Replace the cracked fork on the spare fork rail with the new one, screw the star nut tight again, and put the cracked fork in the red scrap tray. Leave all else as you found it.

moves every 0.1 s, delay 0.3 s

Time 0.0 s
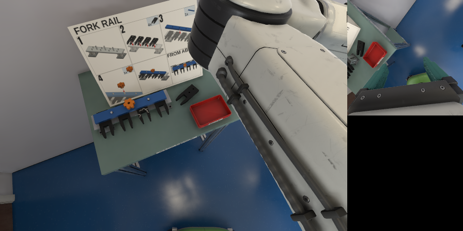C568 R588613295486596525595520477094e517537294

hold
B501501504
B504504515
B507508530
B510511543
B512514554
R500500500 B514517563
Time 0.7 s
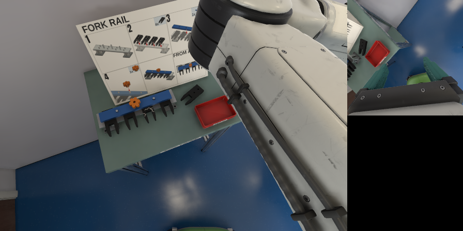C568 R588613295485596525595520477094e519537294

B516519569
B516519571
B516519569
B515518565
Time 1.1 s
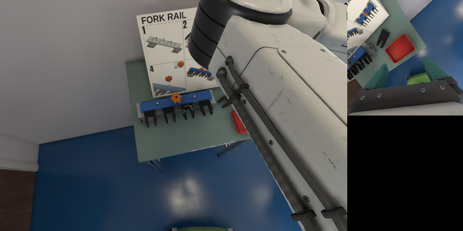C568 R588613295486596525595520477094e523537294

B513515557
B510512545
B507508532
B504504517
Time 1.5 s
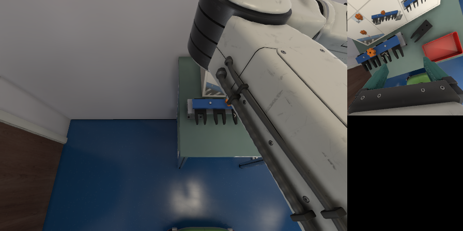C568 R588613295486596525595520477094e522537293

hold
hold
hold
hold
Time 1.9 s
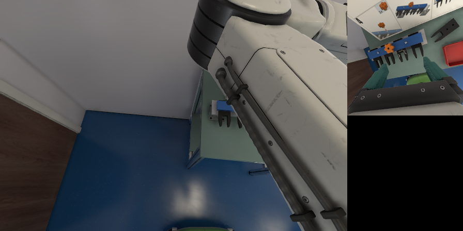C568 R588613295486596525595520477094e517537294

R499500501500500500460 B500500500
R495503508498502500500
R489507517495506499500
R484511525490514497500
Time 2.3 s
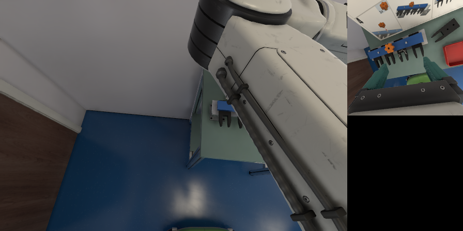C568 R588613295486596525595520477094e517537294

R480514530485520495500
R479517530484521494500
R482518527487518494500
R487516520492512496500
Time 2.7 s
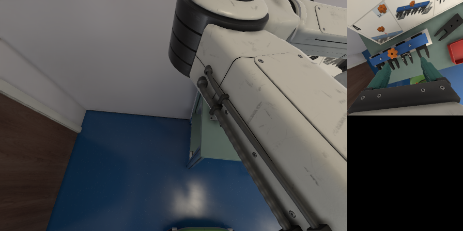C568 R583616303491598516591515462075e510537291

R492514513497507498500
R497508505499503499500
R499503501
hold
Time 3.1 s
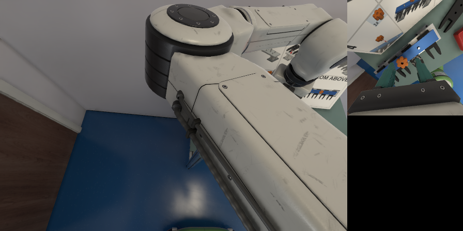C568 R576623313499600500581501442054e502541286

hold
R494506496500499500500
R489514494500498500500
R491519495
R497520497
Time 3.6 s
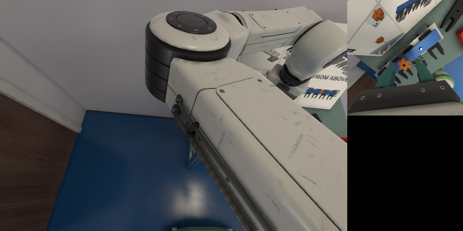C568 R576625314500600500580500440054e502543286

R499517499
R499512500501500500460
R500505500501500500460
R500501500500500500460
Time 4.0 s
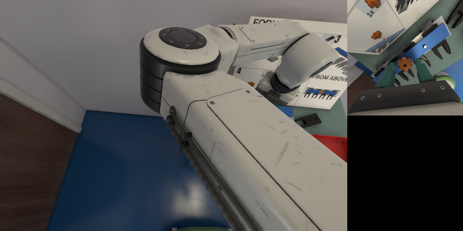C568 R573632312500600500581500442054e500547284

hold
hold
R500500500500500500460
R499500500500500501464
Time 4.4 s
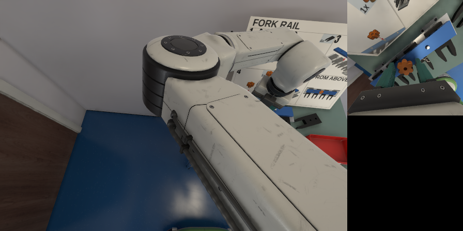C568 R572635312500600501581500442054e500549283

hold
R500500500500496500500e500497501
R500499500500477500500
R500499500500456500500
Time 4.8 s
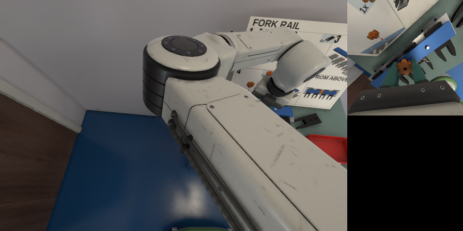C568 R573635312500600500581500442035e500549283

R499499500500446500500
R499499500500444500500e498512494
R499499500500443500500
R500499500500443500500
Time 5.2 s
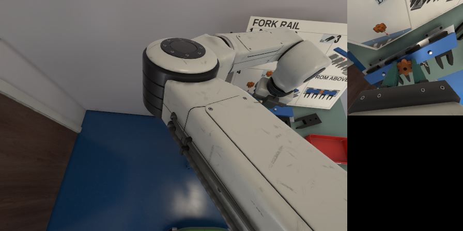C568 R573635312500600500595500470035e500550282

R500499500500443500500
R499499500500443500500e499515492
R499499500500443500500
R499499500500444500500
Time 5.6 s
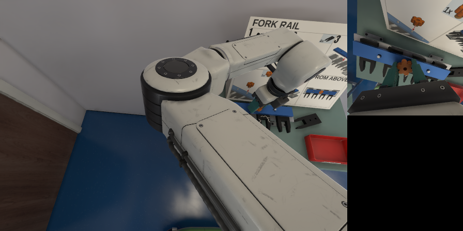C568 R573636312500600500587500549035e499557280

R499498500500444500500
R499498500500443500500e501518490
R499498500501443500500
R499498500501443500500e502517490
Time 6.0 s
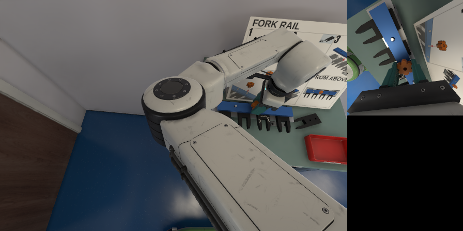C568 R573636312499600500523500597035e499564276

R499498500501443499500
R499498500501443499500
R499498500501444500500
R499498500501444500500e507520487
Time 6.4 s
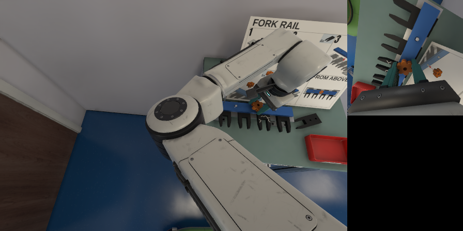C568 R573635312499600500444500583035e501572272

R499498500501443500500
R499498500501443500500
R499497500501443500500e511520486
R499497500501443500500
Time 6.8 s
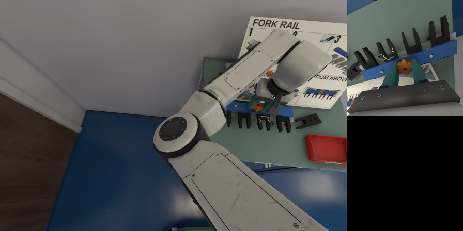C568 R573635312500600500401500516035e504581266

R499497500501443500500
R499497500501444500500e513517487
R499497500501448500500e503504497
R499497500501455500500e493493505
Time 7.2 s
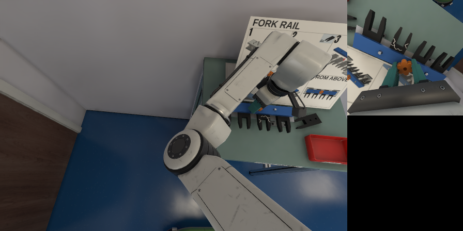C568 R573635312500600499421500438035e509590260

R499497500501473500500
R499497500501490500500e496496503
hold
hold
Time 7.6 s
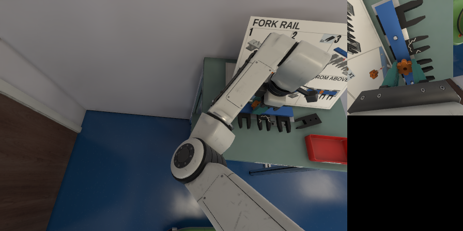C568 R573635312500600500484500401035e511593258

R499497500501500500515
hold
hold
hold
hold
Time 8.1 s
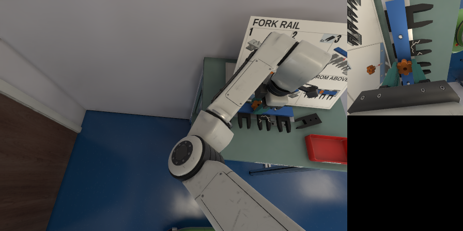C568 R573635312500600500494500400035e511592259

hold
R501500500500505500500
R501501500500525501500
R500502500500546501500e488483512
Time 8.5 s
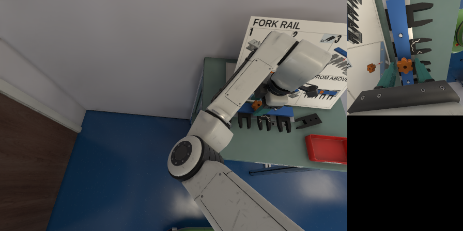C568 R572634312500600500494500400050e510592259

R500501500500556500500
R500500500500558500500e485476514
R500500500500559500500
R500499500500559500500
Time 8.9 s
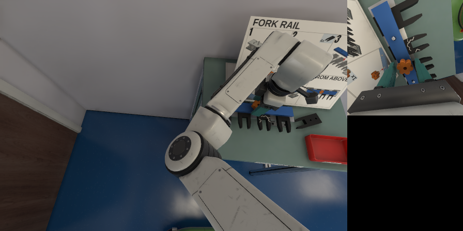C568 R573635312499600500461500408050e508588261

R500499499499559500500e491477514
R500499499500559500500
R500500500500559500500
R500500500500559500500e495478513
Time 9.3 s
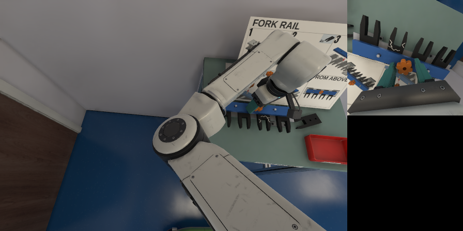C568 R572635312500600501405500469050e503579267

R500499500500559501500
R500499500500559501500
R501499500500559500500e499479511
R500500500500558500500
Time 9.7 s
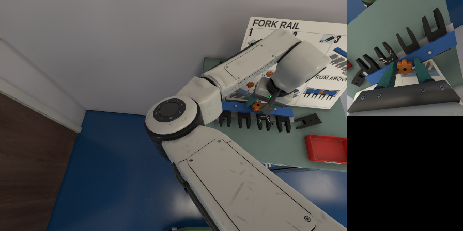C568 R572635312500600500414500552050e500570273

R499499500500558500500
R500500499500559500500
R500499500500559501500e502481510
R501499500500558501500
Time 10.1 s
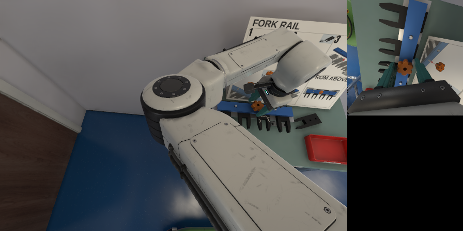C568 R572635312500600501483499598050e499561277

R500499500500554500500
R500500500500546500460
R500500500500528500460
R501500500500510500460
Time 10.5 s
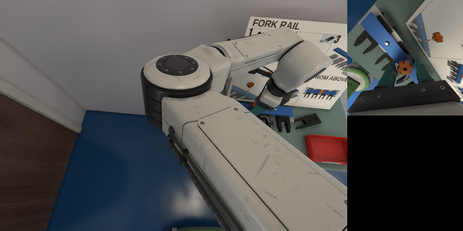C568 R572635312499600501563500578050e500554281

R500499500
R500499500500500500500e501497502
R500499500500500500460
R500500500500500500463
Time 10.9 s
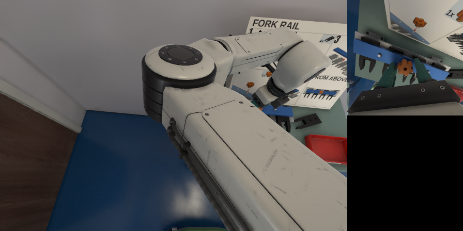C568 R572635312500600501590500544050e500551282

hold
R500500499500496500500
R500500499500476500500
R500499499500455500500
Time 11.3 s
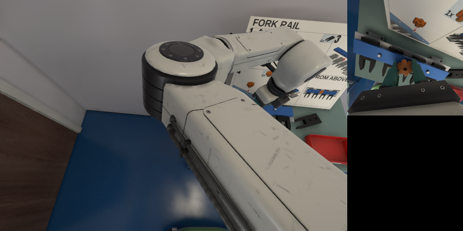C568 R572635312500600501590500544035e500550282

R500499500500443500500e498514493
R500499500500441499500
R500499500500441499500e498515492
R500499500500441499500
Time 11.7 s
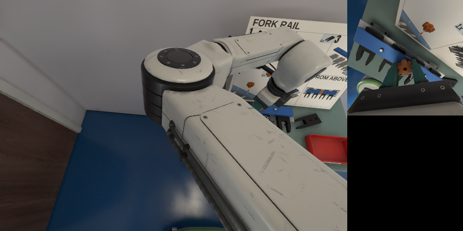C568 R572635312500600501571500571035e499553281

R500499500500441499500
R500499500501441499500e500518490
R500498500501441499500
R500498500501440499500
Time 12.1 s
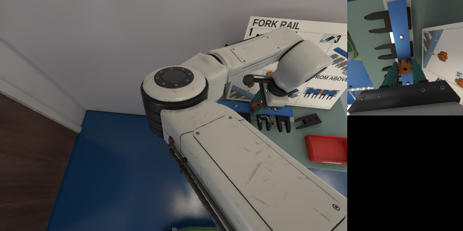C568 R572635312499600500493500600035e499560278

R500498500501441499500e502520488
R500498501501441499500
R499498501501441500500
R499498501501441500500e505521487
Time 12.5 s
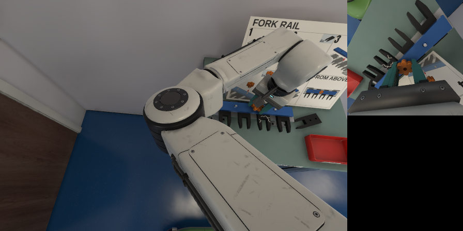C568 R572635312499600500420500560035e500568274

R499498501501441500500
R499498501501441500500
R499498501501441500500e510521486
R499497501501441500500
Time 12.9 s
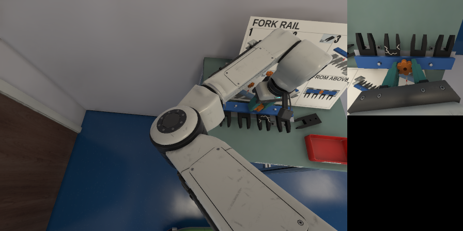C568 R573635312500600499402500479035e502577269

R499497500501446500500e510517488
R498497500501454501500e504507495
R498497500501472501500e499498501
hold
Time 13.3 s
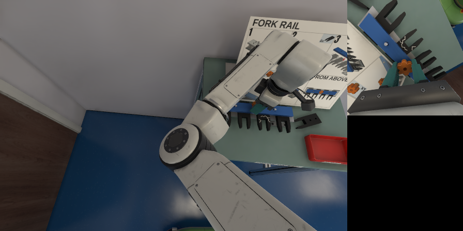C568 R573635312500600499452500412035e507587262

hold
hold
R498497500501500501515
hold
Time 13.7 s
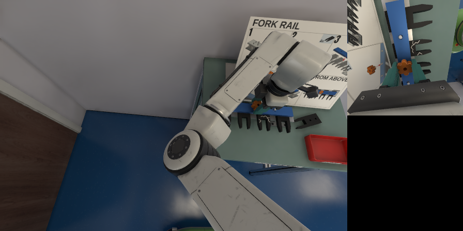C568 R573635312500600500494500400035e508589261

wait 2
R499498500
hold
R501501499500514500500
R501501500500538500500e491486510
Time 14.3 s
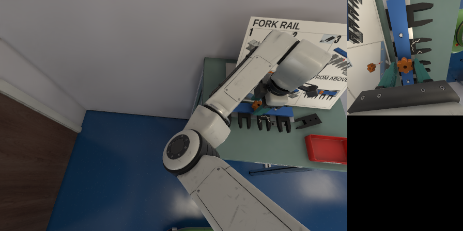C568 R572634312500600500494500400050e508588261

R501502500500555500500
R500501500500560501500e487476516
R500500499500561500500
R500499500499561500500
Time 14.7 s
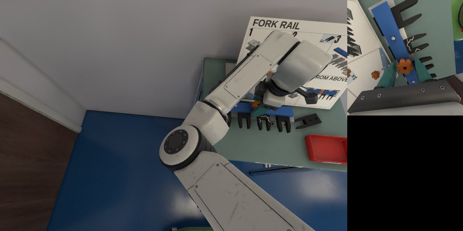C568 R572635312500600501460500408050e506586263

R500499500499561500500e493475514
R501499500500561500500
R500499500500561500500
R500500500500561500500e496478512
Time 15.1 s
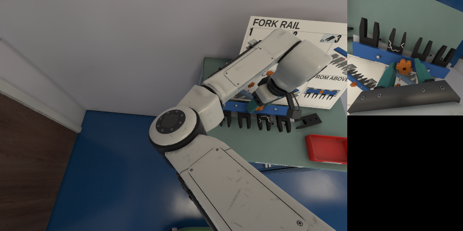C568 R572635312500600500404500473050e502576269

R500499500500561500500
R500499499500562500500
R500500499500562500500e500480511
R500500500500561501500
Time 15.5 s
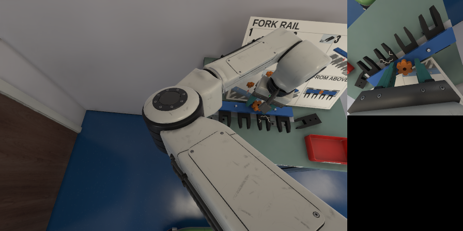C568 R572635312500600500418500558050e500567274

R500499500500561501500
R501499500500561500500e500482508
R500499500500561500500
R500500500500561500500
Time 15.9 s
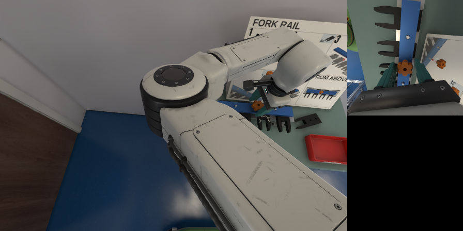C568 R572635312499600500494500600050e499558279

R500500500500561500500e502484507
R500499500500561500500
R500499499500561501500
R500500499500562501500
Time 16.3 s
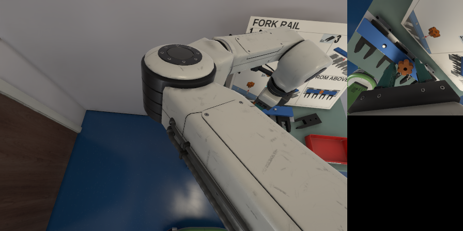C568 R572635312500600500573500568050e500551282

R500500500500558500500e503487505
R500499501500552500500
R500499500500537500460
R500500499499518500460
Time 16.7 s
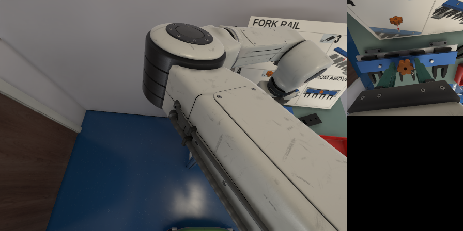C568 R572635312499600501599501486050e501546285

R500500499499505500460
R500500500
hold
R500499500501500500460
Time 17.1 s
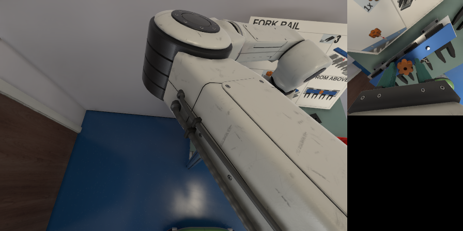C568 R572635312500600500584500445050e502542286

R500499500501500500464
hold
R500499500500486500500
R500499500500463500500e498505498
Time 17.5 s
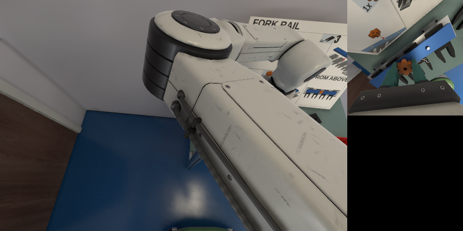C568 R572635312500600500584500445035e502543286

R499499500500446500500
R499499500500440500500
R500499500500438500500e497511495
R500499500500438500500
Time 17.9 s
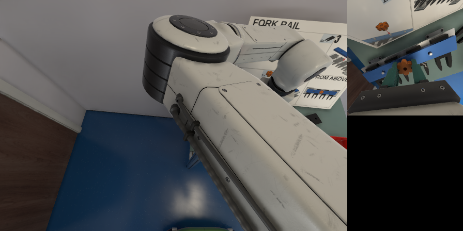C568 R572635312500600500597500476035e501543285

R500499500500439500500
R499499500500439500500e497514493
R499498500501438500500
R499498500501438500500
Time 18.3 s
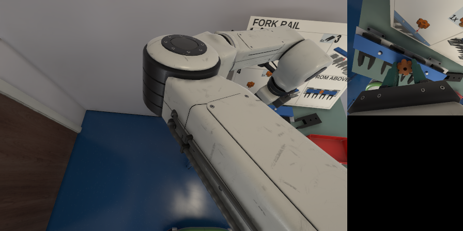C568 R573635312500600500580500561035e500549283

R499498500500439500500e498515492
R499498500500439500500
R499498500501439500500
R499498500501438500500e499517491
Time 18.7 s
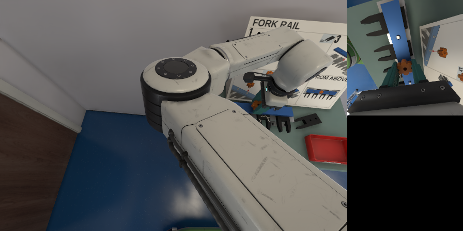C568 R573635312500600500503500600035e499556280

R499498500501438500500
R499498500501439500500
R499498500501439500500e502520488
R499497500501439500500
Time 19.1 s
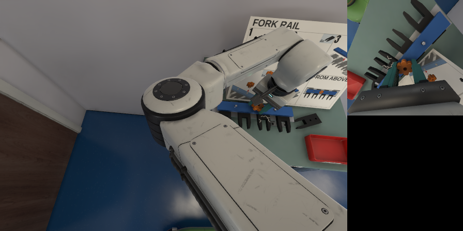C568 R573635312500600500432500573035e499563276

R499497500501438500500e504520488
R499497500501438500500
R499497500501439500500e507521487
R499497500501439500500
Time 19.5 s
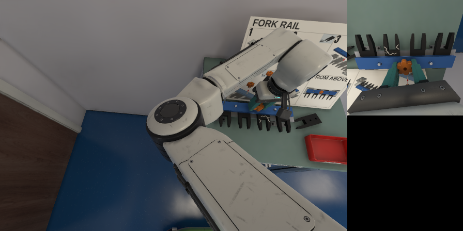C568 R573635312500600500402500483035e501572271

R499497500501442500500e510521487
R499497500501448500500
R499497500501462500500
R499497500501482500500
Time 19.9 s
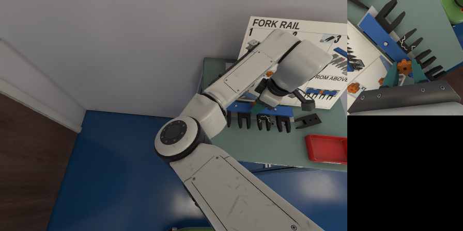C568 R573635312500600500451500413035e504581266

R499497500501495500500
hold
hold
R499497500501501500515
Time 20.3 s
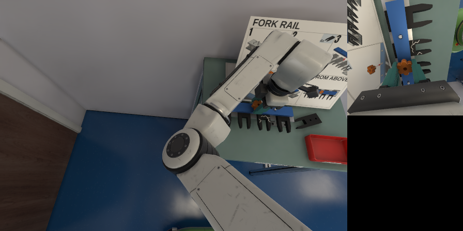C568 R573635312500600500493500400035e508588262

hold
hold
hold
hold
hold
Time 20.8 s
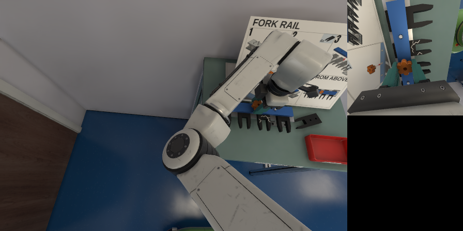C568 R572634312500600500494500400039e508588262

R501500500500504500500
R501501500500525500500e493488508
R500502500500547501500
R499501500500559501500
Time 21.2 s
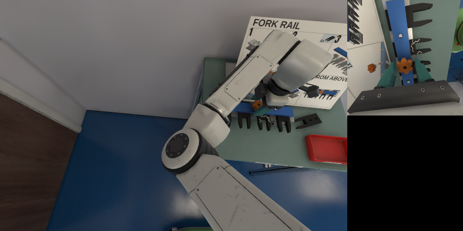C568 R572634312500600501494501400050e507588262

R501500499499561500500e489476515
R500499499499561500500
R500499500500561500500e492475514
R500500500500561500500
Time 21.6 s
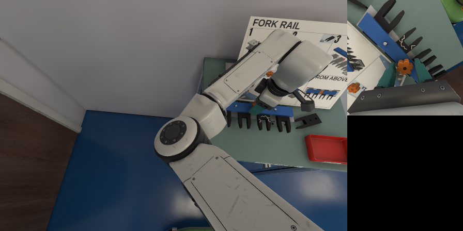C568 R572635312499600501432500426050e504581266

R500500500500561500500
R500500500500561500500e496478513
R500499500500561500500
R500499500500561501500
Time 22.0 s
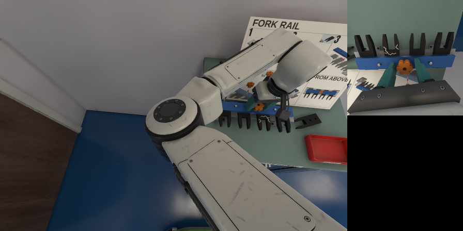C568 R572635312500600501400500506050e500571272

R501499500500562501500e500479511
R500499500500562500500
R500499500499561500500
R500500499500561500500e502482509
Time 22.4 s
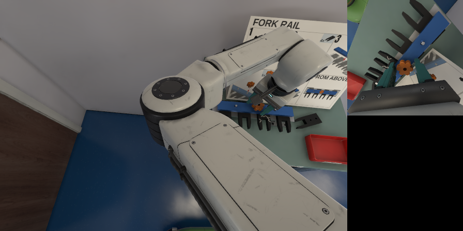C568 R572634312499600501442499581050e499562276

R500500499500561500500
R500499500500561500500
R500499500500561500500e503485507
R500500500500561501500
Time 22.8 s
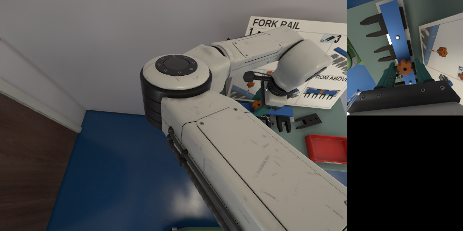C568 R572635312500600500527500596050e499555280

R500499500500561500500
R500499500500561500500e503486506
R500500499500561500500
R501500500500555500500
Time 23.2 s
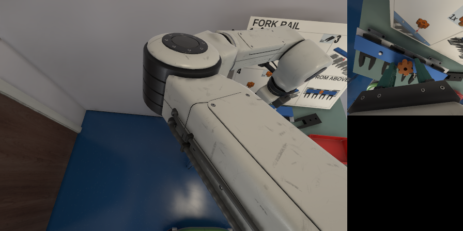C568 R572635312499600500592501540050e500548283

R500500500500546500460e503490504
R500499500500528500460
R500499500500511500460
hold
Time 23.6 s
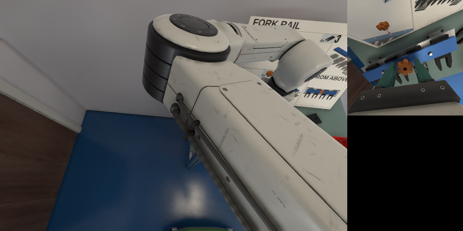C568 R573635312500600500592500460050e502543285

hold
R500500500500499500460
R499500500500500500464
R499500500500500500500
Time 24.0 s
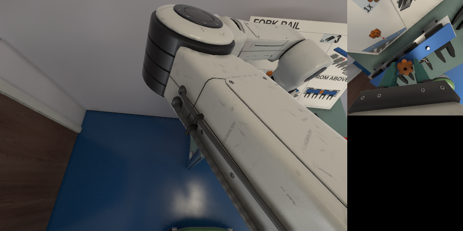C568 R572635312500600500583500445039e502541286

R499500500500496500500
R500500500500475500500
R500499500500452500500
R500499500500441500500e496511495
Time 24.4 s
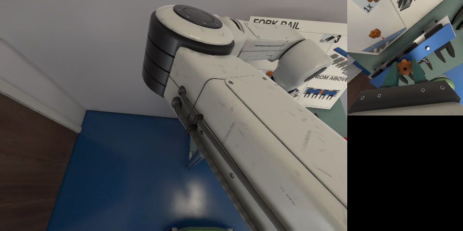C568 R572635312500600500584500445035e502541286

R499499500500439500500
R499499500500439500500e497511495
R500499500500439499500
R500499500500438499500
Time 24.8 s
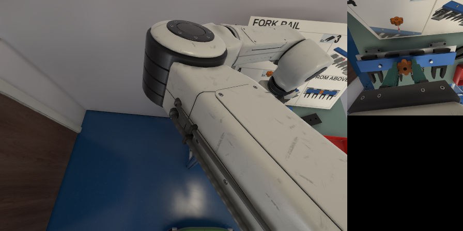C568 R572635312499600500600501509035e501545285

R500499500500438499500e497514493
R500499500501439499500
R500499500501439499500
R500498500501439499500e498516492
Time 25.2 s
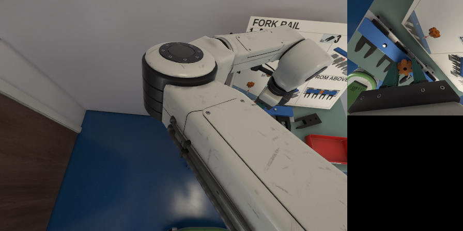C568 R572635312499600500555500583035e500551282

R499498500501439500500
R499498500501438500500
R499498500501438500500e499518490
R499498500501439500500
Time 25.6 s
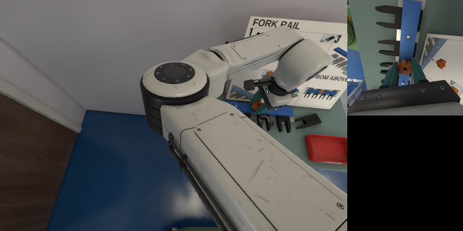C568 R572634312499600500481500598035e499557279

R499498500501439500500
R499498500501438500500e503519489
R499498500501438500500
R499498500501439500500
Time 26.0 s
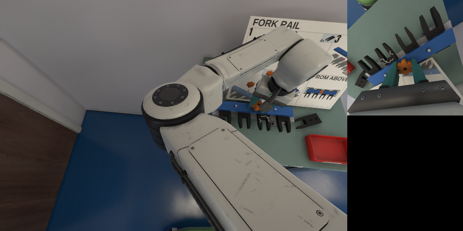C568 R572634312500600500412500547035e499565275

R499498500501439500500e506521488
R499497500501439500500
R499497500500440500500
R499497500500445500500e510520488
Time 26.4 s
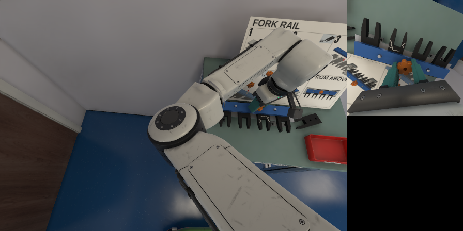C568 R573634312500600500413500451035e501575270

R499497500501453500500
R499497500500472500500
R499497500500489500500
hold
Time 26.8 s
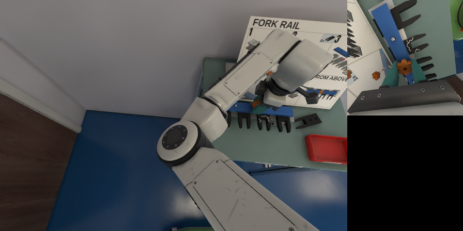C568 R573634312500600500477500403035e505584264

hold
R499497500500501500515
hold
hold
R499498500
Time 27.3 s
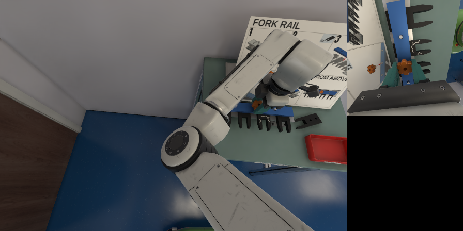C568 R573634312500600500494500400035e507587262

hold
hold
R501500499500504500500
R501501499500525501500e494489507
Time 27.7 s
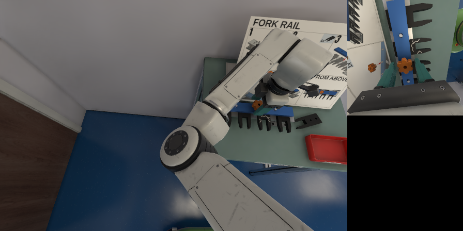C568 R572634312500600500494500400050e507586263

R501501500500548501500
R500501501500559500500e488476515
R500500500500561500500
R500499500500561500500e490476514
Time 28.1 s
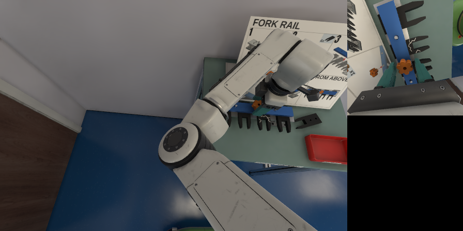C568 R572634312499600500470500405050e506585264

R500499499500561500500
R500500500500561500500e493476512
R500500500500561500500
R500499500500561500500
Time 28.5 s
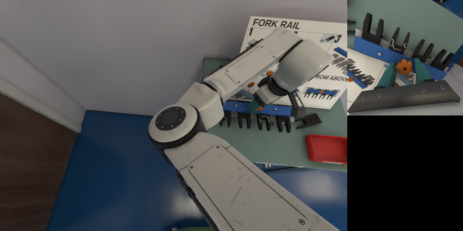C568 R572634312499600501407500463050e501575270

R500500500500561501500e498479512
R500499500500561501500
R500499500499561500500
R500499500499561500500e500480509
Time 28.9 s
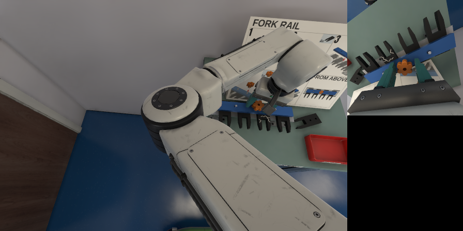C568 R572634312500600501412500548050e499566274

R500500500500561500500
R500500500500562500500
R500500499500562500500e502484508
R500499499500561500500
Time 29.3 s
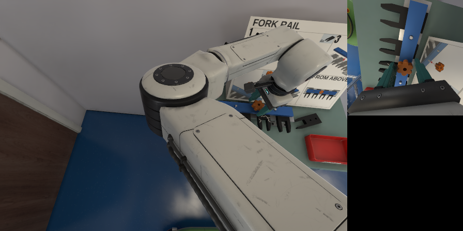C568 R572635312500600500482500598050e499558279

R500499500500561500500
R500499500500561500500e503485507
R500500500500561500500
R500499500500561500500e503485506
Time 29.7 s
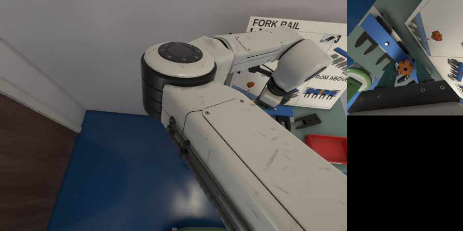C568 R572634312500600500565500576050e500551282

R500500500500560500500
R501499500500555500500
R500500500500546500460e503490504
R500499500500528500460
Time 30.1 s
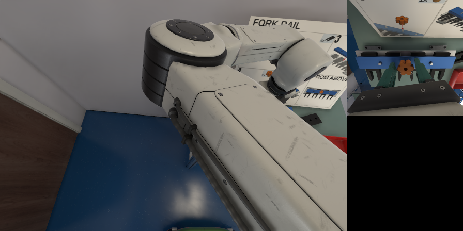C568 R572634312500600500600500497050e501545285

R500500499500511500460
hold
hold
R500499500500499500460
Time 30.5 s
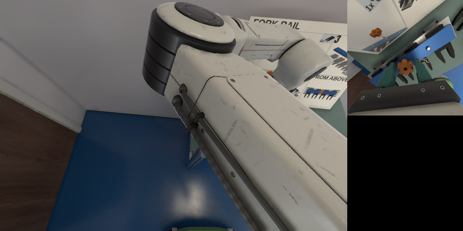C568 R572634312500600500584500445050e502541287

R500499500500500500464
hold
R500499500500496500500
R500499500500475500500
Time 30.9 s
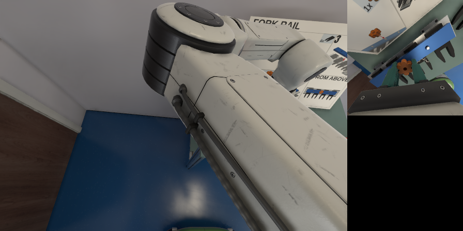C568 R572635312500600500584500445035e502541286

R500499500500452500500
R500499500500441500500e496511495
R500499501500439500500
R500498501500439500500e496510495
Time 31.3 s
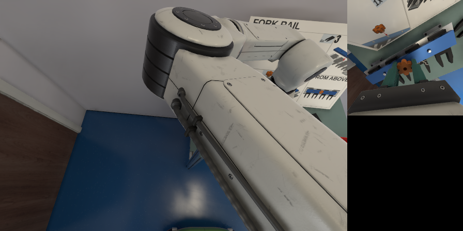C568 R572635312500600500594500466035e502542286

R499498501501439500500
R499498500501438500500
R499498500501438499500e496513493
R499498500501439499500
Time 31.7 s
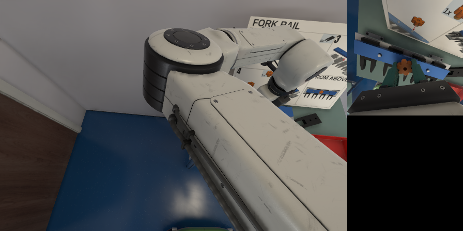C568 R573634312499600500586501551035e501547284

R499498500501439500500
R499498500501438500500e497515492
R499498500501438500500
R499498500501439500500
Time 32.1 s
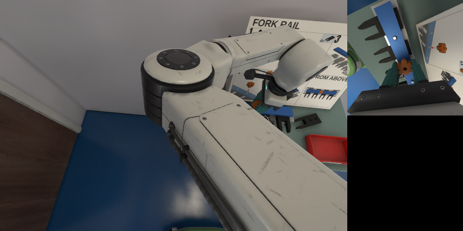C568 R573634312500600500514500599035e500553281

R499498500501439500500e499517490
R499497500501439500500
R499497500501439500500e500518490
R499497500501438500500
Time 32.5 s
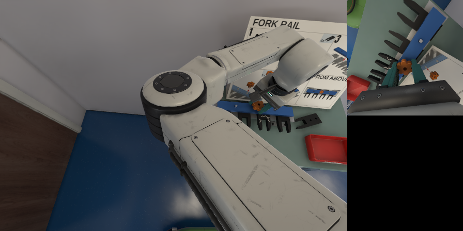C568 R573634312500600500432500573035e499560278

R499497500501438500500e503520488
R499497499501439500500
R499497499501439500500e505520488
R499497500501439500500
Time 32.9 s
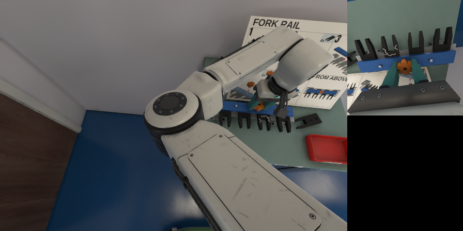C568 R573634312500600500400500493035e500569273

R499497500500440500500e508521487
R499497500500445500500
R499497500501453500500
R499497500501472500500
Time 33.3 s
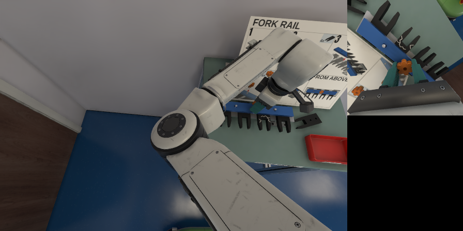C568 R572634312500600500442500419035e502578268

R500497500500490500500
R500498500e498497503
hold
hold
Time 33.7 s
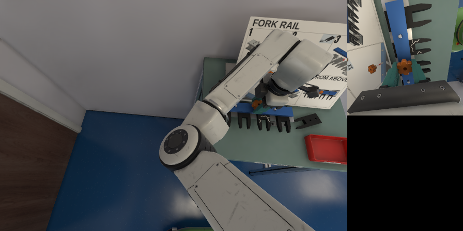C568 R572634312500600501493501400035e506586263

hold
R501493499
R503487497500501500500
R511486490500508500500
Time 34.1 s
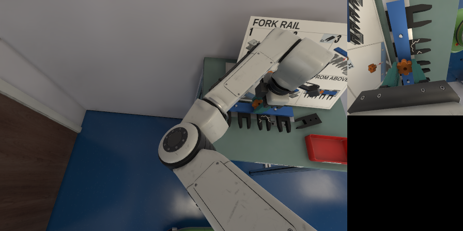C568 R572633312500600500493500400035e506585264

R519489483500517500500e501487513
R523493480500530501500e499479519
R523496480500539500500e502479519
R523499481499544500500e505484516
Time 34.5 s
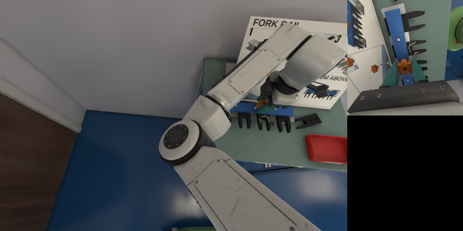C568 R575629309500600500486500401035e506584265

R521500482499545500500e507486515
R520501483500546500500e508487515
R520501483500546500500e509487515
R520502483500545500500e512487515
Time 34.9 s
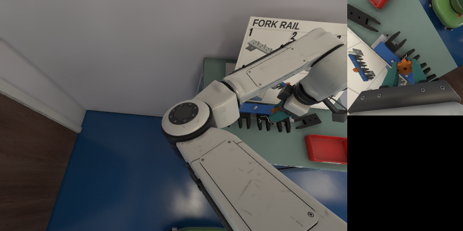C568 R585628302499600500435500424035e507576272

R519502483500545500500e513487514
R519504483500545500500e515488514
R520505483499546500500e517489514
R520507483499546500500e518496510
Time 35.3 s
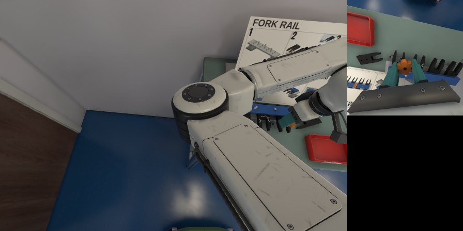C568 R593629294500600501402500481035e511570279

R519508483500545500500
R519511483500545500500
R520515483500543500500
R518523484500535500500
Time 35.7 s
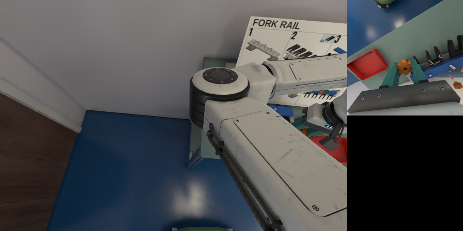C568 R601631287500600500411500546035e518566284

R515529487500526500500
R509532492500515500500e514509498
R503530497e507510496
R500523500e502510495
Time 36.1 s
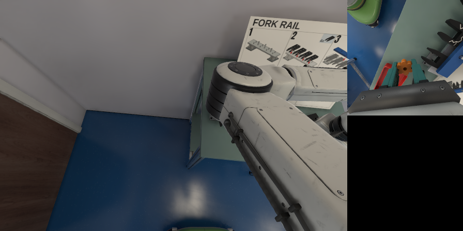C568 R609640281500600500450500586035e527566287

R500517500e501508496
R500511500
R500507500500500500519
R500503500
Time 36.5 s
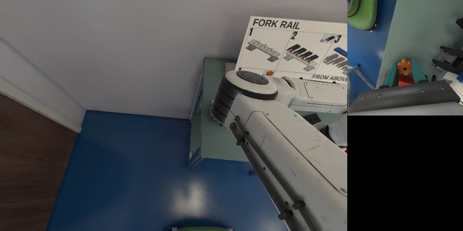C568 R611651279500600500457500590035e531570286

hold
hold
hold
R500500500
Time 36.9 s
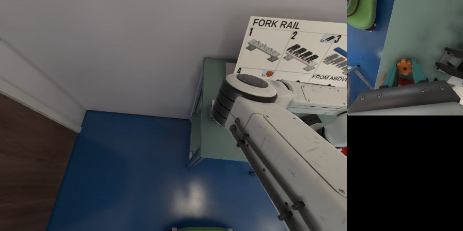C568 R611654279500600500457500590035e531572285

hold
hold
R500490500
R500479500
R500467500
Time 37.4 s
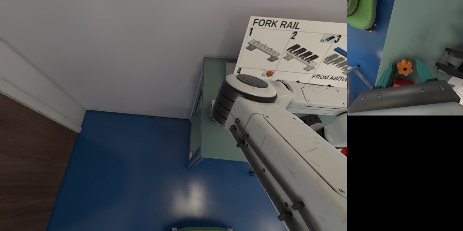C568 R611654279500600500457500590054e531572285

R499460501
R492460506500503500500e490476510
R484465513500507500500
R471472525500513500500
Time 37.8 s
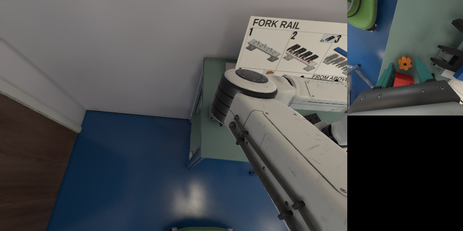C568 R611646279500600500457500590054e530569287

R460479534500519500500
R454487540500522500500
R452495541500523501500
R452501541500522501500e465480490
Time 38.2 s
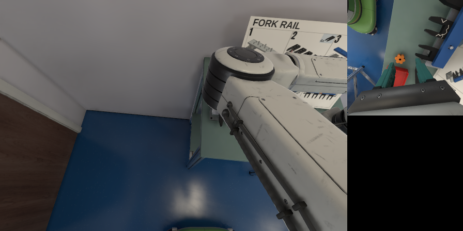C568 R606632283500600501464499593054e523559290

R454506539500519500500
R463509531500512500500
R474513522500506500500
R487517512
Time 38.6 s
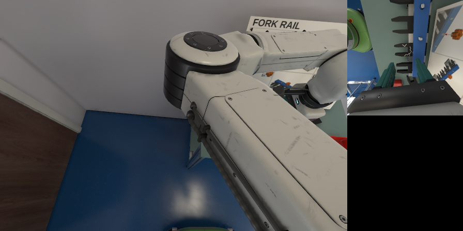C568 R584628302500600500498500600054e506549286

R495520504
R500518500
R500513500500500501460
R500506500500500501460
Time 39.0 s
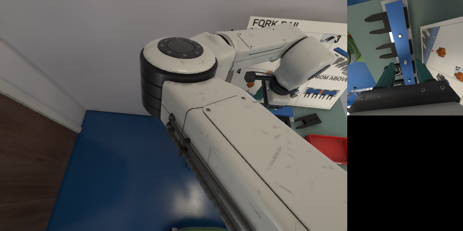C568 R572634312500600500510500599054e500550282

R501502499500500500460
hold
R500499500500500500460
R500499500500500500463
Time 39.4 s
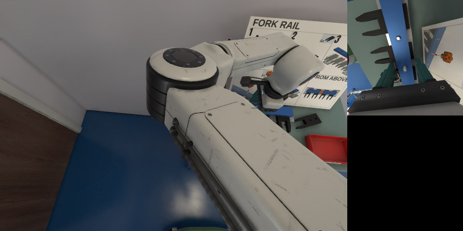C568 R572639312499600500510500599054e501553282

hold
hold
R500499500
hold
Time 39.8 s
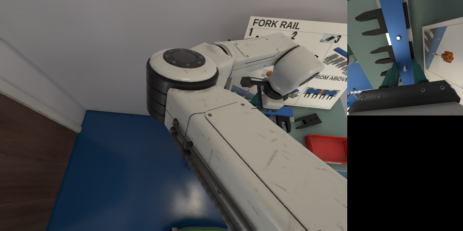C568 R572640312500600500510500599036e501553282

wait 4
R500498500
hold
hold
hold
R500492500e499493502
R500484499e496488502
R500477498e495485502
R499473495
R497477486
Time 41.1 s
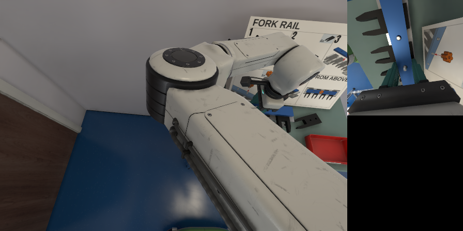C568 R572639312500600500510500600036e501552282

R494486475
R490499460
R488510451e480505484
R488521447e482511483
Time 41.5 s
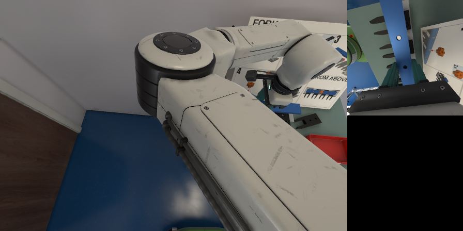C568 R572629310500600500510500599036e498547282

R489528451500500500500e486517482
R491532464e492520485
R495533478
R497532490
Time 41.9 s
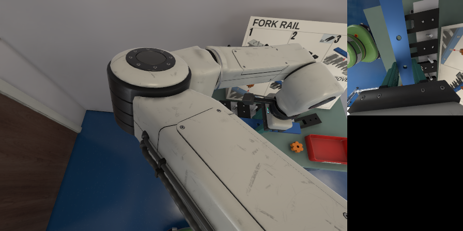C568 R567633291500600501510500599036e490548276

R499527496
R500520500
R500515500
R500510500
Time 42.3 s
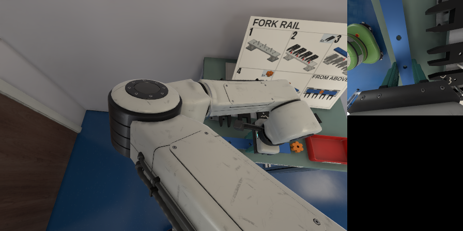C568 R565647280500600500510500600036e488557271

R500507499500500500518
R500503500
hold
hold
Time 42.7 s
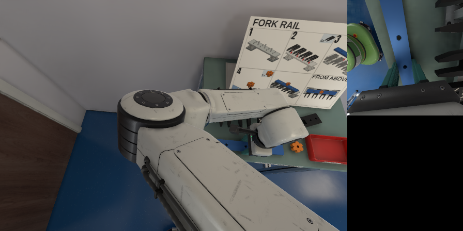C568 R565654280500600500510500600036e490561270

hold
hold
hold
hold
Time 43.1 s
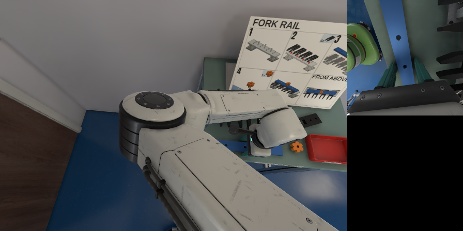C568 R565655280500600500510500600053e490562270

R500491500
R500480500
R500468500501502500500
R502461501502507500500
R503463506505519500500
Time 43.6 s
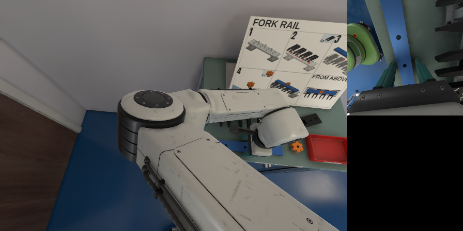C568 R565652280500600501510499600054e490561270

R506470510508530501500e506464519
R509477514510536503500
R511482516511538504500
R512487518511539505500
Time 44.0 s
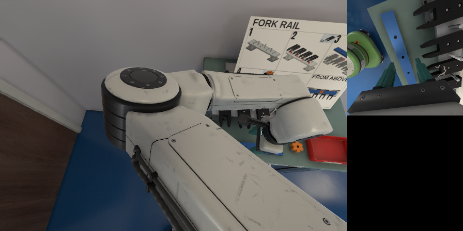C568 R565638282500600506528494596054e488552273

R513491519511539507500
R514494521511538508500
R514496521512537509500
R514499522512537511500
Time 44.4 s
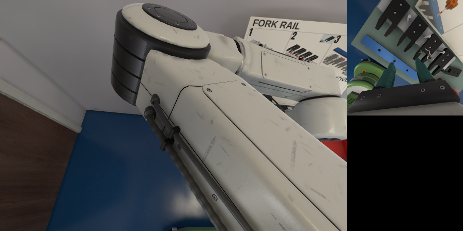C568 R570631289501598521575485564054e494538282

R515502522511535512500
R515508522509527510500
R513514521506518507500
R508519514503509504500
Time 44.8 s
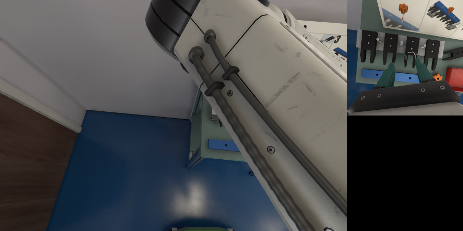C568 R576630298503593536599492513054e506528290

R503520507
R501516503
R500511502500499499460
R500506501500500499460
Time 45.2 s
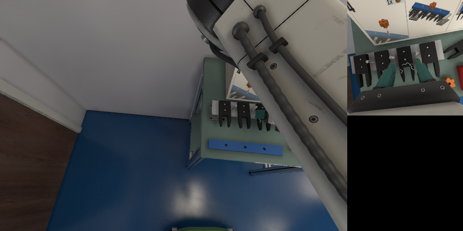C568 R580637305503591542599501490054e517528295

R499502500500500500460
hold
R500500499500500500460
R500500500500500500490
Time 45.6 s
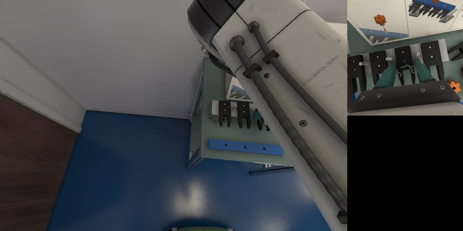C568 R581641306504591542599500490049e518532295

R500500500500500500490
R500500500500500500490
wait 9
R500494500e501493501
R500486500e501487501
R500477500
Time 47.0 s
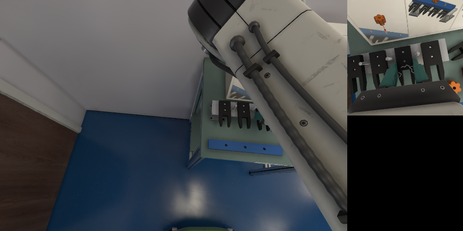C568 R581641306504591542599500490041e518532295

R501473499
R508476497500501500500
R516485493500504500500
R527494488500512500500
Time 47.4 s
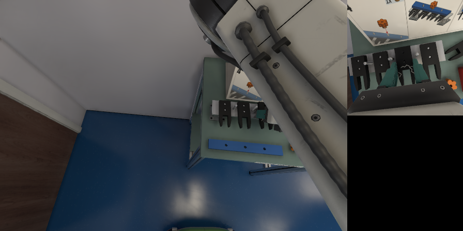C568 R580636306504591542599500490041e517527295

R535500485500520500500
R539503483500527500500
R537505483500531500500
R536505484500533500500
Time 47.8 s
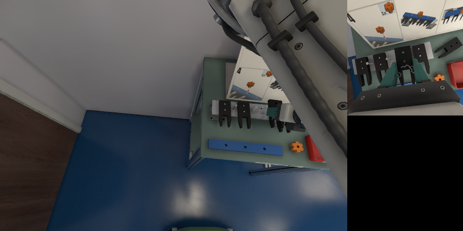C568 R587629303507591542598500482041e521522296

R535506484500534500500
R535506483500534500500e535489503
R534506482500533500500e539487502
R534506482500533500500
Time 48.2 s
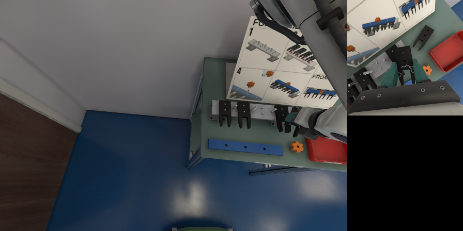C568 R602631296523591535582501443041e532521299

R534507483499533500500
R535509482499533500500
R534509482500532500500
R529509484500524500500
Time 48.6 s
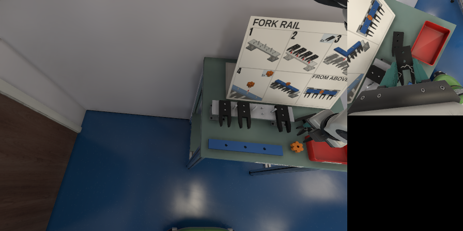C568 R617634289537591520545501411041e548516299

R524508487500516500500e532503492
R522508489500511500500e510514499
R519509491500508500500e504519501
R517510492500505499500e508517499
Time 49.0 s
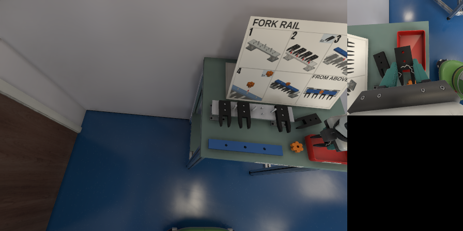C568 R631638282542591502503501400041e572510295

R510507495e506510499
Re501505500
Re497500501
Re500500500
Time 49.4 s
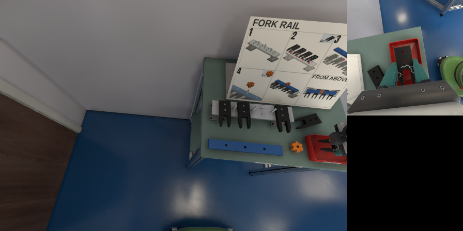C568 R639642278542591497491501400041e577516294

Re500500500
Re500501500
Re500501500
R500503500
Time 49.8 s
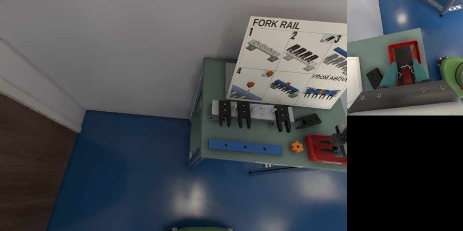C568 R640643278542591497491501400041e578517294

R500512499499500500500
R499519499e499518501
R499518499
R499514500500499500500
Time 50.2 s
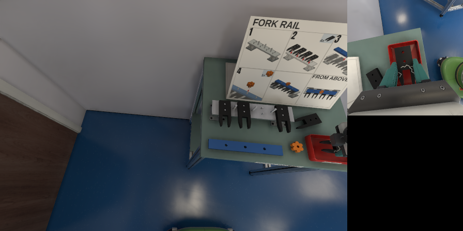C568 R640643278542591497491501400041e578518294

R501510500
R500507501500500500510
R500503500500500500508
hold
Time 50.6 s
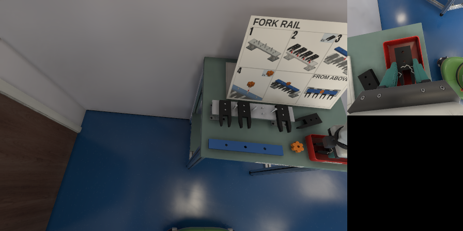C568 R640650277542591496491500400041e577525295

hold
hold
hold
hold
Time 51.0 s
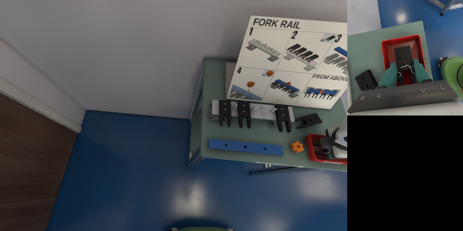C568 R640652277542591496491500400049e578526295

hold
R500491500
R500483500500500500505
R499477502e496478501
R497475506500499499500e492479502
R494478517500495497500e478485506
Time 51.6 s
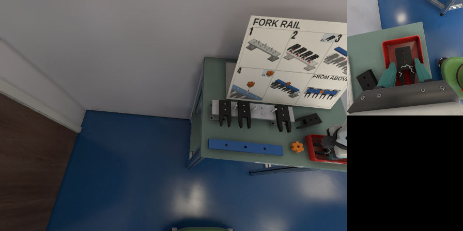C568 R640649277542591496491500400049e578525295

R490485528500490496500e466496509
R486491541500484494500e445513512
R484496549501480492500
R483503548501481492500
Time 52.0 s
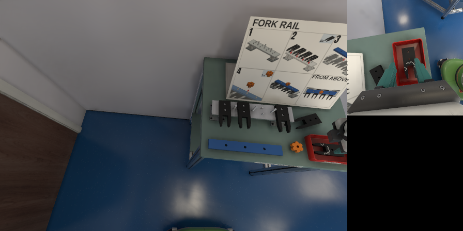C568 R638641282544590499496500400049e573518296

R487509539501485493500
R492515523501491496500
R496516512501496498500
R499510504
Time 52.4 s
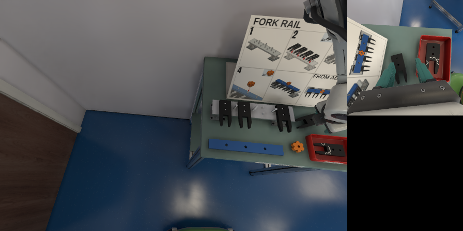C568 R632640301552585512522500402054e550525300

hold
hold
hold
hold
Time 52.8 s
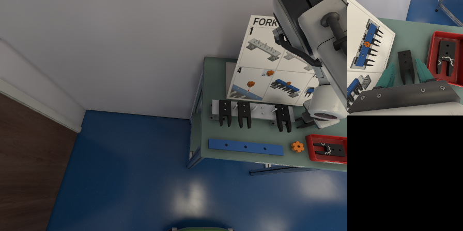C568 R630645306554583515527500404054e545533299

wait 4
R501508499
R501517499
R501518500
R500513500
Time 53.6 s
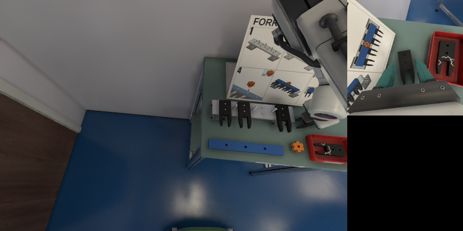C568 R630645306554583515527500404054e544533299

R500507500
hold
hold
R500499500500500500460
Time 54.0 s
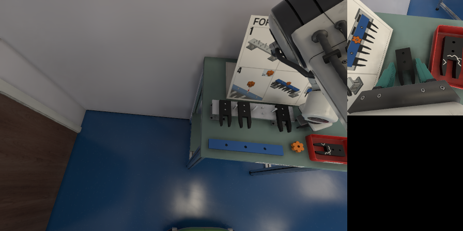C568 R631652305554583515527500404054e546539299

R500500500500500500460
R500500500500500500460
hold
R500499500500500500460
R500499500500500500490
R500499499500500500490
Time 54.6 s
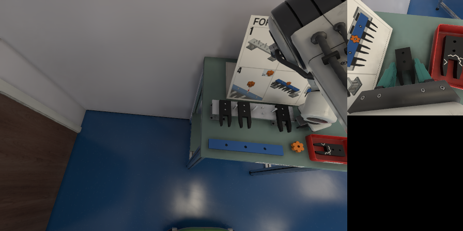C568 R631652306554583515527500404044e546539298

R500500499500500500490
hold
hold
hold
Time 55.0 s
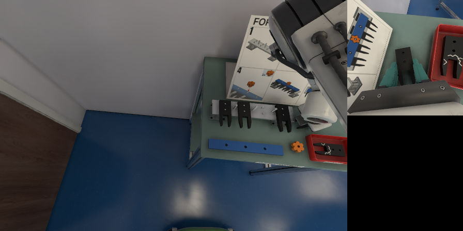C568 R631652305554583515527500404041e546539299

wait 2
R500490500
R500479500e492487501
R498469500e488479502
R494465500500497500500e484476502
R482466499500489500500
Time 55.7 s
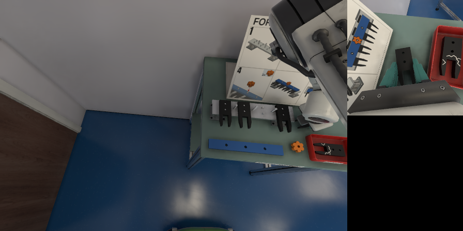C568 R631650305554583515527500404041e546539299

R470469500500481500500
R463475502500473500500
R461480503500468500500
R459484503501466500500
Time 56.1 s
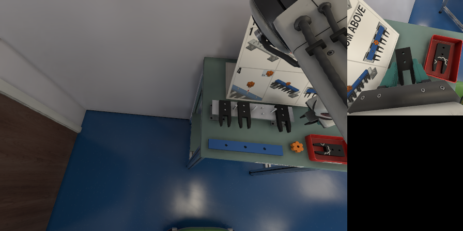C568 R625636305551583521537500407041e537532299

R457487502501466500500
R456491501501466500500
R454495500500466500500
R454501499500467500500e479524482
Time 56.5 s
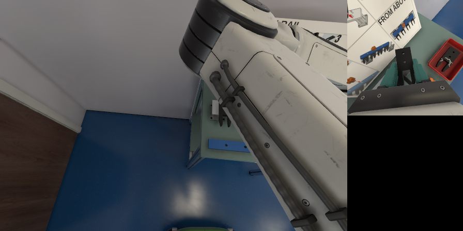C568 R609628306537583541574500433041e515540292

R456507499500471500500e483524481
R465516498500479501500
R476521498500487501500
R487521499
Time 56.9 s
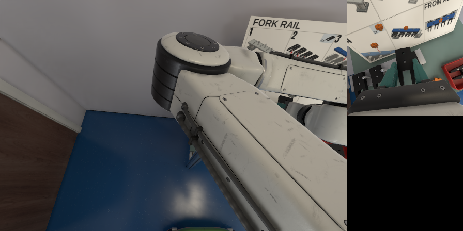C568 R590627306515583554597500474041e504549285

R495516500500498500500
R499509499
hold
hold
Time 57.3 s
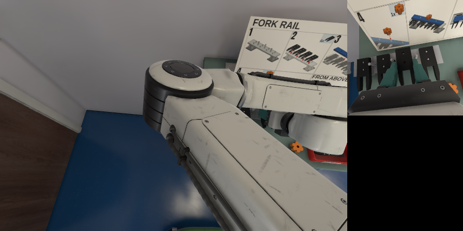C568 R581635306505583556600500490041e500556280

R500502500
R501504500500501500500
R501506500
R500507500
R500508500
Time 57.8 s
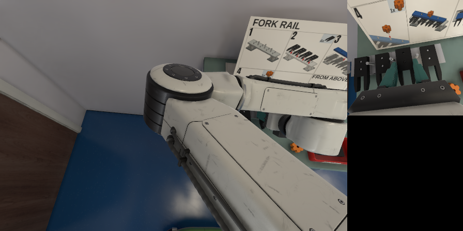C568 R581636306505583556600500491041e500558279

R500507500
R500504500
hold
hold
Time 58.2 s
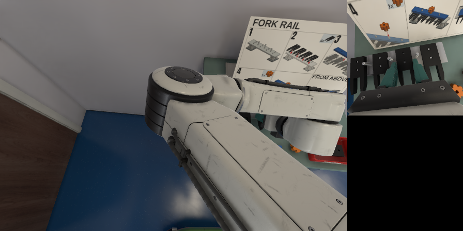C568 R581640306506583556599500490041e500559279

R500501500500500500513
hold
hold
hold
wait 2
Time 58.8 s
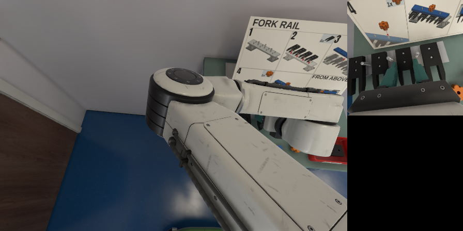C568 R581640306506583556599500490041e500560279

R500495499
R500485499
R498478496498495498500
R494475490494487493500
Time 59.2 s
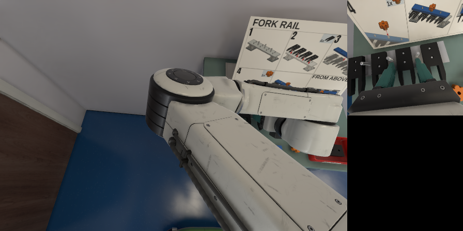C568 R581641306506583556599500490054e500560279

R490480484489477488500
R487488479485468484500
R485496476483462483500
R484501475482459484500
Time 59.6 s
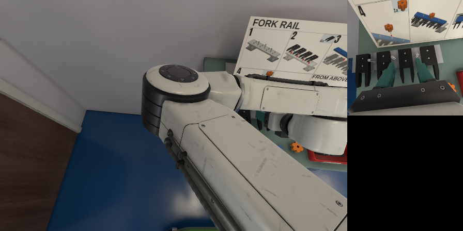C568 R580633304505585553600496498054e497558278

R485504474482457487500
R485507475482456490500e497537463
R485511475482456493500
R485514475483456495500
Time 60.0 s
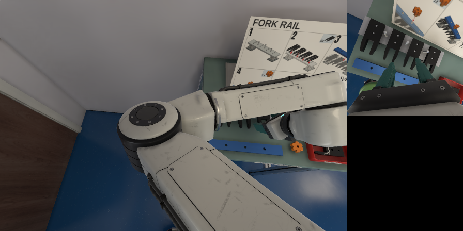C568 R574630295503594534584479551054e490568265

R488521479486464498500
R491529485491476500500
R494532491495487501500
R497528496
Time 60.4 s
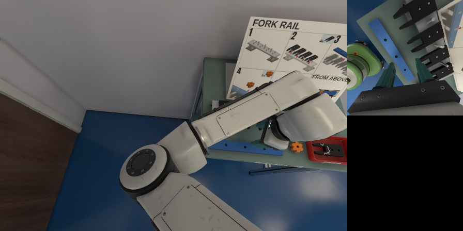C568 R567634284501600510533491594054e489583250

R499519500
R500508500
hold
hold
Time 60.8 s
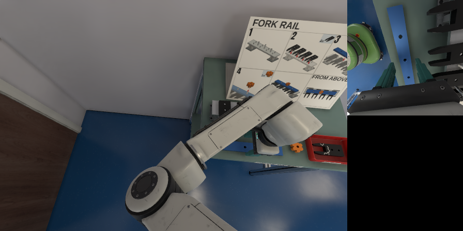C568 R565647280499600500509500600054e491589242

hold
hold
R500500501
hold
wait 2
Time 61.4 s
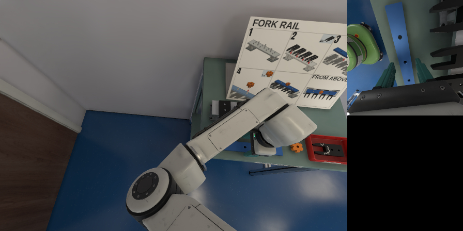C568 R565649280499600500510500600054e491590242

R501507499500500499500
R501515499
R501516500
R500512500
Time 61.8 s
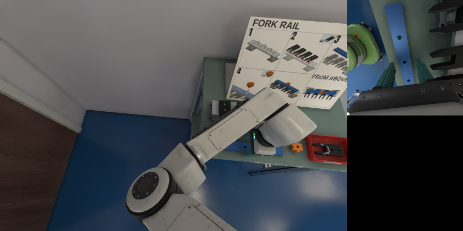C568 R565649280499600501510500600054e491590242

hold
hold
R500500500
R500500500500500500460
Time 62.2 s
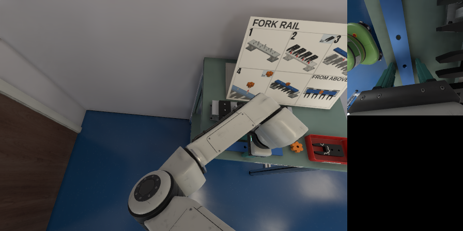C568 R565655280500600500510500600054e492591240

R500500500500500500460
R500500500500500500460
hold
R500499500500500500460
R500499499500500500462
hold
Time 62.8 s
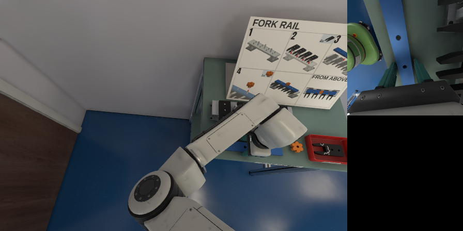C568 R565655280500600500510500600042e492591240

hold
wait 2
R500491500
R500482500
R501472501
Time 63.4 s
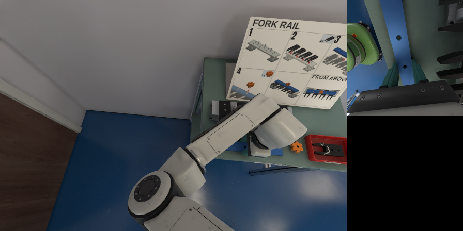C568 R565655280500600500510500600036e492591240

R502465503e500496509
R503462513
R506463524e504484531
R509466537e507475544
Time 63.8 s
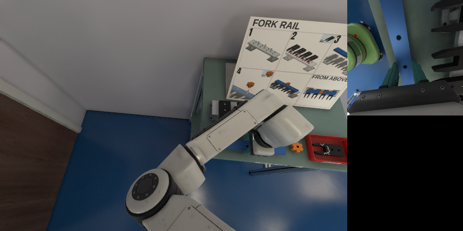C568 R565649280500600500510500600036e491589242

R511470547e513476545
R512478550e518482538
R512486547e519485531
R509497537e515490522
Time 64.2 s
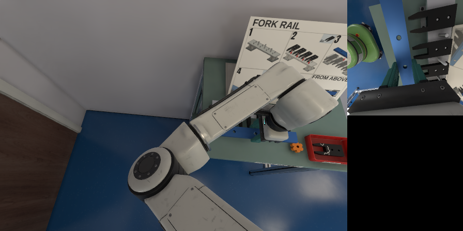C568 R567634289500600500510500600036e493583254

R505506526
R502511514
R501511506
R500507501
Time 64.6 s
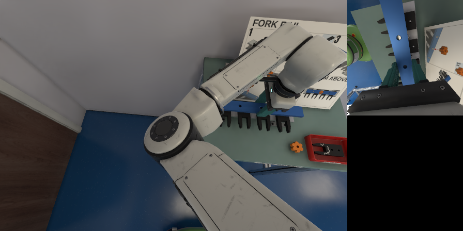C568 R572628308500600500510500600036e500577267

hold
hold
hold
R501502499
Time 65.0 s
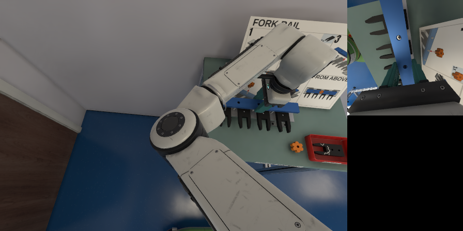C568 R573631312500600500510500600036e502577268

R501505499500499500500
R501507500
R500508500
R500509500
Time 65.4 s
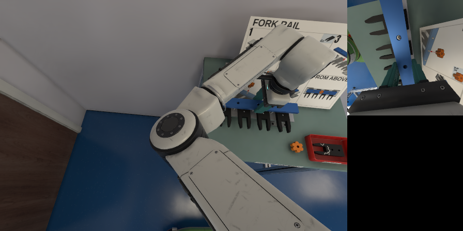C568 R573633312500600500510500600036e502578268

R500509500
R500511500
R500509500
R500505500
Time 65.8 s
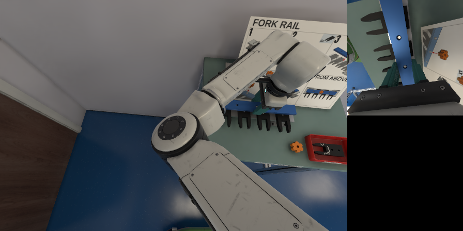C568 R573636312500600500509500600036e503579267

hold
hold
R500501500500499500518
hold
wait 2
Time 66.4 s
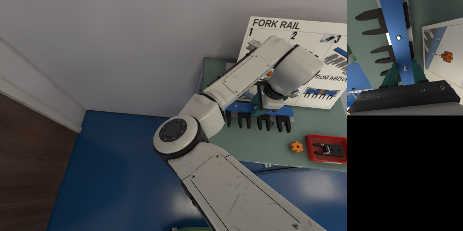C568 R573639312500600500509500600036e503581266

R500500499500500500500
hold
R500496499
R500488500
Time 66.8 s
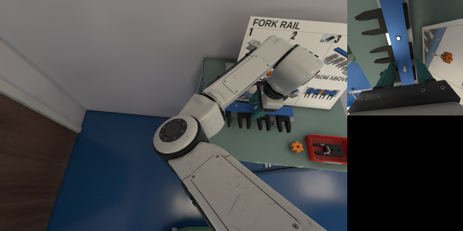C568 R572640312500600500509500600053e503581266

R502481499
R506479495500498500500
R514482488500493500500
R522488481500484500500
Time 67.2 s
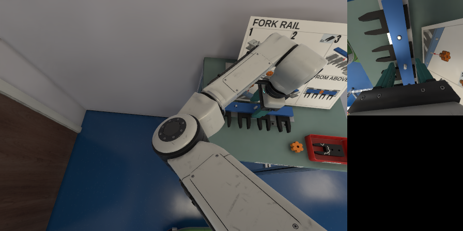C568 R573636312500600501509499600054e503580267

R528494476500474500500e516511501
R530497474500465500500e516506505
R529499474499460500500e516501508
R530502474499458499500e516499510
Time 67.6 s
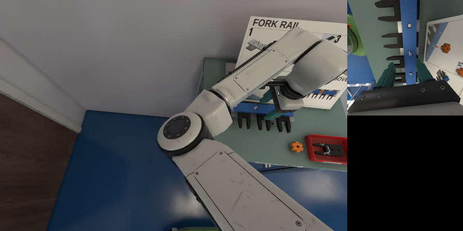C568 R579630306500600501493499600054e505580268

R530504474500458500500e518499510
R530506475500458500500e521505506
R529509475500458500500e522508504
R529512475500458499500e524516496
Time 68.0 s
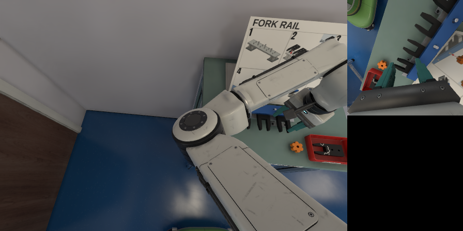C568 R592630295500600501440500580054e512582271

R527517477500462499500e525522488
R524522479499470500500
R517524485500481500500
R509522491500490500500
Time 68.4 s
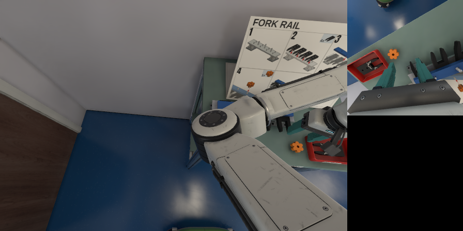C568 R604635285500600501405500531054e522585272

R503515497
R501507499
hold
hold
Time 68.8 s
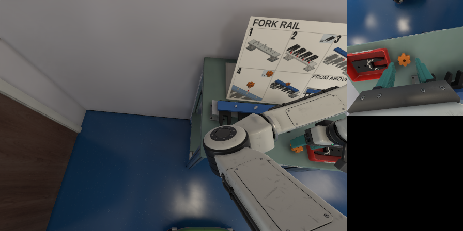C568 R610644280499600500400499507054e529593266

hold
R500510500
R501520499500501499500
R500521499
R500515499
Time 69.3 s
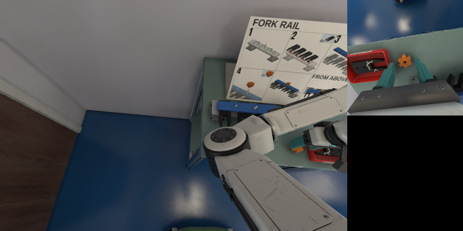C568 R610645279499600500400499507054e529594265

R500508500
hold
hold
R500499500500500500460
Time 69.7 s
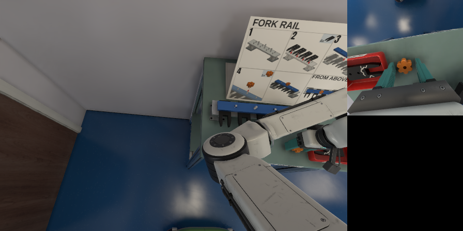C568 R610653279500600500400500508054e529596262

R500499500500500500460
R500499500500500500460
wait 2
R500500499500500500460
R500500499500500500464
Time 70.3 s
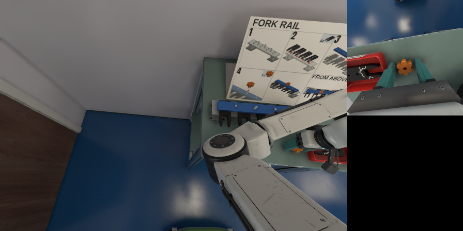C568 R610653279500600500400500508053e529597262

hold
R500500500
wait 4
R500491500
R500481500e499494508
R499470501500499500500e499491511
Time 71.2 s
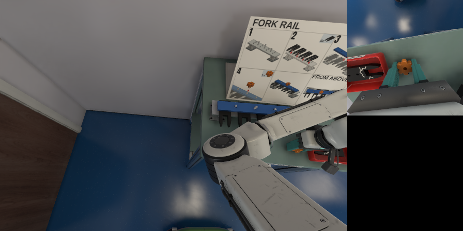C568 R610653279500600500400500508035e529597262

R496466504500496500500e498492509
R488468510500485500500e491490509
R480474517500473500500e483483513
R477481520500463500500e478477516
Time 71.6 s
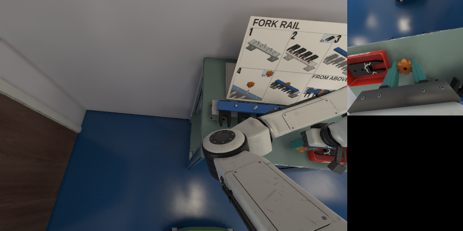C568 R610646279500600500400500507035e529594265

R477486520500457500500e478478513
R477489520500454500500e480486505
R476490521500453500500e481489502
R476491520500454500500e482491500
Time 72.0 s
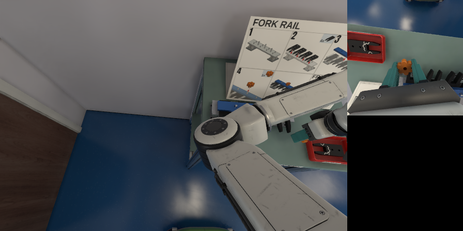C568 R603635285500600501404500473035e522588270

R476492521500454500500e483492498
R476493521500454500500e486500493
R475494522500454500500e490507488
R474495522500455500500e492510486
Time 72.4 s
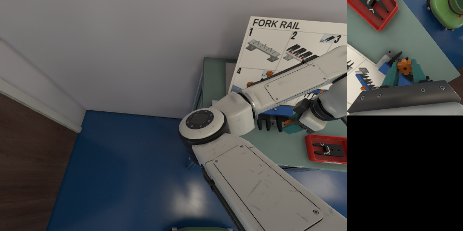C568 R593631294500600501442501419035e514582271

R473496523501458500500e493508487
R473498522501468500500e492505490
R477501520500480500500e493502494
R483504514500490500500e495500496
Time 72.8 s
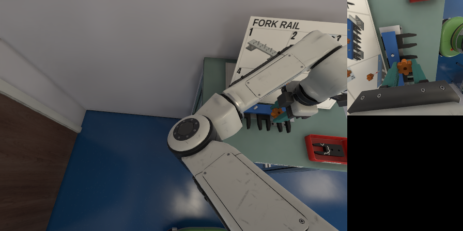C568 R583628303500600500505500400035e510584267

R491507508
R496505503
hold
hold
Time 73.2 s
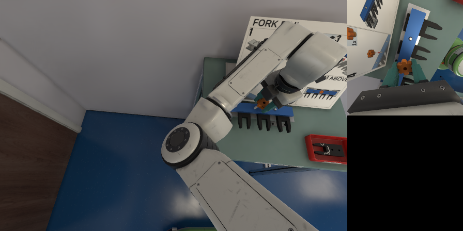C568 R573629311500600500538500407035e507585264

hold
R500499500500499500500
R500500500
R501502500
R501504499
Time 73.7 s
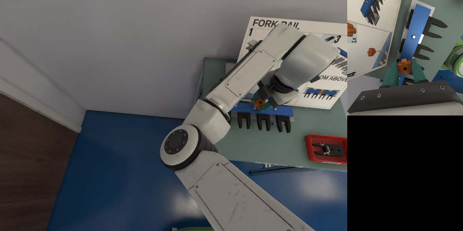C568 R572630312500600501538501408035e507586263

R501505499
R500506499
R500507500
R500506500
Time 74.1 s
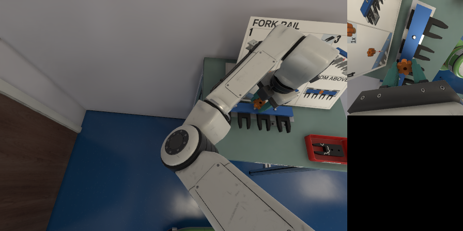C568 R573631312500600501539501408035e507586263

R500503500
hold
hold
R500500500500524500500e493490507
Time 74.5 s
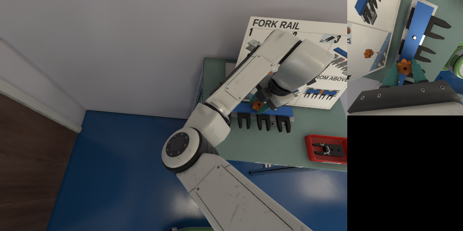C568 R573634312500600501539501408035e507587262

R500501500500547500500
R500501500500557501500e488477515
R500501500500558501500
R500501500500559501500e491476514
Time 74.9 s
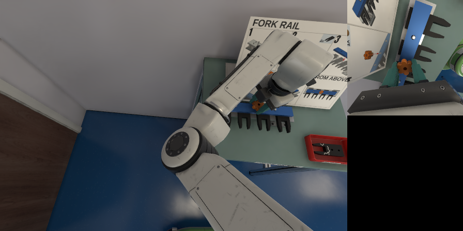C568 R573634312500600500527500404035e506586263

R500500500500558501500
R500500499500558501500e494477514
R500500499501558501500
R500500499501558501500e496478513
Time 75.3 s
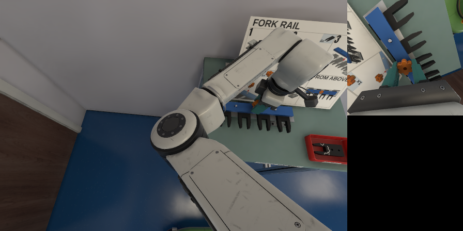C568 R573634312500600500447500415035e502577269

R501500499501558501500
R501500499501559501500
R500500499501559501500e500479511
R500501499501558501500
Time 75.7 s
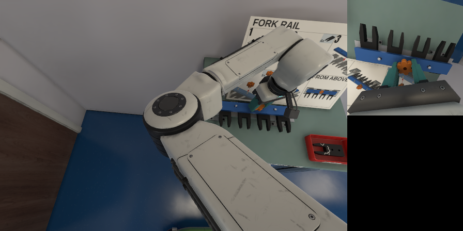C568 R573634312500600500404500473035e499567274

R500501499501558501500
R500501499501558501500e501482509
R500501499501558501500
R500501499501558501500
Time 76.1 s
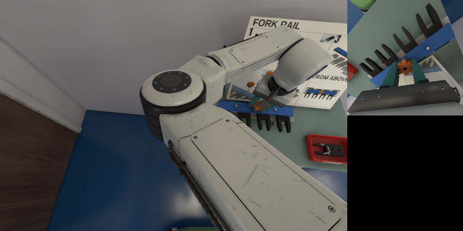C568 R573634312500600500422500562035e499559278

R500501499501559501500e502484507
R500500499501559500500
R500500499501558500500e502486506
R500500499501558500500
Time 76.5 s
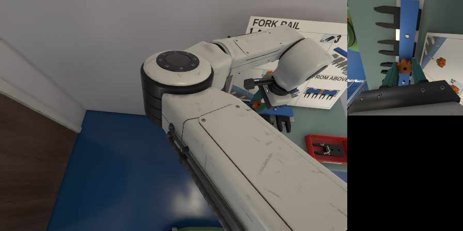C568 R573634312500600500494500600035e500553281

R500500499501558500500e503486506
R500500500501558500500
R500500500501558500500
R500500500501554500500e503490504
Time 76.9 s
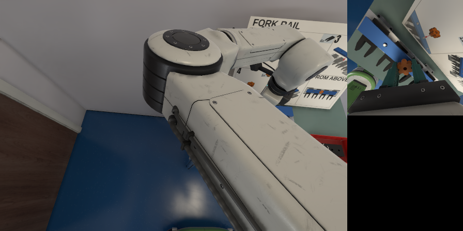C568 R573634312500600500571501570035e501547284

R500500500501546500500
R500500500501527500500
R500500500501510500500
hold
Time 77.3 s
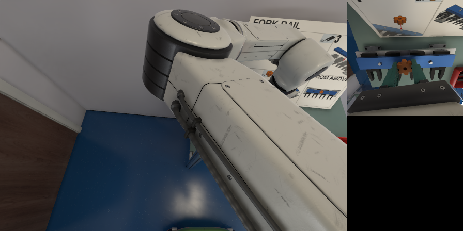C568 R573634312499600500600501496035e502542286

hold
R500501500501500500515
hold
hold
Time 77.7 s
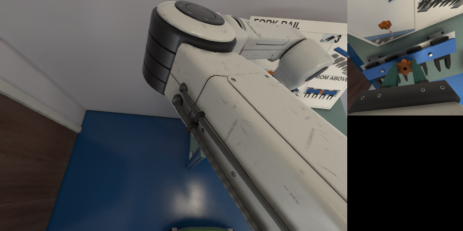C568 R572634312499600500596501472035e502540287

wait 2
R501499500
R501499500500496500500
R500498500500475500500e499502499
R500498500500453499500
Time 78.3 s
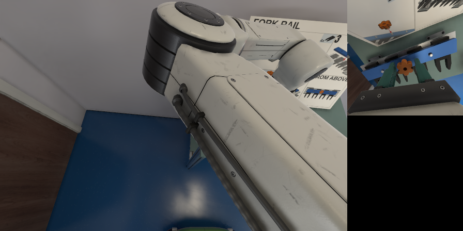C568 R572635312499600501596501472050e502541287

R500499500500441499500e497509496
R500500500500439500500
R500499500500439500500
R500500499500438500500e496513494
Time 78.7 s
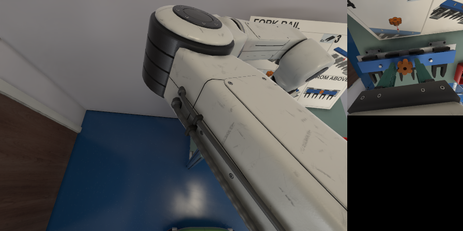C568 R573634312500600501600500506050e502542286

R500500500500438499500
R500500500500439500500e497513494
R500500500500439500500
R501500499500439500500
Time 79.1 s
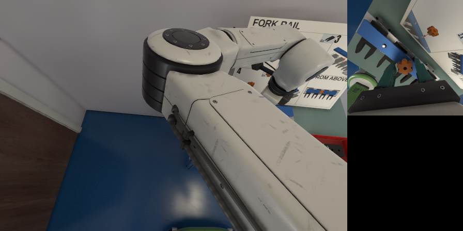C568 R573634312500600500558500581050e500547284

R500500500500438500500e498515493
R499499500501438500500
R500499500501439500500
R500500500500439499500e500518491
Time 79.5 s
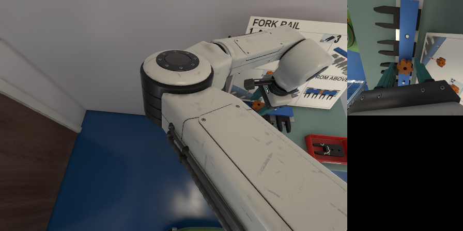C568 R573634312500600500474500596050e499554281

R500500500500439499500
R500500500500439500500
R500500499500439500500e503521489
R500500500500438500500
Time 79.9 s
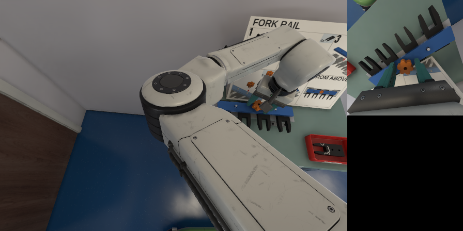C568 R573634312500600501408500540050e499561277

R500500500500438499500e504521488
R500500499500439499500
R500499500500439500500
R500500500500440500500e509522487
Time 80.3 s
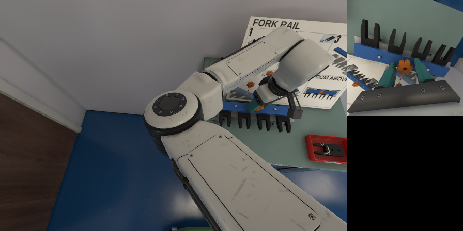C568 R573634312499600500407500464050e500570273

R500500500500445500500
R500500499501454500460
R501500499501472500460
R500500500500490500460
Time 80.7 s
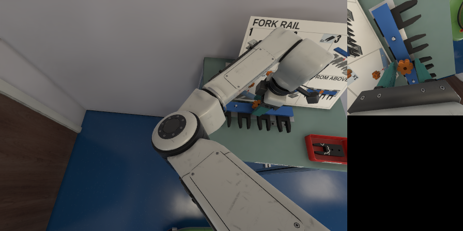C568 R573634312500600500480500402050e503580267

hold
R500499500500500500460
R500499500500500500464
R500499500500504500500e497495503
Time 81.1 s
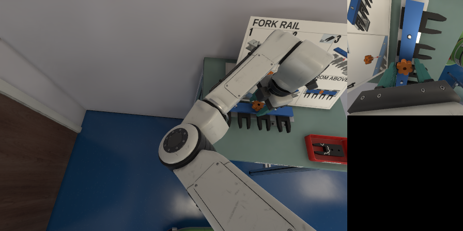C568 R573634312500600501524501403044e506585263

R500499500500525500500e493487508
R501499500500547501500
R501499500500559501500e490477515
R501499499500562501500
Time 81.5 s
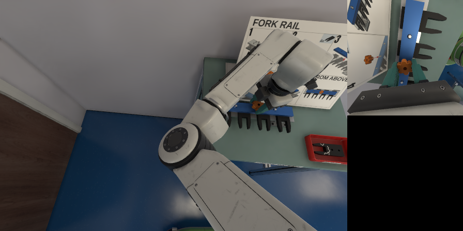C568 R573634312500600500522500402035e506584264

R500499499500562501500e492475515
R500499499500561501500
R500499499500561501500e495476513
R500499499501562501500
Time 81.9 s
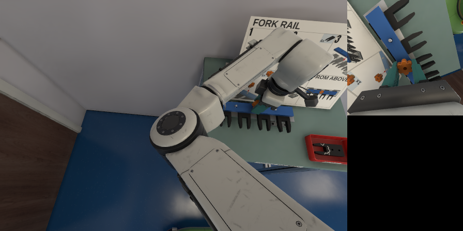C568 R573634312500600500448500415035e502576269

R500499499501562501500e497476512
R500499499501561501500
R500499499501561501500
R500499499501562501500e500479511
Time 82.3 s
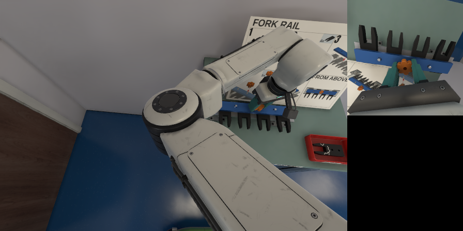C568 R573634312500600500401500487035e499566274

R500499499501562501500
R500499499501562501500
R500499499501561501500e502482508
R500499499501561501500
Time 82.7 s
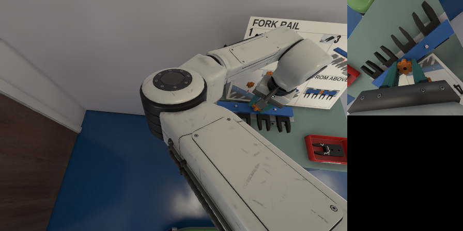C568 R573634312500600500427500569035e499558279

R500499499501562501500e502482508
R500499500501562500500
R500499500501561500500e503486506
R500499500501561500500
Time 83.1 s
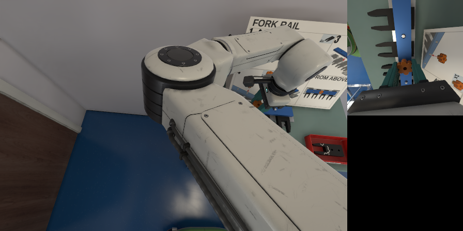C568 R573635312500600500508500600035e500551282

R500499500501562500500e503487505
R500499500501561500500
R500499500501555500500e504488505
R500499500501546500500
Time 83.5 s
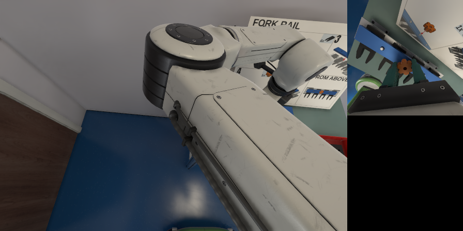C568 R573634312500600500576500565035e501545285

R500499500501528500500
hold
hold
hold
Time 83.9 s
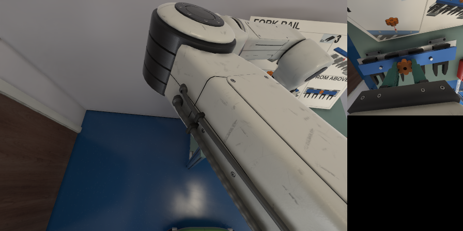C568 R572634312500600500598500481035e502541287

R501499500501500500515
hold
hold
hold
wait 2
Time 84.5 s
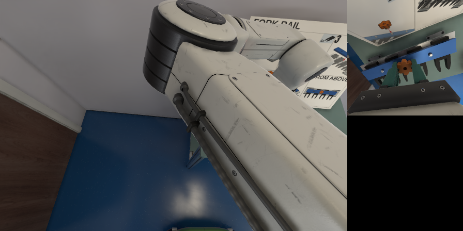C568 R573634312499600500596501472035e503540287

hold
hold
R500500500500487500500
R500500500500463500500e498505498
R500500500500446499500
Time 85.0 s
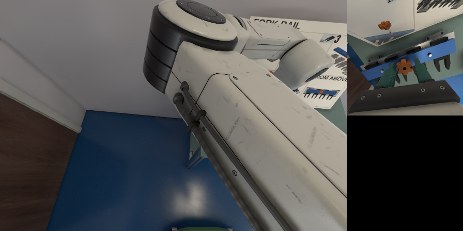C568 R573634312500600501596501472050e503540287

R500499500500440499500e496511495
R499500499500439500500
R500500500500438500500e497511495
R500500500500438500500
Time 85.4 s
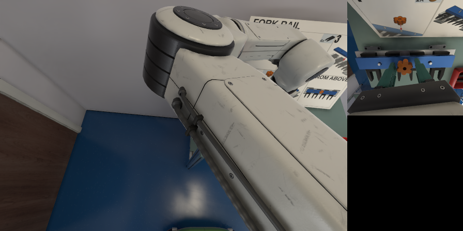C568 R573634312500600501599500517050e502542286

R500499500500439500500e497511495
R500500499500439499500
R500500500501439500500
R500500500500438500500e498515493
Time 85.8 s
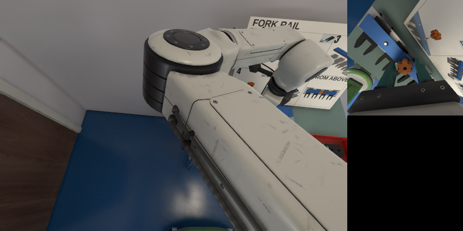C568 R573634312500600500549500587050e500548284

R500500500500438500500
R499499500500439500500
R500500499500439499500e499518491
R500500500500439499500
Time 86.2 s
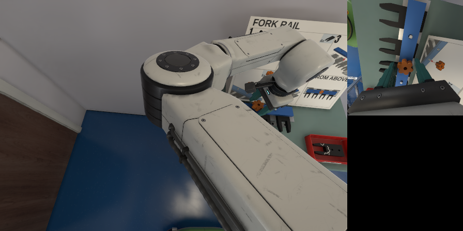C568 R573634312500600501463499593050e499554281

R500500500500439500500
R500500500500439500500e502520490
R500500500501438500500
R500499500501438500500e504520489
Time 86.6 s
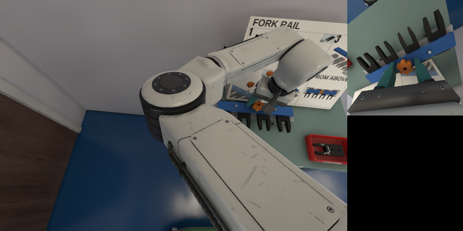C568 R573634312500600500405500530050e499562277

R501500499500439499500
R500500500500439499500e506522487
R500500500500439500500
R500499500500442500500e508521488
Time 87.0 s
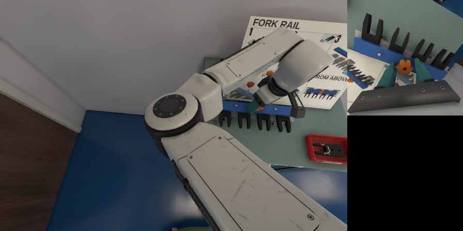C568 R573634312499600501417500444050e500571272

R500500499500448500500
R500500499500463500460
R500500499500482500460
R500499500501495500460
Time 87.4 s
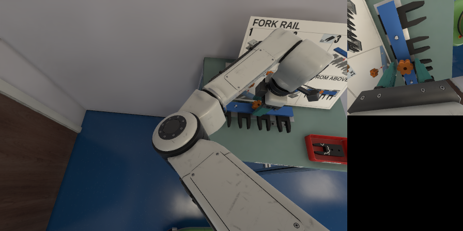C568 R573634312500600500490500401050e503580267

hold
R500500500500501500460
hold
R500500500500514500500e496492505
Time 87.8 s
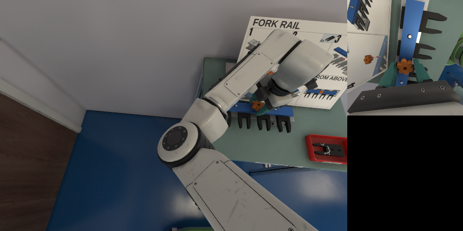C568 R573634312500600501524501403041e505584264

R500500500500537501500
R500500500500554501500e491477514
R500500499500560501500
R500500499500561501500e493475515
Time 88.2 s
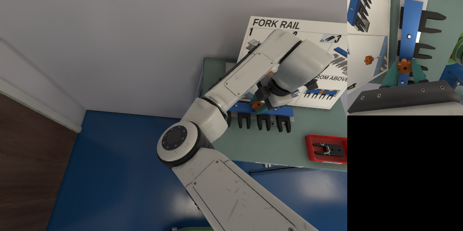C568 R573634312500600501517501401035e505583265

R500500499500562501500
R500500499500562502500e496476515
R500500499500562502500
R500500499501561501500e498477513
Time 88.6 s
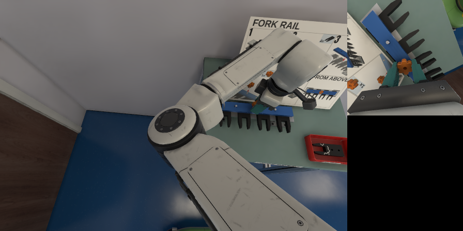C568 R573634312501600501439501421035e501574270

R500500499501561501500
R500500499501562502500
R500500499501562502500e501479511
R500500499501561501500
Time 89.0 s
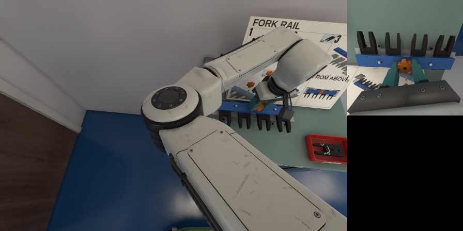C568 R573634312501600500401501487035e499565275

R500500499501561501500e502480510
R500500499501562501500
R500500499502562501500
R500500499502562501500e503483508
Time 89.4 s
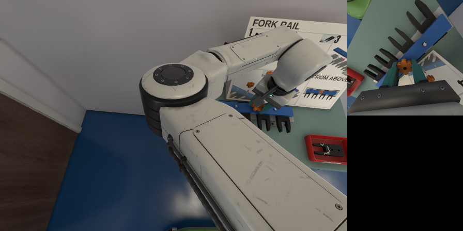C568 R573635312501600500435501576035e499557279

R500500500502561501500
R500500500502561501500
R500500500502562500500e503486506
R500500500502562500500
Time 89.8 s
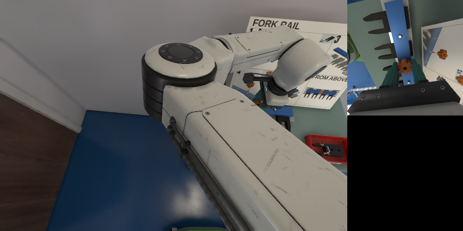C568 R573635312500600499519501598035e500550283

R500500500502561500500
R500500500501558500500e502488504
R500500500501552500500
R501500500501538499500
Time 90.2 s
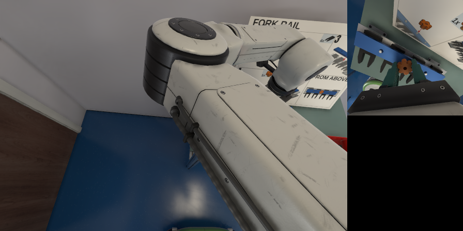C568 R573634312499600499588501547035e502544285

R501500500501519499500
hold
hold
R501500500501499499515
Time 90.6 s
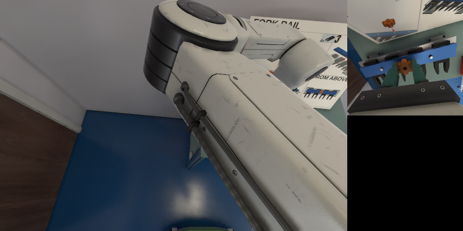C568 R572634312499600500597501476035e503540287

hold
R501500500501500499500
hold
hold
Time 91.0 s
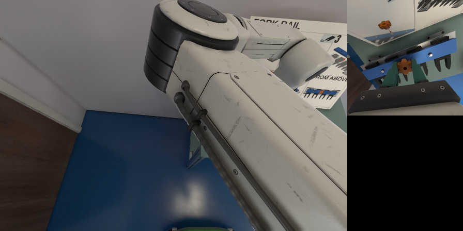C568 R573634312499600500596501472035e503540287

hold
R499500500500496500500
R500500500500475500500e499502499
R500500500500453499500
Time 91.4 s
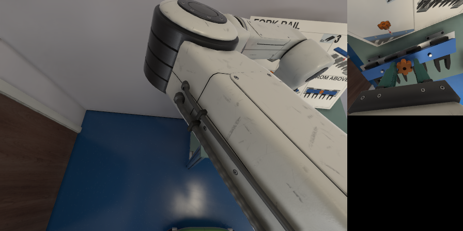C568 R573634312499600500596501472046e503540287

R500499500500441499500e496508496
R500499500500439500500
R500500500500439500500
R500500500500438500500e496513494
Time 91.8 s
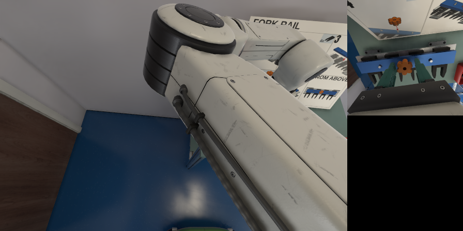C568 R573635312500600500600500506050e502542286

R500500499500438500500
R500499500500439500500e498512495
R500500500500439500500
R500500500500439500500
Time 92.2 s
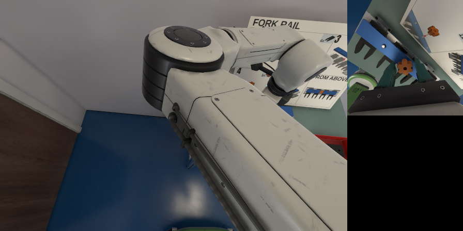C568 R573635312500600500558500581050e501547284

R500500499501439500500e498515493
R500500499501439500500
R500500500500438499500e499516492
R500500500500438499500
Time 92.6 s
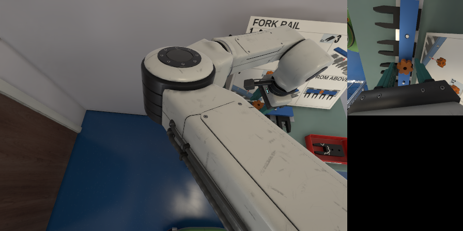C568 R573634312500600500474500596050e500553281

R500499500500439500500
R500500500500439500500e502520490
R500500500500439499500
R500500500500439499500e502520489
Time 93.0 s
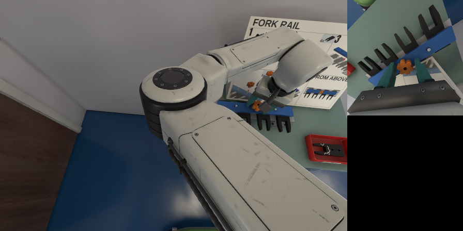C568 R573635312500600501408500540050e499560278

R500500500500439500500
R500500500500438500500
R500500499500438500500e506522487
R500500500501440500500
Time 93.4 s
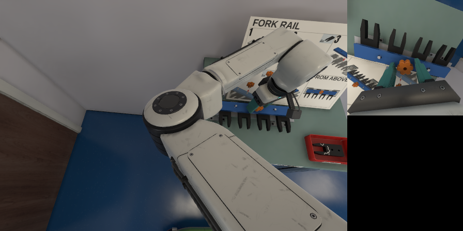C568 R573635312500600500411500454050e500569273

R500499500501445500500
R500499499500454500460e508517489
R500500500500473500460
R500500500500490500460
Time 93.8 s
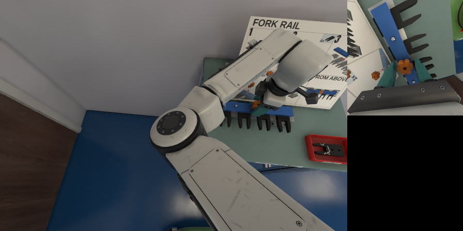C568 R573635312500600500480500402050e503578268

hold
hold
R500500500500500500460
hold
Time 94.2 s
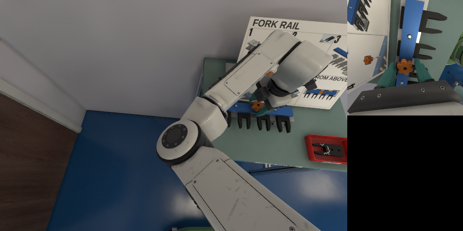C568 R573635312500600500523500403049e505583265

hold
R500500500500504500500
R501500500500525500500
R501500500500548500500e491481512
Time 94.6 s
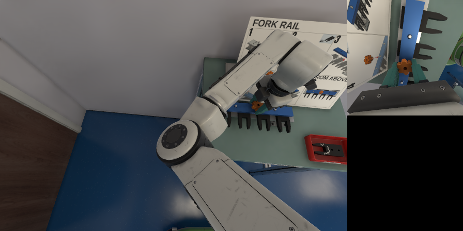C568 R573635312500600500524501403035e505583265

R501500500500559501500
R500500499500561501500e491475515
R500500499500561501500
R500500499500562501500e495476514
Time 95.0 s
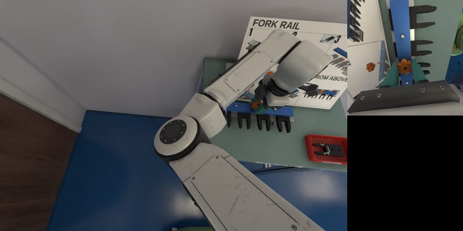C568 R573635312500600500489500401035e503580267

R500500499500562501500
R500500499501561501500e497477513
R500500499501561501500
R500500499501562501500
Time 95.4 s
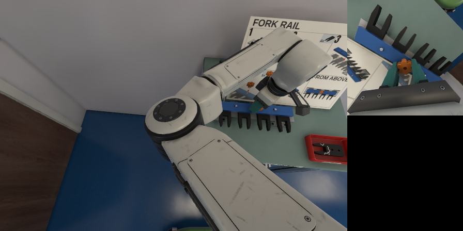C568 R573635312500600500416500446035e500570273

R500500499501562501500e500479510
R500500499501562501500
R500500499501561501500
R500500499501561501500e502482509
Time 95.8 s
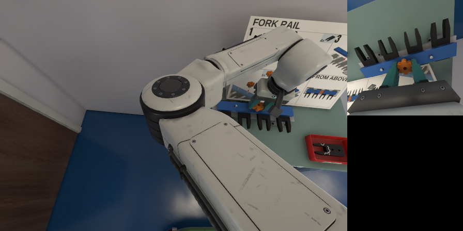C568 R573634312500600500405500531035e499561277

R500500499501562501500
R500500499501562501500e502482508
R500500499501561501500
R500500500502561500500e502485506
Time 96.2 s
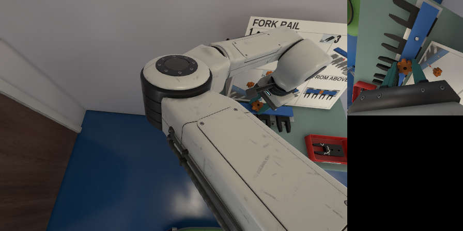C568 R573635312500600499454501589035e500554281

R500500500501562500500
R500500500501562500500
R500500500501561500500e503487505
R500500500501560500500
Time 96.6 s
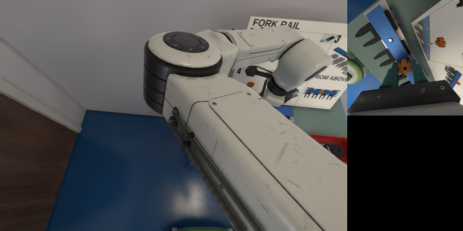C568 R573635312500600499550501587035e501547284

R500500500501555500500
R500500500501547500500e502491503
R501500500501528500500
hold
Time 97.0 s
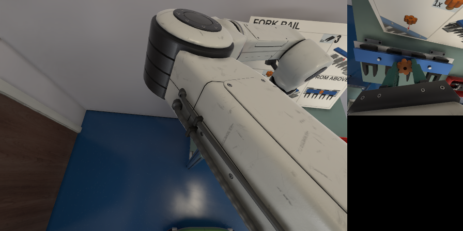C568 R573635312499600500599501516035e502542286

R501500500501502499500
hold
hold
hold
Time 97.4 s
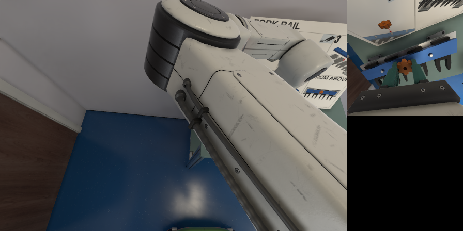C568 R573635312499600500596501472035e503540287

R501500500501499499515
hold
hold
hold
hold
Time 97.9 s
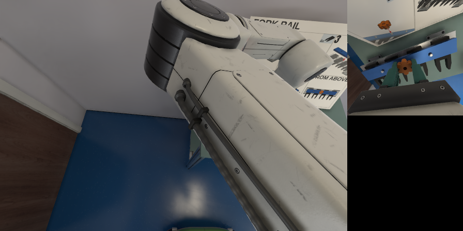C568 R572635312499600500596501472035e503540287

hold
R500499500500487500500
R500499500500463500500
R500500500500445500500e497507497
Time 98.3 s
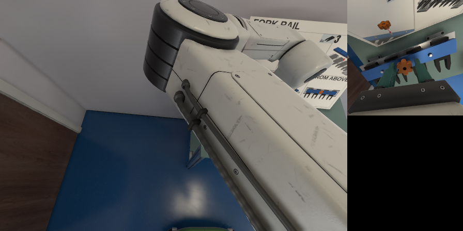C568 R573635312500600501596500472050e503540287

R500500500500439500500
R500500500500439500500
R499500499500439500500e497512495
R500499500500439499500
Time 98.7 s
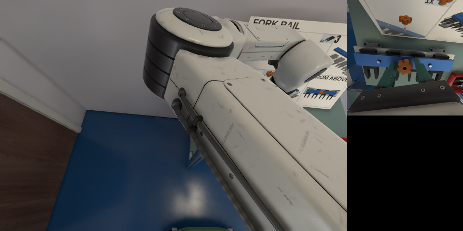C568 R573635312500600501596500528050e502542286

R500499500501439499500e496512494
R500500500500438500500
R500500500500438500500e498514494
R500500500500439500500
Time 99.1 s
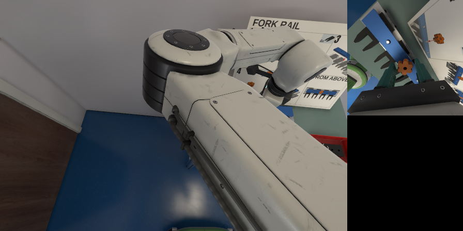C568 R573635312500600500539499592050e501547284

R500499500500439500500e498515493
R500500499500439499500
R500500500500439500500e498517491
R500500500500439500500
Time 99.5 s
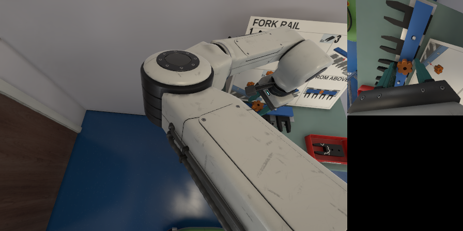C568 R573635312500600501453499588050e500553281

R500500500500438500500e501518491
R500500499500438499500
R500500500500439499500e502520489
R500500500500439500500
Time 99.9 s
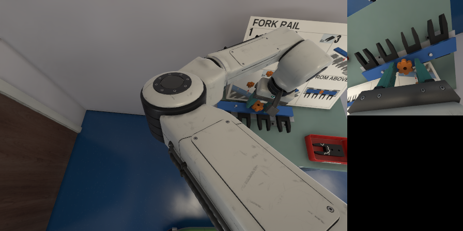C568 R573635312500600500402499519050e499561277

R500499500500439500500e505521489
R500500499501439500500
R500500500501439500500e507522487
R501500500500442500500
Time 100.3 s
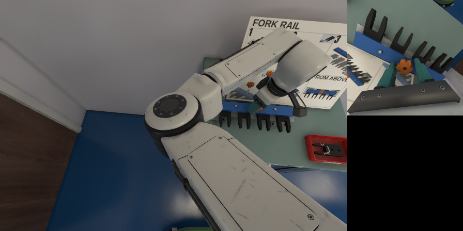C568 R573635312500600500424500435050e500569273

R500500500500448499500e508519489
R500500499500462500460
R500499500500482500460
R501499500500495500460
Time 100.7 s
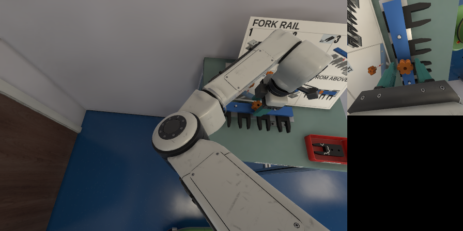C568 R573635312500600500499500400050e503579267

hold
R500500500501501500460
R500500500500501500464
hold
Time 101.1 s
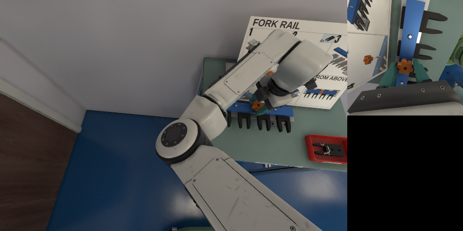C568 R573635312500600500524500403039e505583265

hold
R500500500500513500500
R500500500500537500500e493485509
R500500500500554500500
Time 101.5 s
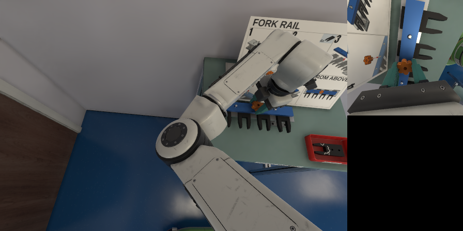C568 R573635312500600500524500403035e505583265

R500500500500560501500e491476514
R500500499500561501500
R500500499500561501500e494475514
R500500499501561501500
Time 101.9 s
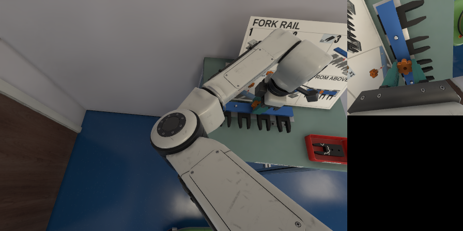C568 R573635312500600500468500405035e502578268

R500500499501561501500e497477513
R500500499501561501500
R500500499501561501500e499479511
R500500499501561501500
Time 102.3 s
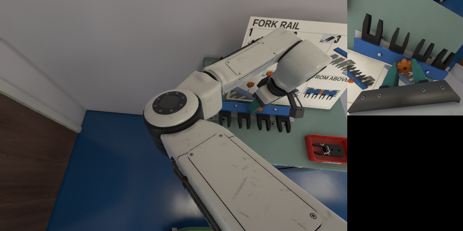C568 R573635312500600500407500464035e500568273

R500500499501561501500e501480510
R500500499501561501500
R500500499501561501500
R500500499501561501500e502482509
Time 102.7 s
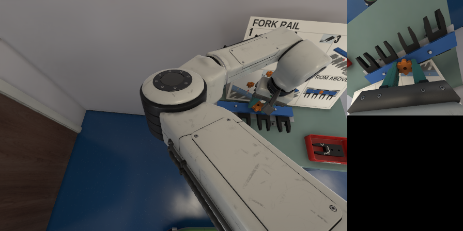C568 R573635312500600500413500549035e499560278

R500500499501561501500
R500500499501561501500
R500500499501561501500e503484507
R500500500501561501500
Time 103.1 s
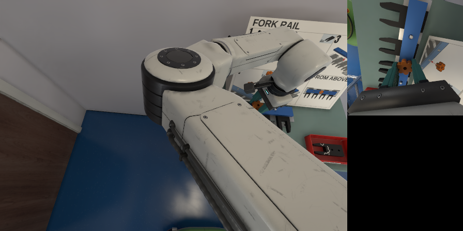C568 R573635312500600500483500599035e500552282

R500500500501561501500
R500500500501556500500e503487505
R500500500501548500500
R500500500501538500500
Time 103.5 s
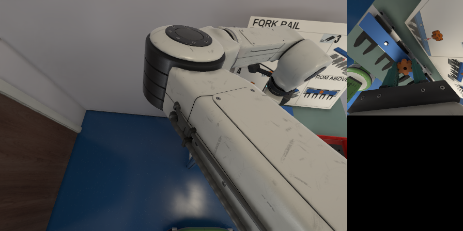C568 R573635312500600500565501576035e501546284

R500500500501530500500
R500500500501521500500
R500500500501511500500
hold
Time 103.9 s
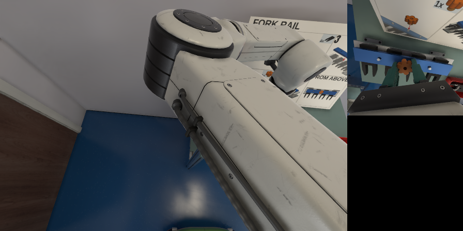C568 R573635312500600500597500523035e502542286

hold
R501500500500503500519
hold
hold
hold
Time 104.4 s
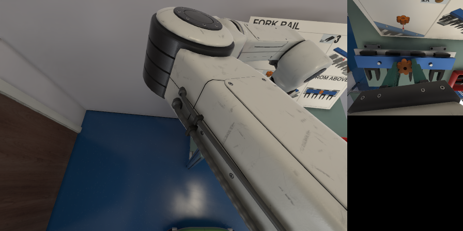C568 R573635312499600500599500511035e502542286

hold
hold
R499495499
R500487499
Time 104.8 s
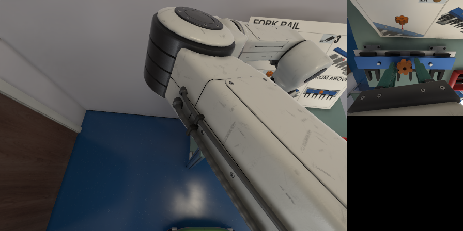C568 R573635312500600500600500510053e502542286

R500477498e496483501
R499470494e493478500
R498469484e489479497
R497473469e486481494
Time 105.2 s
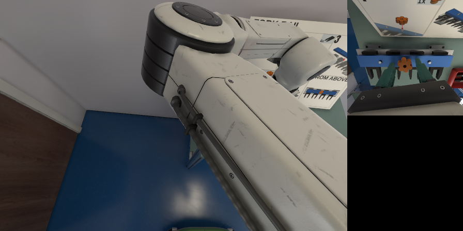C568 R573632312500600500600500509054e502541286

R495478458e485484492
R494484454e487488492
R495488458e489492493
R497490468e492494495
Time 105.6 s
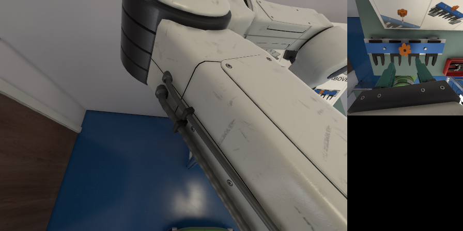C568 R572621305500600501600500509054e498532285

R498493480e496497497
R499497491e499499499
Re500500500
hold
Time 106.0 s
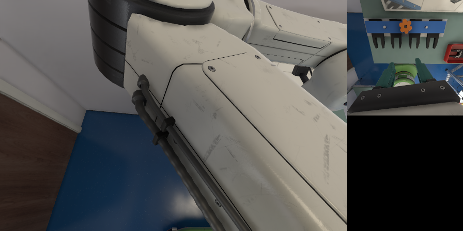C568 R570615287500600501600500509054e493528282

hold
hold
hold
hold
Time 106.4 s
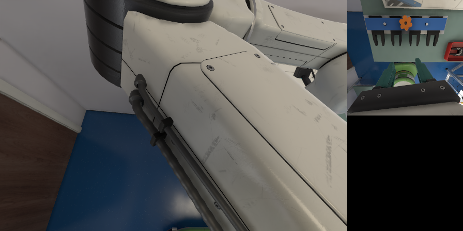C568 R570614286500600501600500509054e492527282

hold
hold
hold
hold
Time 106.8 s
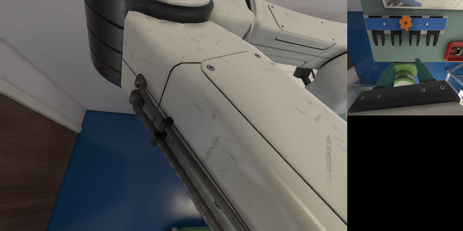C568 R570614286500600500600500509054e493527282

hold
hold
hold
hold
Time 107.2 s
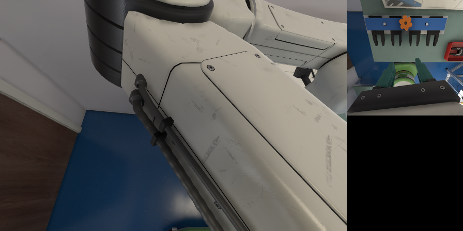C568 R570614286500600500600500509054e493527282

done
